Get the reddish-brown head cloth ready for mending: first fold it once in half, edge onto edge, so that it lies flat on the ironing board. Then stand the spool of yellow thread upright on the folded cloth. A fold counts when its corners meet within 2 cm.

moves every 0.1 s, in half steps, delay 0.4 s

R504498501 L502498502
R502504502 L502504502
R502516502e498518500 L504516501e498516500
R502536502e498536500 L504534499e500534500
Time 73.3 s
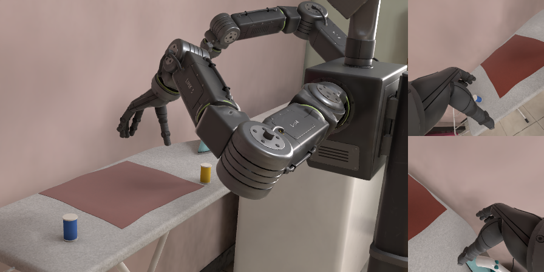C517 R493575630500600500415500553081t513490603i518589604m503590605r489590602l476588586e582524651 L473580511500600500585500447081t513510603i518411604m503410605r489410602l476412586e521563434

R504554499e498552500 L504554499e500550500
R504564499e498562500 L502564500e502558500
R502564500e498564500 L502564502e500560500
R502562502e498564500 L502562502e498560500
R502560502e498562500 L504560501e498560500
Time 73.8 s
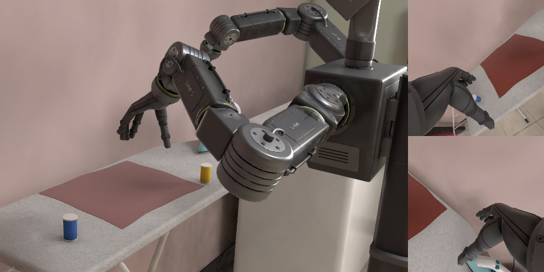C517 R493577630500600500415500553081t513490603i518589604m503590605r489590602l476588586e581526651 L473582511500600500585500447081t513510603i518411604m503410605r489410602l476412586e521565434

R504556501e500558500 L504554501e496558501
R504542501e502552498 L504540501e495552503
hold
L502508500
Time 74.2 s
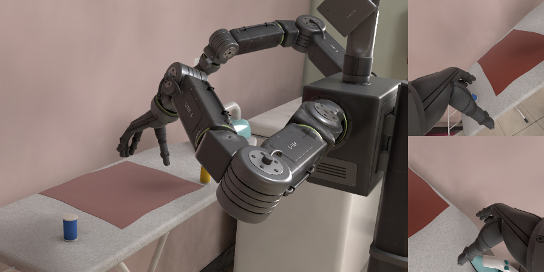C517 R493587630500600500415500553081t513490603i518589604m503590605r489590602l476588586e581535651 L473592511500600500585500447081t513510603i518411604m503410605r489410602l476412586e521574434

hold
hold
hold
R486508493500498500500 L507506521500506500500
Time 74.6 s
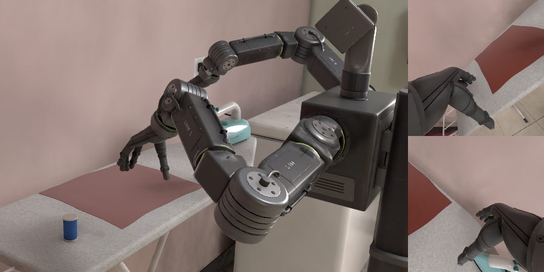C517 R493595630500600500415500553081t513490603i518589604m503590605r489590602l476588586e582543651 L473600511500600500585500447081t513510603i518411604m503410605r489410602l476412586e521582434

R468516484500496500500 L510514545500514500500
R443528471500494502500 L512522575500524500500
R423538463500492502500 L515530599500532500500
R406546454500490502500 L517536619500538500500e429454552
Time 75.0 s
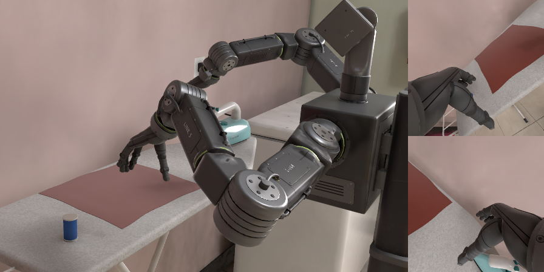C517 R493595630500600500415500553081t513490603i518589604m503590605r489590602l476588586e582544651 L473600511500600500585500447081t513510603i518411604m503410605r489410602l476412586e521583434

R397552450500488502500 L522540632502542502500
R393556447501488504500 L524544640502544502500e421416578
R392558445501488504500 L524546642502546502500e423400592
R392562445501488504500 L521548639500546502500e427396608
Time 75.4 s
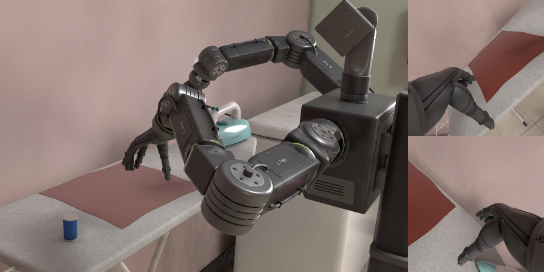C517 R484599626500600500413500550081t513490603i518589604m503590605r489590602l476588586e575546648 L474604522500600499578499437081t513510603i518411604m503410605r489410602l476412586e515580437

R395564447501486504500 L521550637500546502500e434398620
R397570448501486506500 L522556634502546500500e439408638
R401574449501486506500e425596408 L522562632502546500500e446420649
R418576458501488506500e439604413 L519566617502542500500e456442638
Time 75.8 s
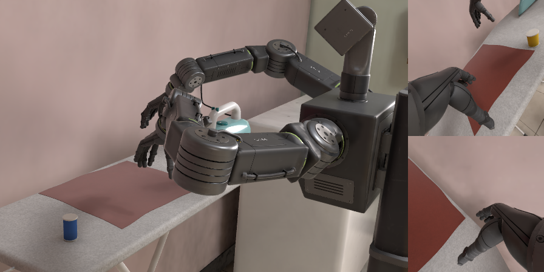C517 R467608618500600500410500544081t513490603i518589604m503590605r489590602l476588586e560553639 L478611544500600499560499420081t513510603i518411604m503410605r489410602l476412586e503569448

R436576467501490504500e453604422 L516566595502536502500e464474618
R461568480e472588445 L512560565502528502500
R481556488501496504500e483568467 L508550539502520502500
R495536495 L506534519502512502500
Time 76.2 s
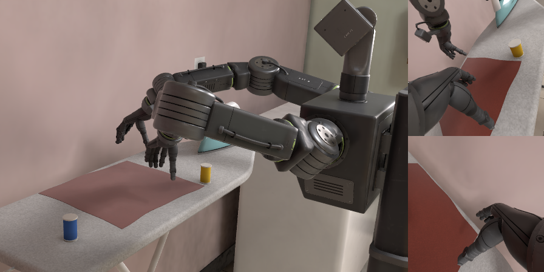C517 R450618610499600501407499538081t513490603i518589604m503590605r489590602l476588586e547564626 L480619564500600499539499408081t513510603i518411604m503410605r489410602l476412586e493554468

R500520498500498502500
hold
hold
hold
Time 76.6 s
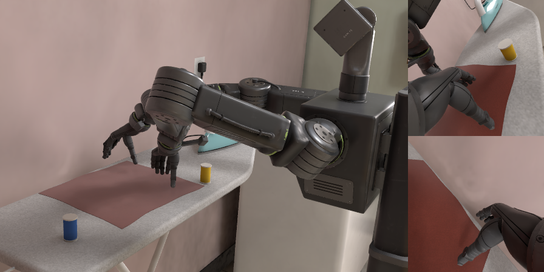C517 R443629607498600501406498534081t513490603i518589604m503590605r489590602l476588586e541578616 L482629574500600499525499403081t513510603i518411604m503410605r489410602l476412586e488551484

R504498501
hold
hold
R506496501
R509496502 L504498501
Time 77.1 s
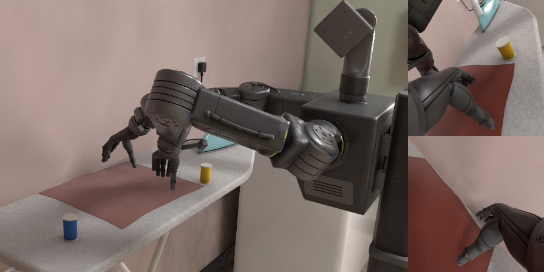C517 R443630607498600501406498533081t513490603i518589604m503590605r489590602l476588586e540580616 L482630575500600500523500403081t513510603i518411604m503410605r489410602l476412586e488553485

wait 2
L504498501
hold
L504498499
hold
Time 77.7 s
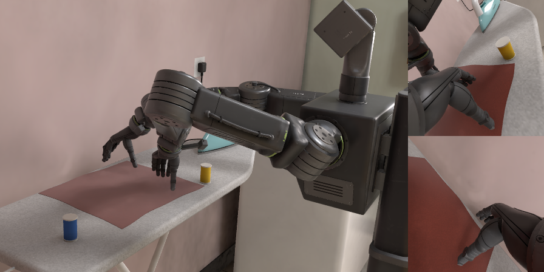C517 R443630607498600501406497533081t513490603i518589604m503590605r489590602l476588586e541580617 L482630575500600500523500403081t513510603i518411604m503410605r489410602l476412586e488553485

R504502499 L504502499
R504512499 L502512502
R502524500 L502524502
R502532500e500528490 L500532502
R502532502e498534490 L502534500
R502528502 L502528500
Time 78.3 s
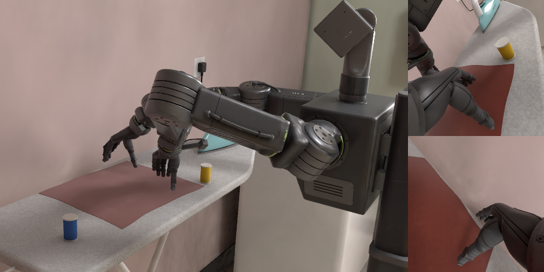C517 R444630607498600501406497533081t513490603i518589604m503590605r489590602l476588586e541580617 L482630575500600500523500403081t513510603i518411604m503410605r489410602l476412586e488553485

R504522501 L504522499
L502512502
R504512499
hold
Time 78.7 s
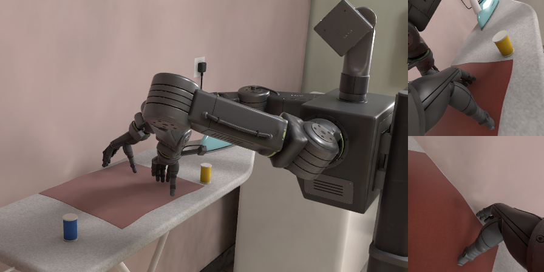C517 R443635607498600501406498534081t513490603i518589604m503590605r489590602l476588586e540583616 L482635575500600500523500403081t513510603i518411604m503410605r489410602l476412586e487555487

hold
R504508499 L498508502
R508506498t501498499 L497504503t501500500
R513506495t502498499 L491504506
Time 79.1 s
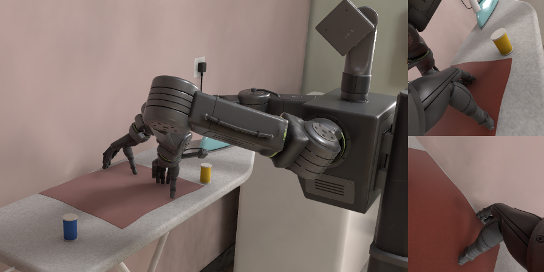C517 R444636607498600501406498533081t512491604i518589604m503590605r489590602l476588586e540585615 L482636575499600501523501403081t512511603i518411604m503410605r489410602l476412586e486556487

R517506492t502497499 L488504511m500499501
R520506490t502496499e510508527 L484504512t500498501m499498501
R520504490t503494499e509512525 L482504512m498496501
R514498491500502502500t503494498 L488498509498496498500t499498501m498494501
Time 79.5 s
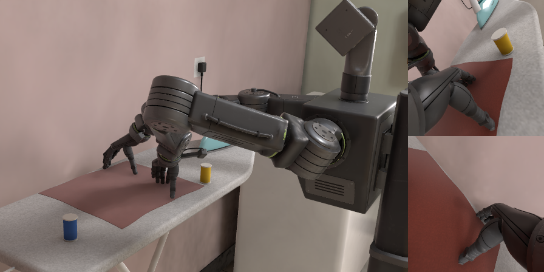C517 R444636607498600500406498533081t511492604i518589604m503590605r489590602l476588586e540585615 L482636575499600501523501403081t513512603i518411604m504412605r489410602l476412586e486556487

R509488494500504502500t503494498 L491486506498490498500m497494500
R505470497500508502500t503495498 L495470503498482498500t499500500m497494500
R510452500500512500500t501507502i500498501m500497500r500497500l500498501 L494450501500474500500t500496501i500502501m498501499r500503500l500502501
R524436499500516500500t499512503i500492501m500491500r500492500l500494503 L483436495500466500500t500494501i500508501m500510499r500508500l500506503
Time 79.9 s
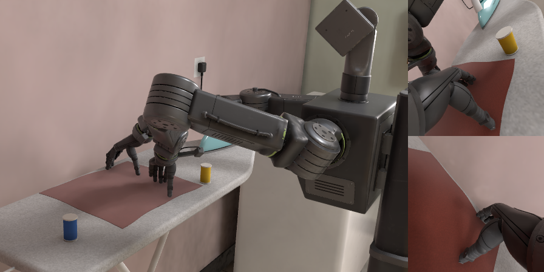C517 R446636605498600501406498533081t512492604i518589604m503590605r489590602l476588586e542585619 L480636577499600501523501403081t514511603i518411604m505414606r489410602l476412586e486555489

R540434498500520500500t498514503i500493501m500498500r500495500l500496502 L465432491500460502500t500495501i500510501m501513499r500510500l500507504
R556442496500522500500t500526501i500490502m500495501r500496500l500497502 L443444490500456500500t500494500i500505500m501504500r500505500
R571458497500524498500t499502500i500498500m500496500r500497500l500501500e524456546 L424462488500454500500t500497500i500501500m501500500r500504500l500501500
R583476497498524498500i500498500r500495500l500499500e527448549 L413480486500452500500t500490501i500504501m500502500r500502500l500501501
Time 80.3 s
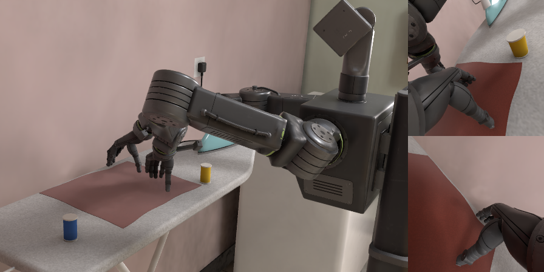C517 R447632605498600501407498538081t514491603i518588605m503588605r490588602l476586587e542584620 L478631578500600500532500405081t513508604i518412605m502410606r490412602l476414587e487554489

R589490495500524498500i500500499m500496500l500497501e530438545 L409492485500452502500t500499500i500502500m500502500
R589500495500522498500t500510500i500498501m500499500r500498500e529444539 L413500484500454502500t500493500i500503500m500502500
R581508497499520496500t500499500i500500499m500499500l500498501e524450528 L421508484500458502500t500483499i500508500m500504500
R563516499499518496500t501506500i500497500m500498500e515460513 L438516489500466502500t500502500i500499500m500501500
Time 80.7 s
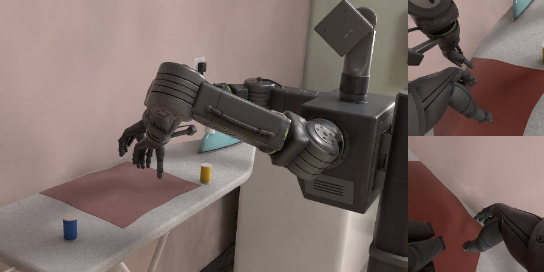C517 R455623604497600501412497548060t513507606i518578606m503581606r490582602l476584588e545579626 L469623576500600501553500415070t513501605i518420605m504418605r490420602l476419589e488550487

R545522499499514496500t500493499i500501499m500499500e507474503 L458522493500472502500
R526520499 L477518497m500499500
Lt500505499
hold
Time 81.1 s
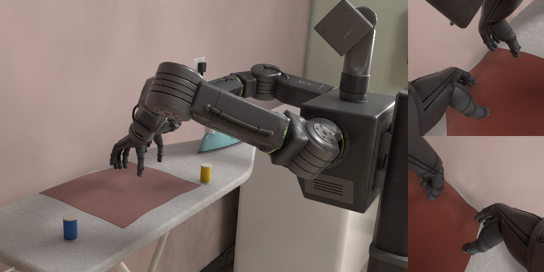C517 R468623603497600501418497558060t512505605i518577606m503579605r490579602l476580589e549570633 L455623574500600501572501430052t513489605i518427606m503422605r490421602l476420590e488550488

hold
R504498501 L502498500
hold
R502498502t500497500i500503500m500503500r500503500l500502499 L504498501t500503500i500497500m500497500r500497500l500498499
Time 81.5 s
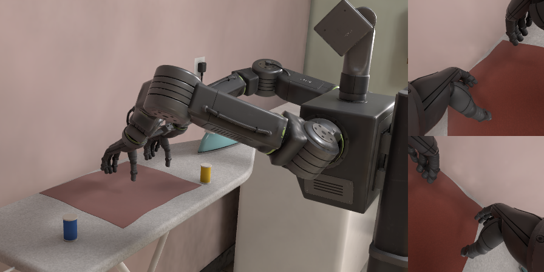C517 R472626603499600501421499562065t512501605i518578605m503578605r490579602l477580590e551567634 L451626573499600502578501437065t513499605i518422606m503421605r490421602l476420590e487552490

R496498501500498500500t500492500i500507500m500509500r500508500l500506497 L511498502498504500500t500508499i500491499m500492500r500493500l500494497
R486498503500496502500t500490499i500507500m500511500r500511500l500508496 L521498504498510500500t500510499m500490500r500490500l500492496
R474500503500492500500i500506499r500508500 L536498505498518500500i500493499r500492500
R462500506500488502500i500504499 L548500504498526500500
R452500506500484502500 L560500506500534500500
R444498506500480502500 L567500506500538500500
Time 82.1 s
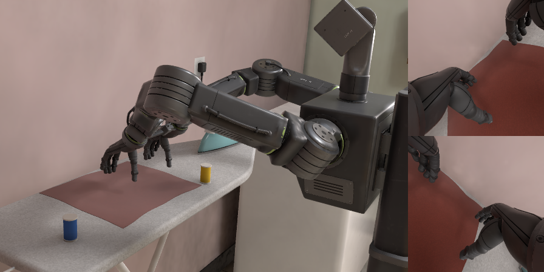C517 R471626603499600501421499561077t512494605i518584605m503584606r489584602l477584588e551566634 L451626573499600501578501437077t513505604i518416605m503416605r490416602l476416588e487552490

R440498507500480502500 L573498509500542500500
R438498507500478502500 L575498509500544500500e501502487
R439500509500478502500 L577500508500544498500e502502489
R439502509501478504500 L575502509500544498500e501502494
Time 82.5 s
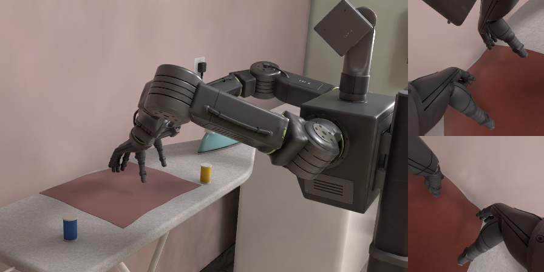C517 R465626604499600501417499556081t512490603i518589604m503590605r489590602l477588586e549568632 L458626574499600501568501427081t513511603i518411604m503411605r489410602l476412586e487551489

R440510507501478504500 L575510509500544498500e498504502
R446520507501480504500e476548456 L569518508500542500500e497506505
R458530505500482502500e481556461 L557530506498538500500e492512510
R472536504500486502500e487558470 L542536503500530500500
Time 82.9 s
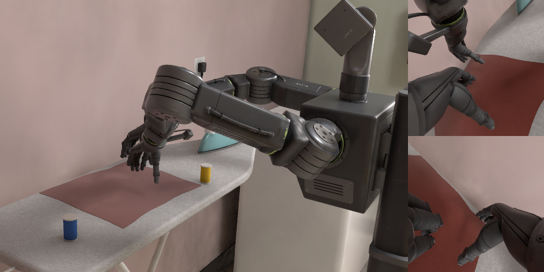C517 R455626605499600501411499546081t512490603i518589604m503590605r489590602l477588586e546571627 L469626575499600501549501413081t513511603i518411604m503411605r489410602l476412586e488551486

R486534503 L525534503500520498500
R495530503 L515530501
R500526502500498502500 L509526502
R502524502 L504524501
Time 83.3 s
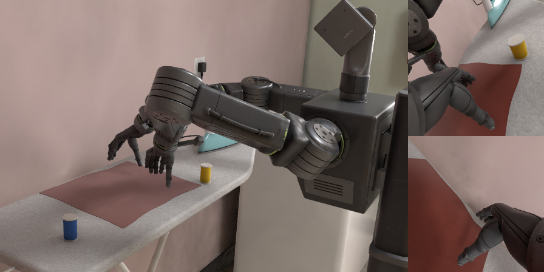C517 R447629606498600501407498536081t512490603i518589604m503590605r489590602l477588586e542577621 L479629576499600500529500404081t513511603i518411604m503411605r489410602l476412586e488551486

R504520499e499524494 L504520501
R504514499e501524496 L502516502
R506508499 L500508502
R509506496t501500500 L497506503
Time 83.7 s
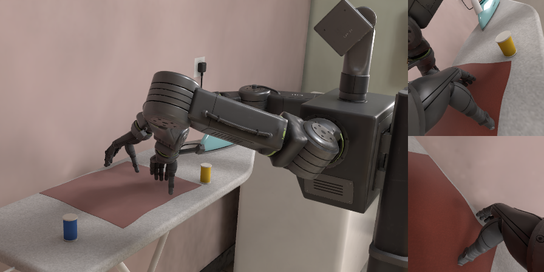C517 R445634606498600501406498534081t512490603i518589604m503590605r489590602l477588586e541583619 L481634576500600500523500403081t513511603i518411604m503411605r489410602l476412586e487554487

R513506495 L491506508
R517506492 L486506511m500499501
R520508490t503496499 L484506512
R520508490t503494499 L482506512498498500500m498496500
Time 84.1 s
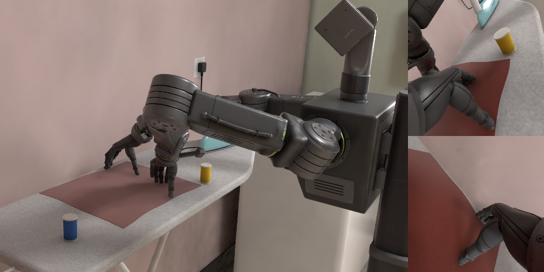C517 R445636606498600501406498533081t511491604i518589604m503590605r489590602l477588586e541586618 L481636576500600501523501403081t513511603i518411604m503411605r489410602l476412586e486556488

Rt504493498 Lm497494500
Rt504492498 L491506506t499498501m496493500
Rt504492497
R504506499t504492497 Lm496494500
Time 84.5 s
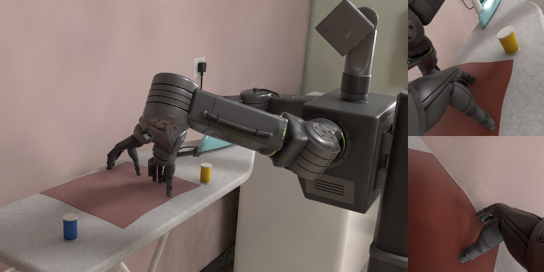C517 R447636605498600501406498533081t511494604i518589604m503590605r489590602l477588586e542586620 L479636578500600501523501403081t513511603i518411604m506414605r489410602l476412586e486555489

R504506499m500499500 Lm497494500
Rt504495498 Lm497494499
Rt503498499m500497500
Rt502499500
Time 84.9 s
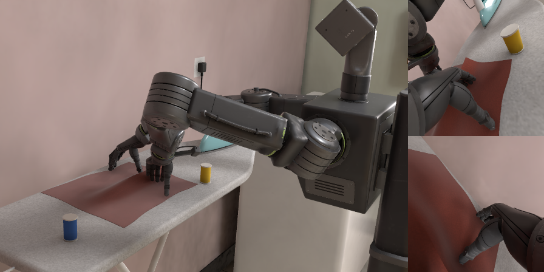C517 R449636604498600501406498533081t512490603i518589604m503591605r489590602l477588586e543586622 L478636578499600501523501403081t513511603i518411604m504412606r489410602l476412586e486555490

R502496500500502500500t501501501m501497501 L500498500498496498500t498498501
R502486500500504500500t501502501 L500488500498490500500
R504470499500508500500t500503501m501497501 L498470500498482500500
R508454500500512500500t499506502i500497501m500496500r500497500l500498501 L498450498500474500500t500496501i500505501m501504500r500503500l500502501
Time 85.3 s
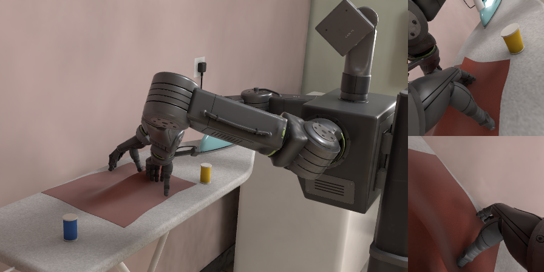C517 R449636604497600501406497533081t515485601i518589604m503591605r489590602l477588586e543586622 L478636578499600501523501403081t513511603i518411604m503410605r489410602l476412586e486555490

R522438499500518500500t498510502i500492501m500492500r500491500l500494503 L485434495500466500500t501495501i500507501m502512500r500508500l501506503
R536434498498520500500t498511502i500490501m499495500r500490500l500492504 L470432492500460500500t501493501i500507501m502514501r500510500l501508504
R553442499498522498500i500495500m500495500r500496500e515464534 L447444489500456500500i500505500m501506500r500504500
R567458500500522498500t499502500i500501500m500499500r500497500e521454541 L427462485500454502500i500502500r500504500l500500501
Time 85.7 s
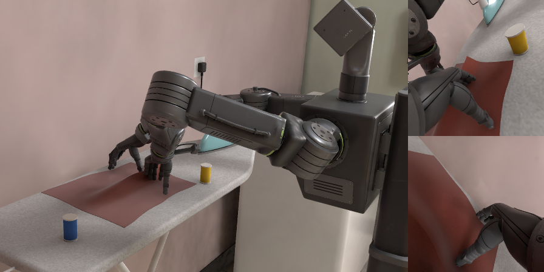C517 R448634604497600501407497536081t515487602i518589604m504588605r489590602l477588586e543585622 L477634578500600500529500404081t511509604i518411604m501406605r489410602l476412586e486554490

R578474500500524498500t500516501i500493501m500495500e526448544 L417478483500454502500t500491501i500505501m500502500r500502500l500501500
R585488498500524498500t500501500i500498500m500498500r500499500e527438539 L412490480500452502500t500500499i500501500
R584500499500522498500t500509500i500495500m500497500r500499500e527438533 L416498481500454502500t500494500i500504500
R580508499499520496500t500494499i500502499m500499500e524448526 L423508482500458502500t501482500i500510500m500506500
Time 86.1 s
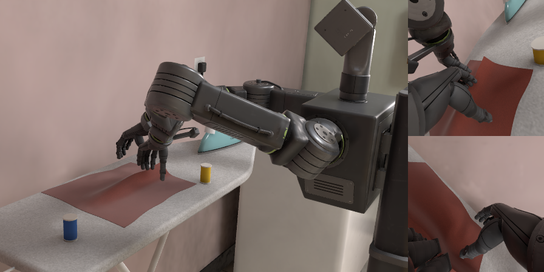C517 R454625603497600501411497545069t513499605i518580605m504582605r490581602l477580590e544580625 L472624577500600500548500412070t513502605i518420605m503418605r490419602l477420590e488550488

R562516501499518496500m499500500e515462513 L440516486500466502500t500502500i500498500m500501500
R545522501499514496500m500501500e507476505 L459522490500474502500l499497499
R525518501500510498500i500501500 L479518496500482502500
L491510498i500498499
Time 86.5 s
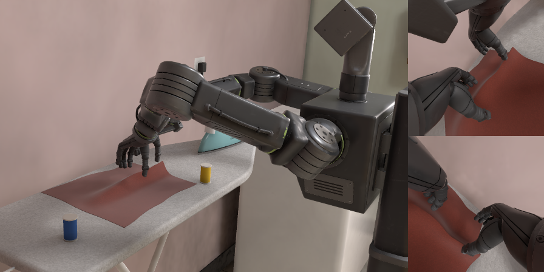C517 R465623602497600501417497556059t513506605i518576606m504578605r490580602l477580590e549571632 L458623574500600501568501427062t513496605i518424606m503421605r490421602l478423591e488550488

hold
hold
hold
hold
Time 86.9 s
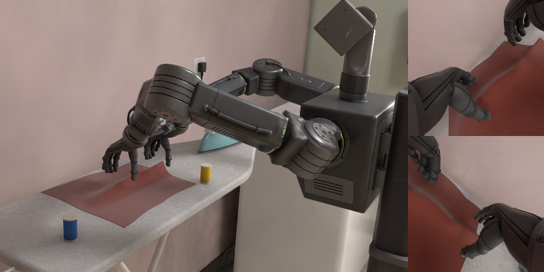C517 R472626603499600501421499562065t513501605i518578605m503579605r490579602l477580590e551566634 L451626573499600501578501437065t513499605i518421606m503422605r490421602l477421590e487551490

R506516499e496496493 L501502504
R509532496e494496489 L499506504
R509544496e494500489 L497510505
R508544498 L495510505
R504536499 L497510505
R504526501 L499508504
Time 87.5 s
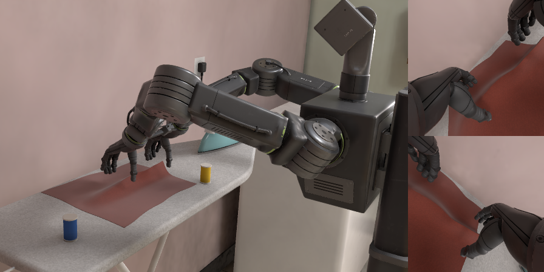C517 R472626602499600500422499562066t513500604i518578605m504579605r490579602l477580590e551566634 L451626573499600501578502438066t513500605i518421605m503421605r490421602l477420590e487552490

hold
R504506501
hold
Rt500503500i500497500m500497500r500498500l500492502
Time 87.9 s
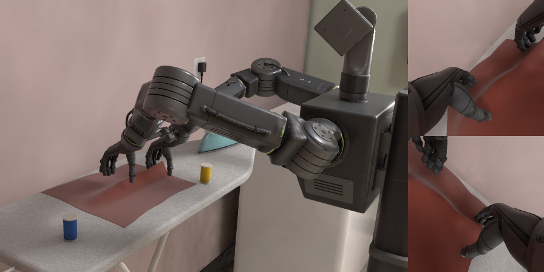C517 R473633602499600501422499562066t513500604i518578605m504579605r490579602l477580590e550566632 L450628574499600501579502438066t513500605i518421605m503421605r490421602l477420590e486553492

Rt500505500i500495500m500495500r500496500l500489502
Rt500505500i500495500m500495500r500496500
Rt500505500i500495500m500495500r500495500l500494500
Rt500505500i500495500m500495500r500495500l500495500
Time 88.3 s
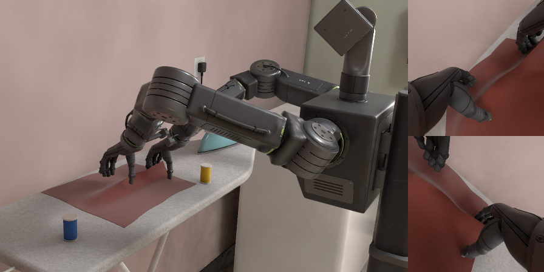C517 R473635602499600501422499562066t513500604i518578605m504579605r490579602l477580590e549567632 L449629574499600501579502438066t513500605i518421605m503421605r490421602l477420590e486553492

Rt500504500i500495500m500495500r500495500l500495500
Rt500504500i500495500m500495500r500495500l500495500
Rt500504500i500495500m500495500r500495500l500495500
Rt500504500i500495500m500495500r500495500l500495500
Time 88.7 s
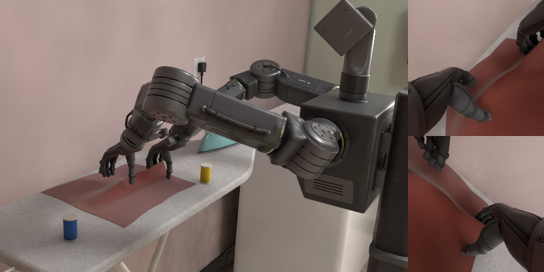C517 R473635602499600501422499562055t513506605i518573605m504574605r490575602l477568592e549567632 L449629574499600501579502438066t513500605i518421605m503421605r490421602l477420590e486553492

Rt500504500i500495500m500495500r500495500l500495500
Rt500504500i500495500m500495500r500495500l500495500
Rt500504500i500495500m500495500r500495500l500495500
Rt500505500i500495500m500495500r500495500l500495500
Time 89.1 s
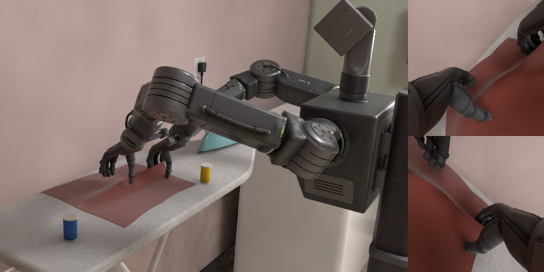C517 R473635602499600501422499562044t513511605i518566605m504567605r490568602l477562592e549567632 L449629574499600501579502438066t513500605i518421605m503421605r490421602l477420590e486553492

Rt500505500i500495500m500495500r500495500l500495500
Rt500505500i500495500m500495500r500495500l500495500
Rt500505500i500495500m500495500r500495500l500495500
Rt500505500i500495500m500495500r500495500l500495500
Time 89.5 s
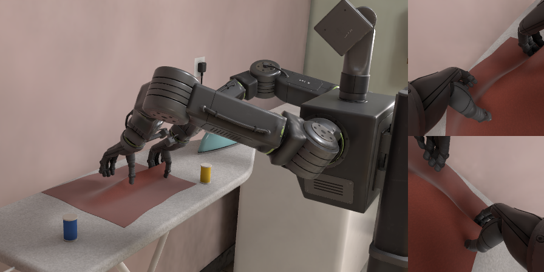C517 R473635602499600501422499562033t513515605i518560605m504561605r490562602l477556592e549567632 L449629574499600501579502438066t513500605i518421605m503421605r490421602l477420590e486553492

Rt500505500i500495500m500494500r500494500l500495500
Rt500505500i500495500m500494500r500494500l500495500
Rt500505500i500494500m500494500r500494500l501494500
Rt500505500i500494500m500494500r500494500l501495500
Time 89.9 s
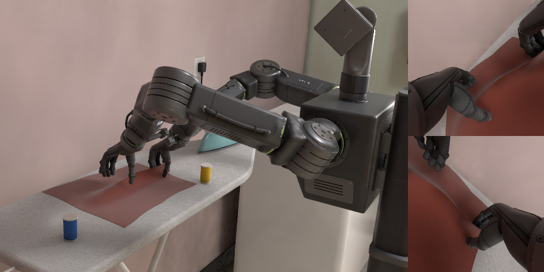C517 R473635602499600501422499562021t513521605i518554605m504555606r490556602l476550592e549567632 L449629574499600501579502438066t513500605i518421605m503421605r490421602l477420590e486553492

Rt500505500i500494500m500494500r500494500
Rt500506500i500494499m500494499r500494500
Rt500506500i500494498m500493499r500494500
Rt500507499i500494498r500495499
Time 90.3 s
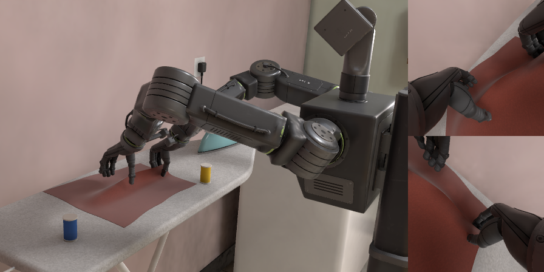C517 R473635602499600501422499562009t513527605i518548606m504548606r490549602l476543592e549567632 L449629574499600501579502438066t513500605i518421605m503421605r490421602l477420590e486553492

Rt501510497i499495498m500496498
Rt502526489i498487494m501492495
Rt505537480i497480490m501488493r500499500
Rt506540476i497478488m501487492
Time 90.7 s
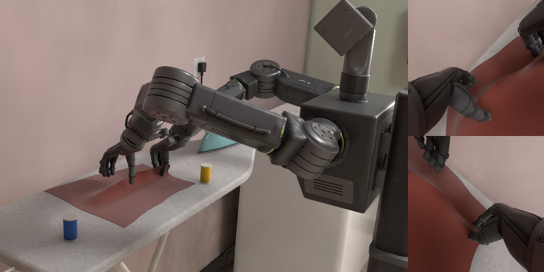C517 R473635602499600501422499562001t513530606i518543606m503543606r490542603l477540592e549567632 L449629574499600501579502438066t513500605i518421605m503421605r490421602l477420590e486553492

hold
hold
hold
hold
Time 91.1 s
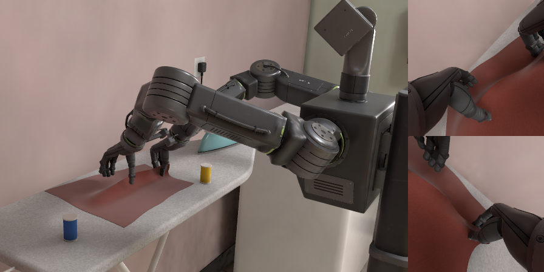C517 R473635602499600501422499562000t513531605i518542606m504543606r489539602l477540592e549567632 L449629574499600501579502438066t513500605i518421605m503421605r490421602l477420590e486553492

hold
R502492502 L504504499
R502482502 L506510499
R502474502 L506520499
R502472500 L506526499
R502478500 L506530499
L504530499t500499500i500504500m500503500r500502500l500502501
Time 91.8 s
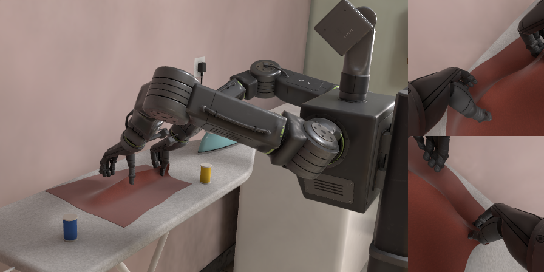C517 R473634602499600501422499562000t513531605i518543606m503542606r489538602l477540592e549567632 L449629574499600501579502438066t513500605i518421605m503421605r490421602l477420590e486553492

L504522499t500493500i500510500m500508500r500508500l500508502
L502510498t500490500i500513500m500512500r500512500l500511502
L501502496t500490500i500513500m500512500r500512500l500510501
L499500496t500490500i500512500m500512500r500512500l500511500
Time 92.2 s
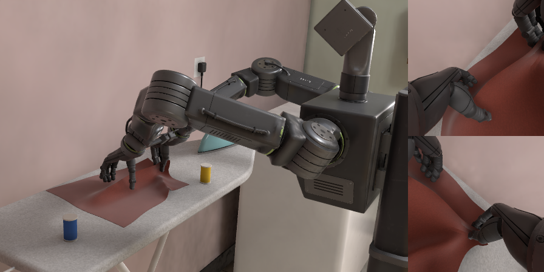C517 R473631602498600501421498562000t513531605i518543606m503542606r489538602l477540592e550566633 L450633574499600501578501438066t513500605i518421605m503421605r490421602l477420590e485555492

L499498494t500491500i500505500m500505500r500505500l500505500
L499498494t500491500i500504500m500505500r500505500l500504500
L498498492t500494499i500504500r500508500l500506500
L496498491t501480494i500513497m500509498r500510500l500509500
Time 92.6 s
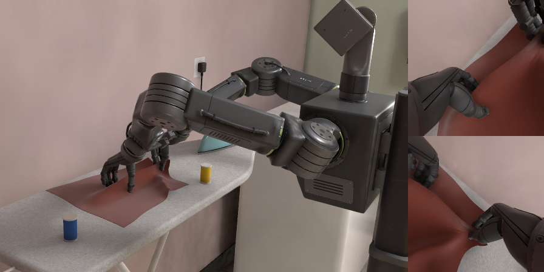C517 R473631602499600501422499562000t513531605i518543606m503542606r489538602l477540592e550565633 L450635573499600501579502438042t513490605i518436605m503434605r490434602l477432592e485556493

L493498485t503469487i499520494m501512496r500509500l500509500
L490498480t502477491i499515495m501510497r500506500l500507500
L484498471t500495499i500505499m500505499r500505500l500506500
L478500462t500501501i500504500m500501501r500504500l500505500
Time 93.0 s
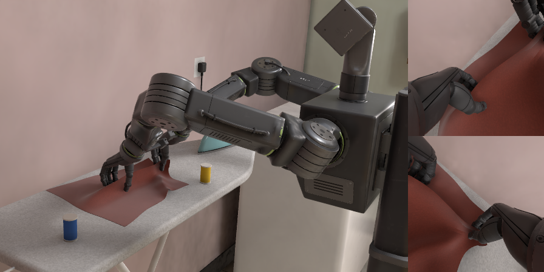C517 R473631602499600501422499562000t513531605i518543606m503542606r489538602l477540592e550565633 L449635572499600501578502438026t513480604i518443605m503441605r490443602l477440592e485556492

R505498503 L469500449t498504502i500503500m500500501r500504500
L465498440t498505502i500503500m500500501r500504499l500503500
L461498433t498505502m500500501r500504499l500503500
L461498433t499504502i500500501e511496465
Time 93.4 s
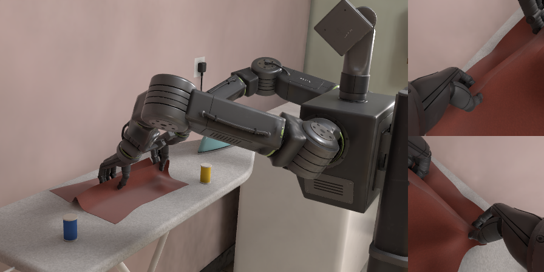C517 R473631602499600501422499562000t513531605i518543606m503542606r489538602l477540592e550565632 L447635569499600501578502438001t516465600i517452603m504451603r490451603l476449592e485556490

L462498437t499503501i500499501r500502500e510494471
L465498442t499507501i500489501m500492501r500491500l500490500
L474498454t499507501i500488501m500491501r500485500l500489500
L483498469
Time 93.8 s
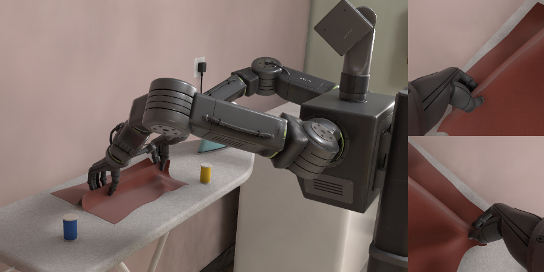C517 R473630602499600501422499562000t513531605i518543606m503542606r489538602l477540592e550565633 L441635560499600501578502438005t514470603i518455604m504451604r489455602l476453592e486557484

Ll501493499
hold
Lt500501500
Ll500499500
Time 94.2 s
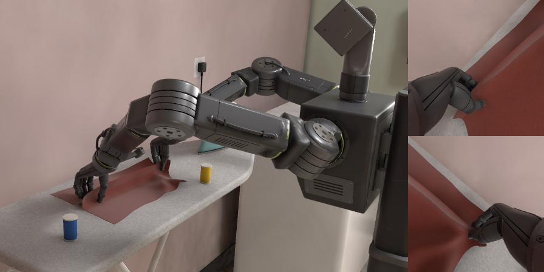C517 R473630602499600501422499562000t513531605i518543606m503542606r489538602l477540592e550565633 L436635552499600501578502438021t513477604i518444605m504444605r489446602l476445592e488556479

L502498500t500498500i500501500r500503500l500503500
L499498494t500492499i500504499m500502500r500507500l500506500
L496498493t500497500i500504500m500503500r500502500l500503500
L496498493t500496500i500505500m500505500r500505500l500505500
Lt500498500i500504500m500505500r500505500l500504500
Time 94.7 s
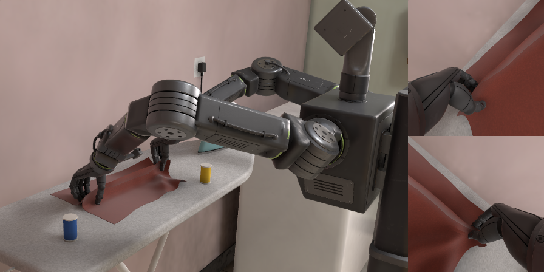C517 R473630602499600501422499562000t513531605i518543606m503542606r489538602l477540592e550565633 L435635550499600501579502438025t513479604i518442605m504442605r489441602l477440591e488556478

Lt500497500i500505500m500505500r500505500l500504500
Lt500497500i500505500m500505500r500505500l500504500
Lt500497500i500505500m500505500r500505500l500504500
Lt500496500i500505500m500505500r500505500l500504500
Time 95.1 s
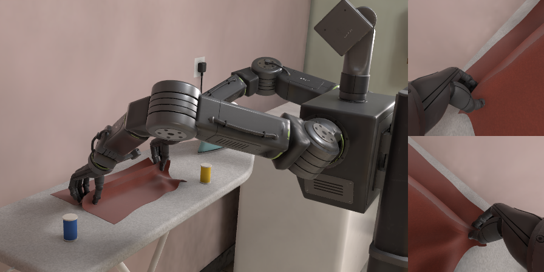C517 R473630602499600501422499562000t513531605i518543606m503542606r489538602l477540592e550565633 L434635549499600501579501438015t513474604i518447605m504446605r489447602l477446591e488557477

Lt500496500i500506500m500505500r500505500l500504500
Lt500496500i500506500m500505500r500505500l500504500
Lt500495500i500507499m500505500r500505500l500505500
Lt500494500i500508498m500506500r500505500l500505500
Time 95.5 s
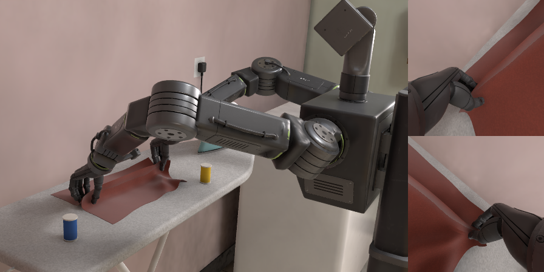C517 R473630602499600501422499562000t513531605i518543606m503542606r489538602l477540592e550565633 L434635549499600501579502438007t513471604i518452606m504452605r489454602l477451592e488557477

Lt500494499i500505499m500503499l500505500
Lt502478491i498513494m500507496
Lt504464482i497520490m501511494
Lt506459475i497525486m501513492
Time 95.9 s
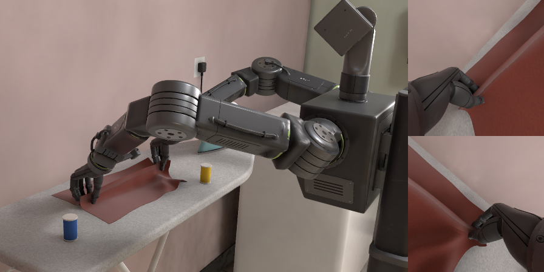C517 R473630602499600501422499562000t513531605i518543606m503542606r489538602l477540592e550565633 L434635549499600501579502438002t513470606i518455606m504457606r489459602l477456592e488557477

Li498525487
Lm503513493
hold
hold
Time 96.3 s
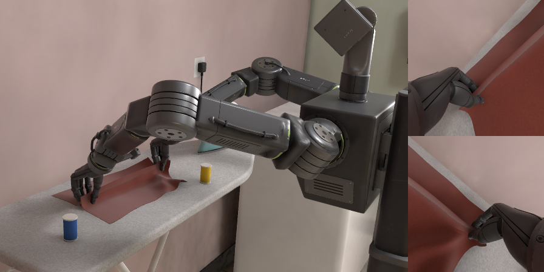C517 R473630602499600501422499562000t513531605i518543606m503542606r489538602l477540592e550565633 L434635549499600501578502438000t512469605i517456606m501458606r489461603l477460592e488556477

R502492502 L504490499
R502484502 L504478499
R501470504 L500456502
R497456507 L495434505
R487438515 L484414514
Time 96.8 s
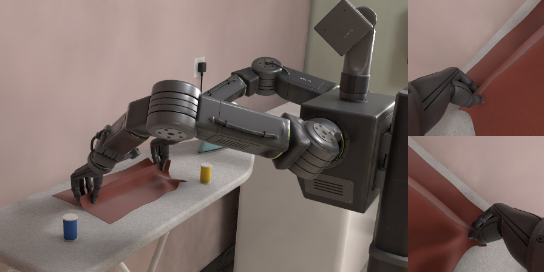C517 R473630602499600501422499562000t513531605i518543606m503542606r489538602l477540592e550565633 L434635549499600501579502438000t513469605i518457606m504458606r489460603l477460592e488556477

R474424522 L474400520
R460412531 L459396529
R449406537e495470477 L448396536
R441410541 L441408541
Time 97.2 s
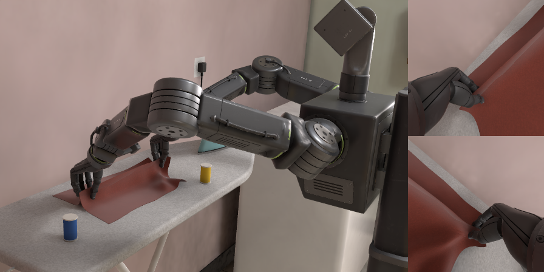C517 R473627602499600501422499562000t513532605i518543606m503542606r489538602l477540592e551564633 L433630549499600501579502438000t513469605i518457606m504457607r489460603l477460592e489555476

R440422543 L440420543
R449440537 L449440537
R462460531 L462460531
R477478519 L477476519
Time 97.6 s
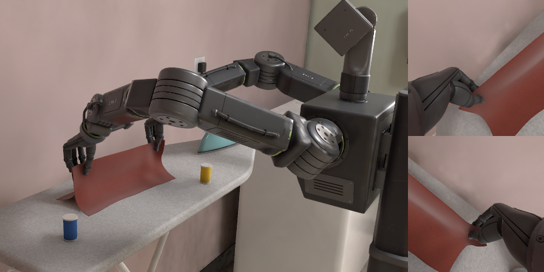C517 R467615606499600501422499562000t513532605i518543606m503542606r489538602l477540592e551560632 L428615553499600501579501438000t513469605i518457606m504457607r489460603l477460592e490551480

hold
hold
L502496500500500502500
L504498499
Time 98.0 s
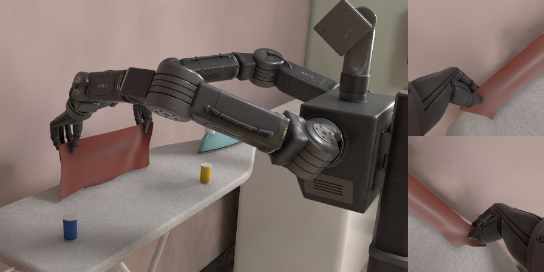C517 R458605612500600500422499562000t513532605i518543606m503542606r489538602l477540592e549558627 L419605559499600501579501438000t513469605i518457606m504457607r489460603l477460592e488550489

hold
R504498501
hold
hold
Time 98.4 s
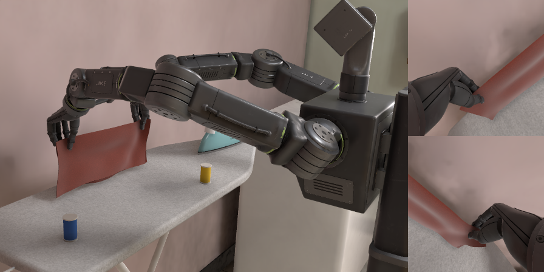C517 R457603613499600501422499562000t513532605i518543606m503542606r489538602l477540592e548558626 L417603560499600501578501438000t513469605i518458606m504457607r489460603l477460592e487551491

hold
hold
hold
hold
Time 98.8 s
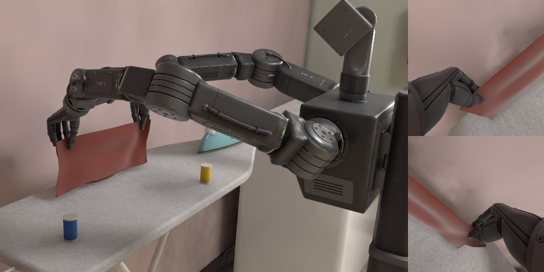C517 R457603613499600501422499562000t513532605i518543606m503542606r489538602l477540592e548558626 L417603560499600501578502438000t513469605i518458606m504457607r489460603l477460592e487551490

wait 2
R511506496500500502500 L511506496
R518514490 L518514490502500502500
R533524481503500503500 L533522481503500503500
R544528474503500503500 L546526474503500503500
R556530466505500505500 L556530466503500505500
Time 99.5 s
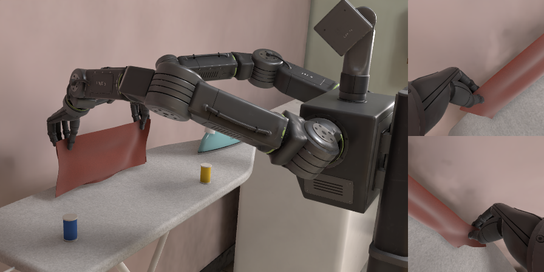C517 R457603613499600501422499562000t513532605i518543606m503542606r489538602l477540592e548558626 L417603560499600501578502438000t513469605i518458606m504457607r489460603l477460592e487551490

R565530460503500505500e518478519 L565530462503500505500
R572532456503500505500e521466512 L570532456505500505500
R576532453503500505500e518466506 L576532453
R577534451503500505500e515468501 L579534450505500505500
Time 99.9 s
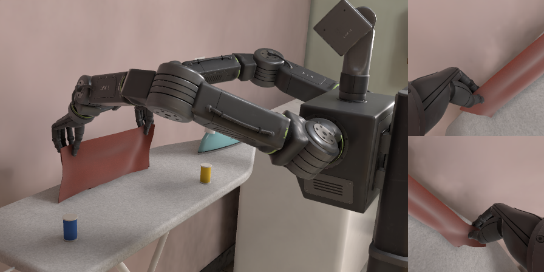C517 R461607610497600502422496562000t513532605i518543606m503542606r489538602l477540592e549558628 L421607557497600502579504438000t513469605i518458606m504457607r489460603l477460592e489550486

R577538451505500505500e510466490 L579538450505502505500
R577544451505500505500e503472485 L579546450505502505500
R576552453505500505500e498482482 L578552453505500505500e526554421
R572558454505500505500e492482471 L574558456505500505500
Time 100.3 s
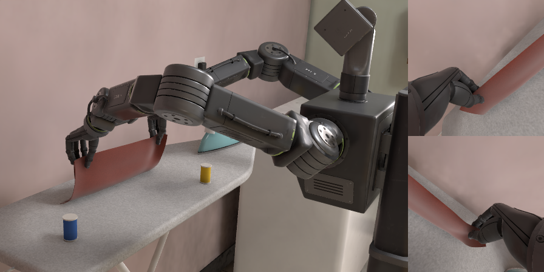C517 R471612603493600505422492562000t513532605i518543606m503542606r489538602l477540592e553554631 L431612550494600505579508439000t513469605i518458606m504457607r489460603l477460592e492549475

R569562457505500505500e487486466 L569562459506500507500
R561564460505500505500e480498463 L562564464506500507500
R554562466505500505500e477512470 L555562468
R544556474e477522478 L544554476503500503500
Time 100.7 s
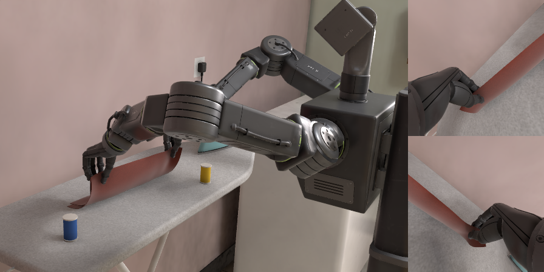C517 R482619596490599507422487562000t513532605i518543606m503542606r489538602l477540592e554549630 L443619542490599508578512439000t513469605i518458606m504457607r489460603l477460592e497553462

R531546481e481522486 L533544483
R520528490 L521528492
hold
hold
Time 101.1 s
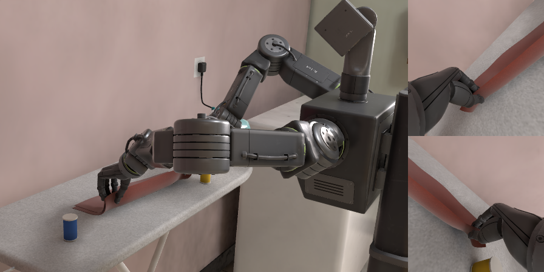C517 R491629590487599510423483561000t513532605i518543606m503542606r489538602l477540592e552548625 L452629536487599510578517439000t513469605i518458606m504457607r489460603l477460592e501564452

L504500499r502507496
hold
R502500500
hold
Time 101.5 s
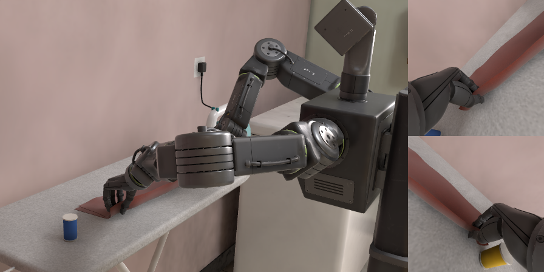C517 R494634588486598511423482561000t513531605i518543606m503542606r489538602l477540592e549551623 L455634535486598511577517439000t513469605i518458606m504457607r488459604l477460592e503569449

Rt505538477i497478489m502489494 Lt505460477
R502498502498500498500t503526488i498489495m501498498r499508502l497507502 Lt503473487i498512494m499503496r500497500l497493502
R502498500t500498499i500511501m500514501r499521502l496521502 L502498502498502498500t501500498i500488502m499488500r499481502l497479503
R499496496495496495500t500477500i500528501m501526501r500529500l499529500 L505496505495506495500t500522500i500472501m499474500r499473500l500471501
R494494491494490493500t500472500i501527499m501527500r501526499 L509494512494510493500t501527500i501475500m500476500r501473499l502476498
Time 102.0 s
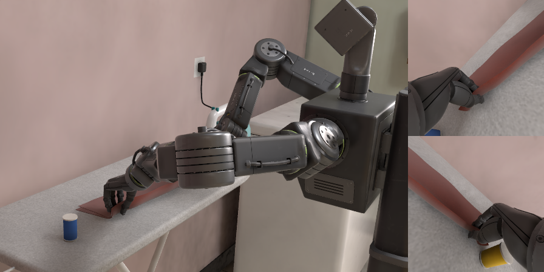C517 R494634588486598511423483561000t513531605i518543606m503542606r489538602l477540592e549551623 L455634535486598511577517439000t513469605i518458606m504458607r489460603l477460592e503569449

R485492477494480491500t500477500m501517499r501514498l502513498 L518490527492520491500t500523500i501484498m500486499r502484498
R476488462494470491500t500491499i500507498m501508499r501506499l502507499 L529488541492528491500t500509499i500493498m500492499r502492499l502494498
R469486449494462491500r500502499e496500489 L539486551492536491500l501496499
R467486440494458491500m500501500 L547484557492542491500
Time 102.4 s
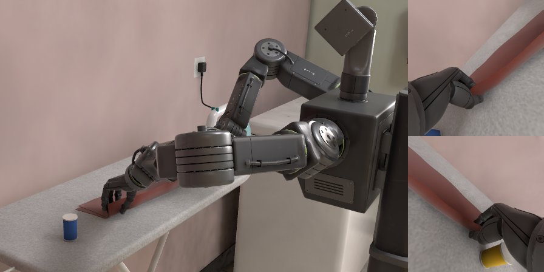C517 R494634587487599510422484561012t512529605i517553607m502554606r488557604l474559594e549551623 L455634535487599510577516438013t513471604i517446607m503446606r488444604l474441595e502568449

R475486432494456491500l500501499e490514490 L554486552492542493500
R487488429494458491500l500502499e487528497 L560488542492540493500
R505494438496466493500 L564496523493534495500
R523502446496474493500l500502499 L562502503493526495500
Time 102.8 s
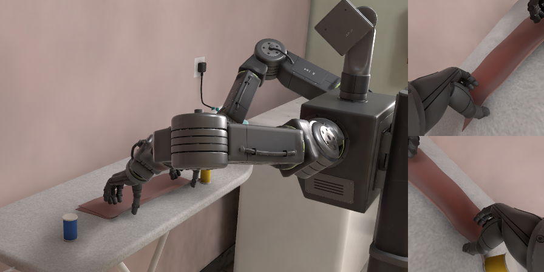C517 R491633582492600505414490551052t512507605i518572605m504572605r490571602l476574592e549551623 L458633540493600507569510428051t513493605i518429605m503429605r490428602l477427592e500562454

R538510459l500501499 L556510484
R549518473 L544516468
R554518497 L525518454
R556516521 L506516443e533540442
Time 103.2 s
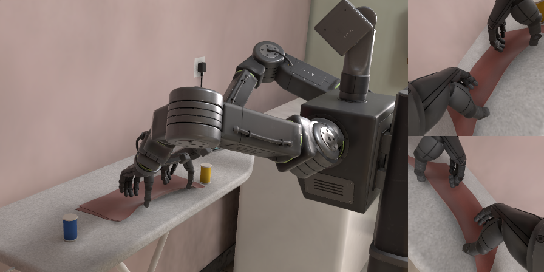C517 R487631572496600501405496531053t512507604i518572605m504572605r489572602l477573592e548554622 L467631546497600503552504415052t513493604i517428605m503428605r490428602l477426592e498554460

R557510545l499503499 L484510434
R554504560e534488552 L469504431
R547500559 L458500429
R537496549 L457496431
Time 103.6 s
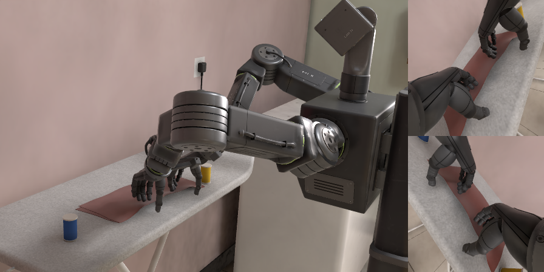C517 R494633567498600500403498525053t512507604i518572605m504572605r489572602l478571593e547555622 L474633542499600502547502412052t513493604i517428605m503428605r490428602l477426592e500556456

R525496531 L469496449
hold
L495498487
hold
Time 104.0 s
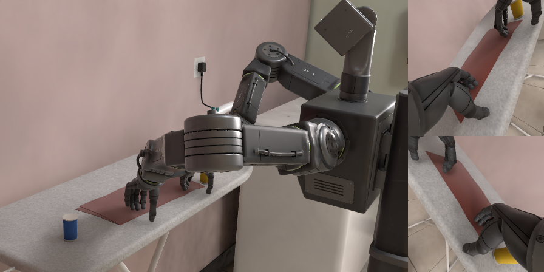C517 R502634574498600500403498525053t512507604i518572605m504572605r489572602l478571593e552554630 L470634532499600502547502412052t513493604i517428605m503428605r490428602l477426592e506563446

hold
hold
hold
hold
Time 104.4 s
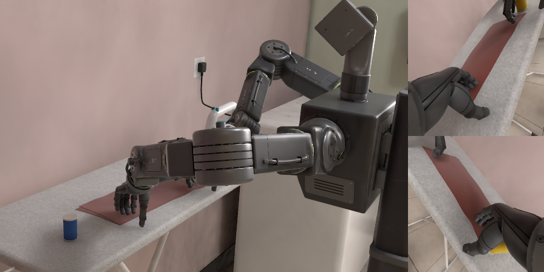C517 R504634578498600500403498525053t512507604i518572605m504572605r489572602l478571593e554553633 L465634526499600502547502412052t513493604i517428605m503428605r490428602l477426592e510565443

R500500500
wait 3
R502488502 L504476499
R504474499 L506452499
R504454501 L505418497
R506440501e523460501 L503394493
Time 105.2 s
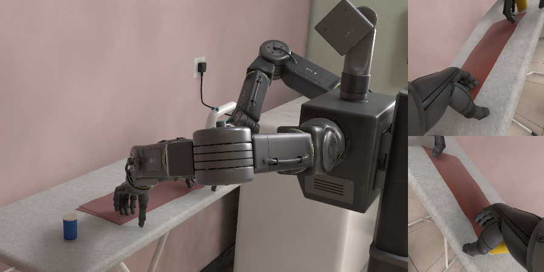C517 R504634578499600500403498525053t512507604i518572605m504572605r489572602l478571593e554553633 L465634526499600501547502412052t513493604i517428605m503428605r490428602l477426592e510565443

R506430507 L494378481
R507424513 L482372463500502500500
R507426525500500498500 L465380440
R510430539 L450396419e531498481
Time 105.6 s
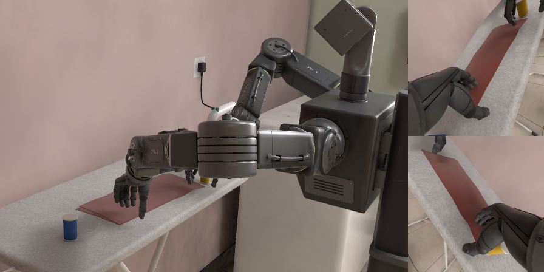C517 R504630578498600500403498525053t512507604i518572605m504572605r489572602l478571593e555551633 L465627525499600501547502412052t513493604i517428605m503428605r490428602l477426592e511562443

R510446555 L436420401e521508483
R512462567 L428438393e510518488
R511480569500502498500 L429454397e497522495
R510494565 L437466405
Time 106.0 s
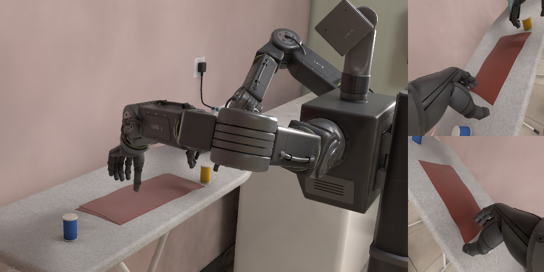C517 R505619580499600500403499525053t512507604i518572605m504572605r489572602l478571593e561544635 L462608519499600501547502412052t513493604i517428605m503428605r490428602l477426592e517557440

R509500551 L451476424
R508504537 L464482444
R507502523 L480490465
L490494482
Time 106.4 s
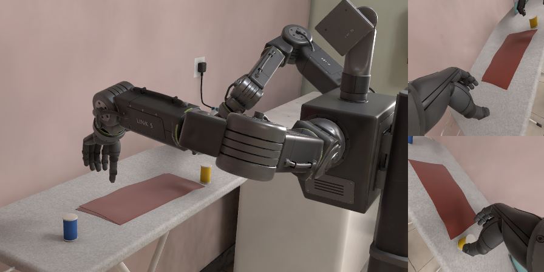C517 R506613590499600500403499525053t512507604i518572605m504572605r489572602l478571593e570542642 L451598504499600502546502411052t513493604i517428605m503428605r490428602l477426592e520559438

R503500505 L498498492
hold
hold
hold
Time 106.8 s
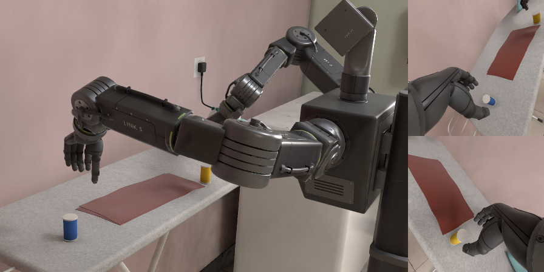C517 R507614596500600500403500525053t512507604i518572605m504572605r489572602l478571593e574543646 L445596495499600502546502411052t513493604i517428605m503428605r490428602l477426592e518562438

R499500484500498498500
R495502466499496496500e472494475
R489508441499492494500e454494459
R488514423498490492500
R485532411498488490500
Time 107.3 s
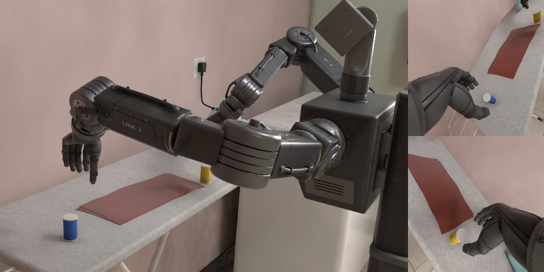C517 R507614596500600500403500526053t512507604i518572605m504572605r489572602l478571593e574543646 L444596495499600501546502411052t513493604i517428605m503428605r490428602l477426592e518562438

R486550413498486488500
R487566429498486488500
R492576451498486490500e443546465
R496570472498490492500e461538478
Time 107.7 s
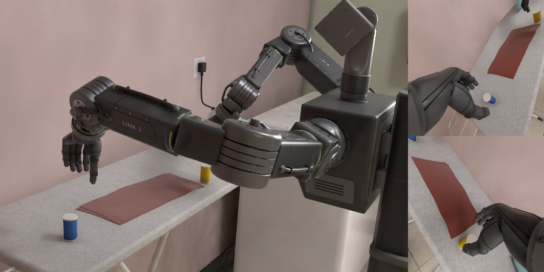C517 R505615587504600500402504522053t512507604i518572605m504572605r489572602l478571593e569542642 L444596495499600501546502411052t513493604i517428605m503428605r490428602l477426592e518562438

R501560487497492495500
R506546501
R512536508
R515524513
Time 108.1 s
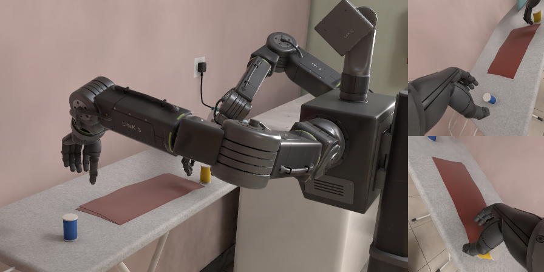C517 R503625576510599499402510515053t512507604i518572605m504572605r489572602l478571593e558547634 L444596495499600501546502411052t513493604i517428605m503428605r490428602l477426592e518562438

R515514515
R515506515
R514500516
R511490512
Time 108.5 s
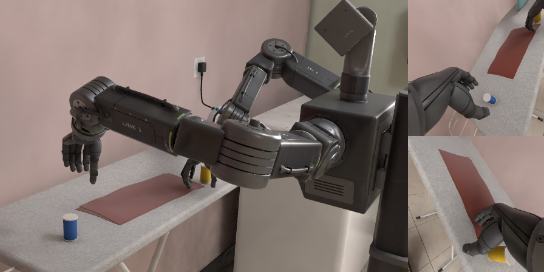C517 R504633576512599498401512512053t512507604i518572605m504572605r489572602l478571593e555552633 L444596495499600501546502411052t513493604i517428605m503428605r490428602l477426592e518562438

R508478507
R505462503500502502500
R504448501501504504500
R506430507502508508500e524456497
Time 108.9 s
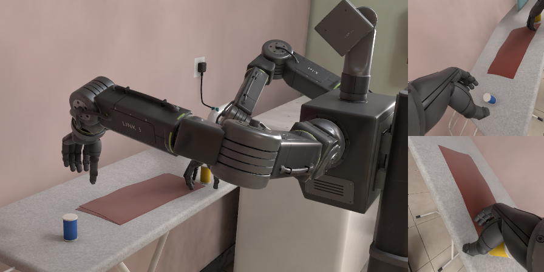C517 R506634578512599498401512512053t512507604i518572605m504572605r489572602l478571593e556553635 L444596495499600501546502411052t513493604i517428605m503428605r490428602l477426592e518562438

R505416515502512510500
R506414536502514512500
R508422558502514512500
R509446572502512512500
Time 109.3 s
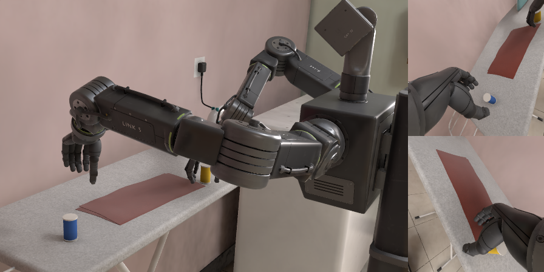C517 R506628579511599498401511513053t512507604i518572605m504572605r489572602l478571593e559550636 L444596495499600501546502411052t513493604i517428605m503428605r490428602l477426592e518562438

R510468574502512510500
R507488564502510508500
R506498548e529500522
R504500530501504504500
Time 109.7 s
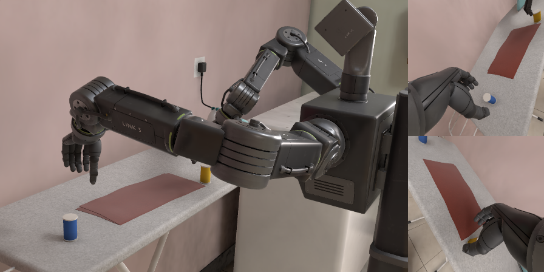C517 R506616584505600499402505520053t512507604i518572605m504572605r489572602l478571593e565543639 L444596495499600502546502411052t513493604i517428605m503428605r490428602l477426592e518562438

R503500516
hold
hold
hold
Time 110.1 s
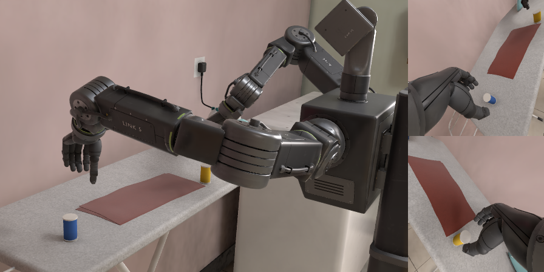C517 R507614594501600499403501525053t512507604i518572605m504572605r489572602l478571593e573542645 L444596495499600501546502411052t513493604i517428605m503428605r490428602l477426592e518562438

R502518502
R502536502
R504558501
R504570501
R504570499
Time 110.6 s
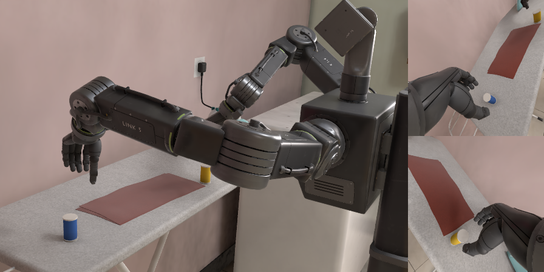C517 R507614595500600500403500525053t512507604i518572605m504572605r489572602l478571593e574542645 L444596495499600501546502411052t513493604i517428605m503428605r490428602l477426592e518562438

R504564499e471536498
R502542500
hold
R502508502
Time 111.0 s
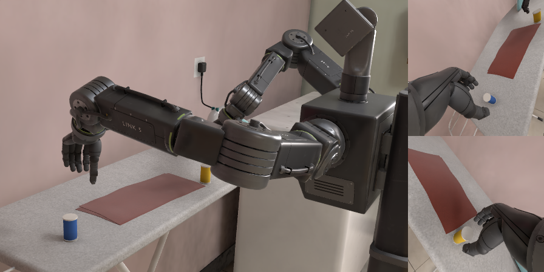C517 R507621595500600500403500526053t512507604i518572605m504572605r489572602l478571593e571546646 L444596495499600501546502411052t513493604i517428605m503428605r490428602l477426592e518562438

Rt500503500i500496500m500497500r500497500l499502499
Rt500505500i500494500m500495500r500495500l499500499
Rt500505500i500494500m500495500r500495500l499500499
Rt500505500i500495500m500495500r500495500l499501499
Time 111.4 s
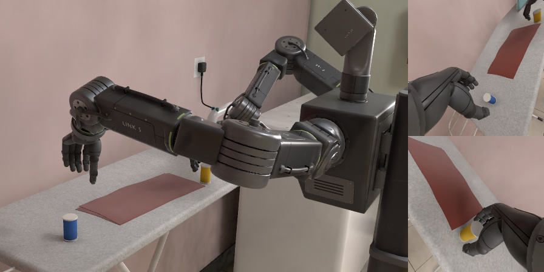C517 R507629595500600500403500525053t512507604i518572605m504572605r489572602l478571593e568551646 L444596495499600501546502411052t513493604i517428605m503428605r490428602l477426592e518562438

Rt500504500i500495500m500495500r500495500l499502498
Rt500504500i500495500m500495500r500495500
Rt500504500i500496500m500495500r500495500l500506498
Rt500504500i500496500m500495500r500495500l500506499
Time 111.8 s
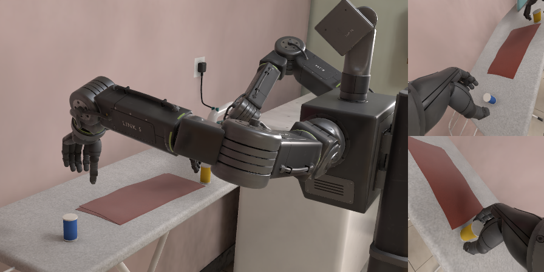C517 R507629595500600500403500525044t512511604i518567605m504568605r489568602l478569593e568551646 L444596495499600501546502411052t513493604i517428605m503428605r490428602l477426592e518562438

Rt500504500i500496500m500495500r500495500
Rt500504500i500496500m500494500r500495500
Rt500499500i500501500m500494500r500495500
Rt500501500i500500501m500499500r500495500l500499500
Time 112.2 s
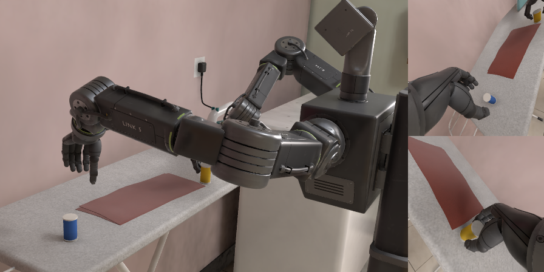C517 R507629595500600500403500525033t513515604i518561605m504562605r489562602l477571592e568551646 L444596495499600501546502411052t513493604i517428605m503428605r490428602l477426592e518562438

Rt501508499i500497500m500499499
Rt501514497i500494498l500498500
Rt500508499i500497499
Rt500507499i500496499m500497499
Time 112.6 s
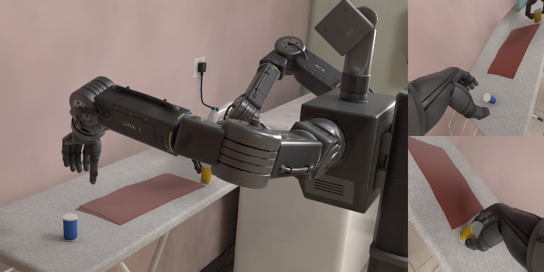C517 R507629595500600500403500525028t513517605i518559605m504556606r489556602l477575591e568551646 L444596495499600501546502411052t513493604i517428605m503428605r490428602l477426592e518562438

R504498499t500508498i500494499m500496498l500499500
R504490499t500509498l500498500
R504478499t500510498i499493499m500495499r500499500
R502462502
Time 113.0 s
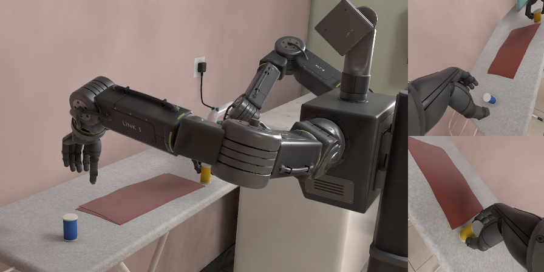C517 R507629595500600500403500525026t513519604i518559605m503557606r489552602l477573591e568551646 L444596495499600501546502411052t513493604i517428605m503428605r490428602l477426592e518562438

R502452502l500499500
R502460502
hold
R502488500
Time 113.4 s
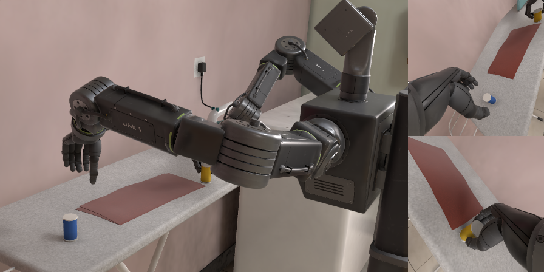C517 R507628595500600500403500525026t513519604i518559605m503556605r489552602l477571591e568550646 L444596495499600501546502411052t513493604i517428605m503428605r490428602l477426592e518562438

Rt500511498l500499500
hold
hold
R490494492500498500500
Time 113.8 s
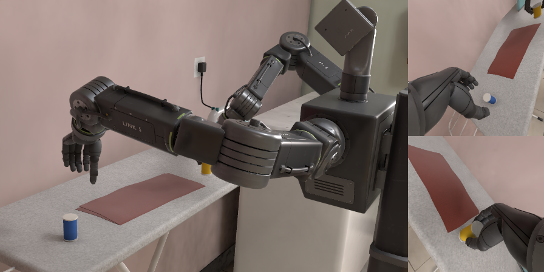C517 R507622595500600500403500525026t513519604i517558606m503556606r489551602l477570591e571547646 L444596495499600501546502411052t513493604i517428605m503428605r490428602l477426592e518562438

R473488481l500499500
R452482465500496500500e463492461
R433478453500494500500e450492449
R418476442500492500500e442498439
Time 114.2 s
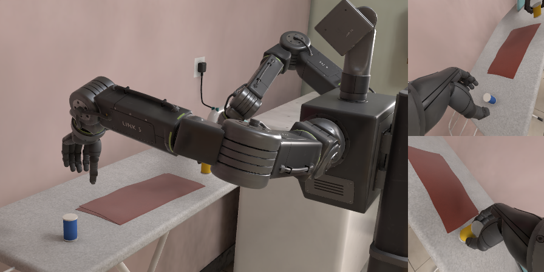C517 R507622595500600500403500525026t513519605i517559606m503556606r489551602l477569591e571547646 L444596495499600501546502411052t513493604i517428605m503428605r490428602l477426592e518562438

R409478436500490502500t500512497i500493498l500498500e434506432
R403482431500490502500t500514497i500492498m501495498e431516427
R399488429498490502500t501515496i500491498e430524423
R399498429498490502500l500498500e432532420
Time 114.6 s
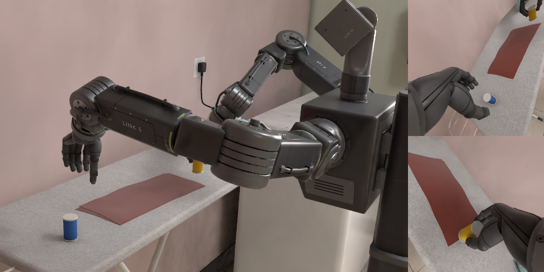C517 R499619590500600500403501523025t512519605i517559606m503556606r489551602l477568591e566546641 L444596495499600501546502411052t513493604i517428605m503428605r490428602l477426592e518562438

R402508431498490502500e430554423
R415526438500490502500m500494498e439578441
R432544451500492502500e449596462
R457552470l500498500e461598480
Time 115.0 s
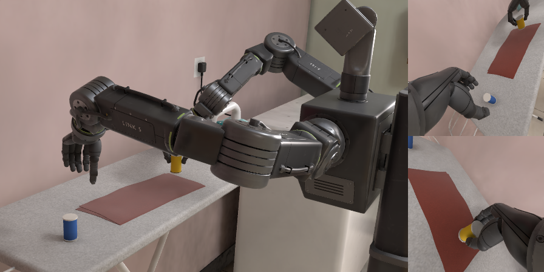C517 R484617580501600500402501518025t512520604i518558606m504556606r489551602l477567591e556547631 L444596495499600501546502411052t513493604i517428605m503428605r490428602l477426592e518562438

R478550484498496502500e477584497
R493542495e486566503
R500534498t501511497i499492498m500495498l500499500e493552506
Rt500509498i499493498l500499500
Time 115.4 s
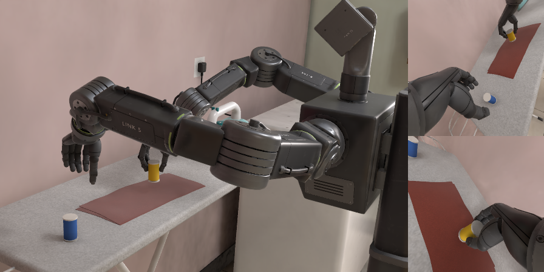C517 R470621570501600500401501513025t512520604i518559606m503556606r489551602l477565591e546557621 L444596495499600501546502411052t513493604i517428605m503428605r490428602l477426592e518562438

R502512502500500502500
Rl500499500
Ri500494499m501496499l500499500
hold
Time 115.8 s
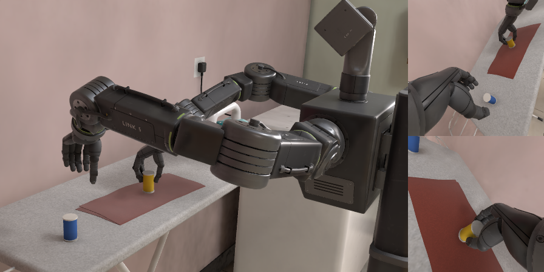C517 R468628569501600500401501512025t512520604i518559606m503556605r489551602l477563591e543568621 L444596495499600501546502411052t513493604i517428605m503428605r490428602l477426592e518562438

hold
Rt500505499i500497499m500498499
Rt500499500i499500500m499500500
Ri500501500m500501500r500501500l500501500
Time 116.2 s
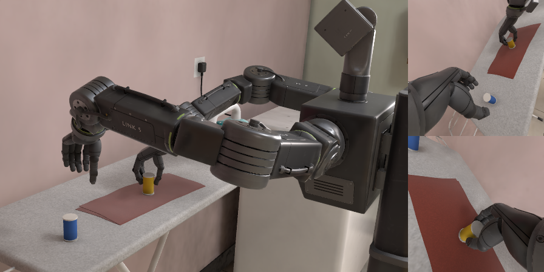C517 R468629569500600500401500512025t512519604i518558605m503556605r489551602l477562591e543570621 L444596495499600501546502411052t513493604i517428605m503428605r490428602l477426592e518562438

Rt500499500i500502500m500502500r500502500l500503500
Rt500498500i500502500m500503500r500503500l500504500
Rt500497500i500503500m500503500r500504500l500504500
Rt500492500i500508500m500510500r500510500l500508500
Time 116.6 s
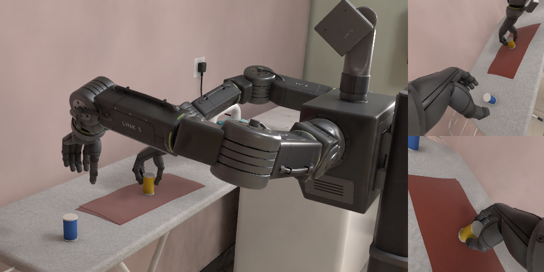C517 R468629569500600500401500512027t512518604i518559605m503556605r489551602l477562591e543570621 L444596495499600501546502411052t513493604i517428605m503428605r490428602l477426592e518562438

Rt500490500i500510500m500513500r500514501l500509500
Rt500493500m500510500l500506500
Rr500510500
hold
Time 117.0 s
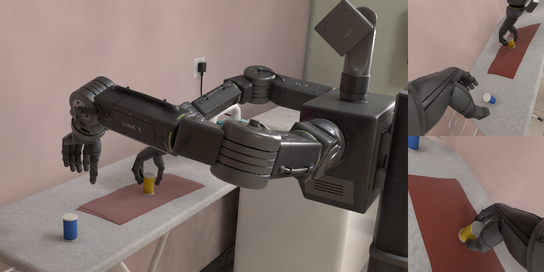C517 R468629569500600500401500512033t512515604i518562606m503560605r489555602l477567592e543570621 L444596495499600501546502411052t513493604i517428605m503428605r490428602l477426592e518562438

hold
R504490499
R504476499e501508504
R504452499e501510506
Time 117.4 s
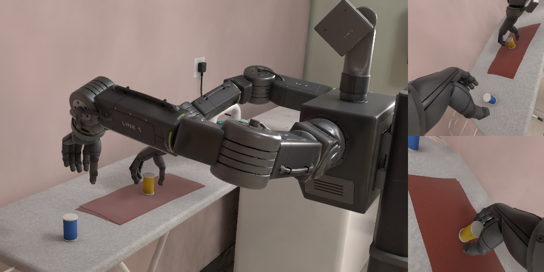C517 R468629569500600500401500512051t512507604i518571606m503571606r489570603l476574592e543570621 L444596495499600501546502411052t513493604i517428605m503428605r490428602l477426592e518562438

R502428502e504500507
R508404509e508478510
R518384519e517440515
R536380533e535416531
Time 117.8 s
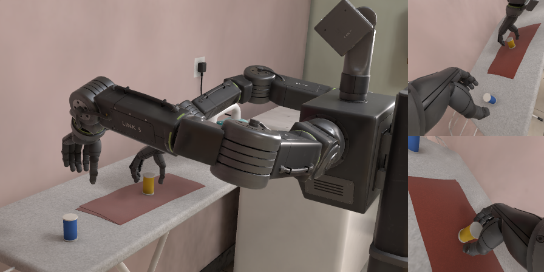C517 R468627569500600500401500512052t512507604i518571605m503571606r489572602l476574592e543570621 L444596495499600501546502411052t513493604i517428605m503428605r490428602l477426592e518562438

R554388554e552410550
R567406567e563424564
R573428572e565440566
R565448566e563448556
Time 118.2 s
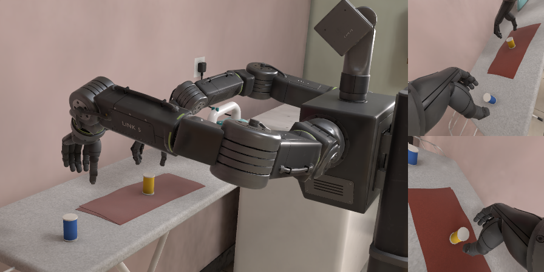C517 R469613570500600500401500512052t512507604i518571605m503571606r489572602l476574592e544567623 L444596495499600501546502411052t513493604i517428605m503428605r490428602l477426592e518562438

R552464552e554456542
R536476535e536470527
R523488520e521482514
Re507494505
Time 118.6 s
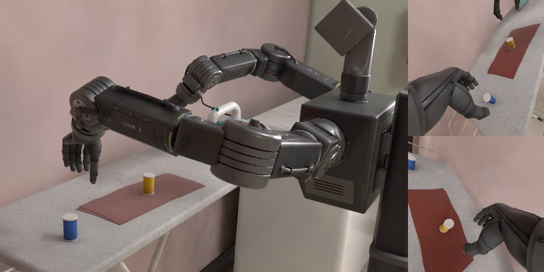C517 R479599580499600500401499512052t512507604i518571605m503571606r489572602l476574592e553555632 L444596495499600501546502411052t513493604i517428605m503428605r490428602l477426592e518562438

hold
hold
hold
hold
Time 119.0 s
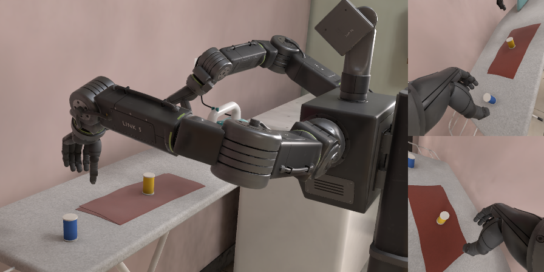C517 R484595585500600500401500512052t512507604i518571605m503571606r489572602l476574592e560549638 L444596495499600501546502411052t513493604i517428605m503428605r490428602l477426592e518562438

hold
R502498502
hold
hold
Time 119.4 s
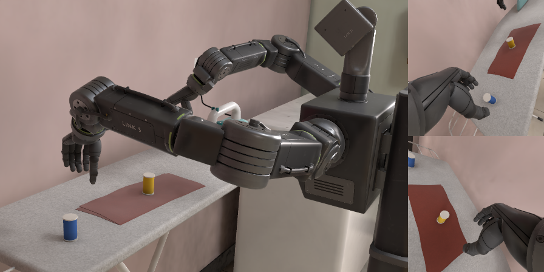C517 R484595585500600500401500512052t512507604i518571605m503571606r489572602l476574592e561549638 L444596495499600501546502411052t513493604i517428605m503428605r490428602l477426592e518562438

hold
hold
hold
hold
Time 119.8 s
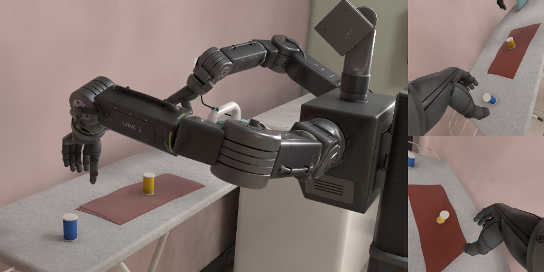C517 R484595586500600500401500512052t512507604i518571605m503571606r489572602l476574592e561549638 L444596495499600501546502411052t513493604i517428605m503428605r490428602l477426592e518562438

done
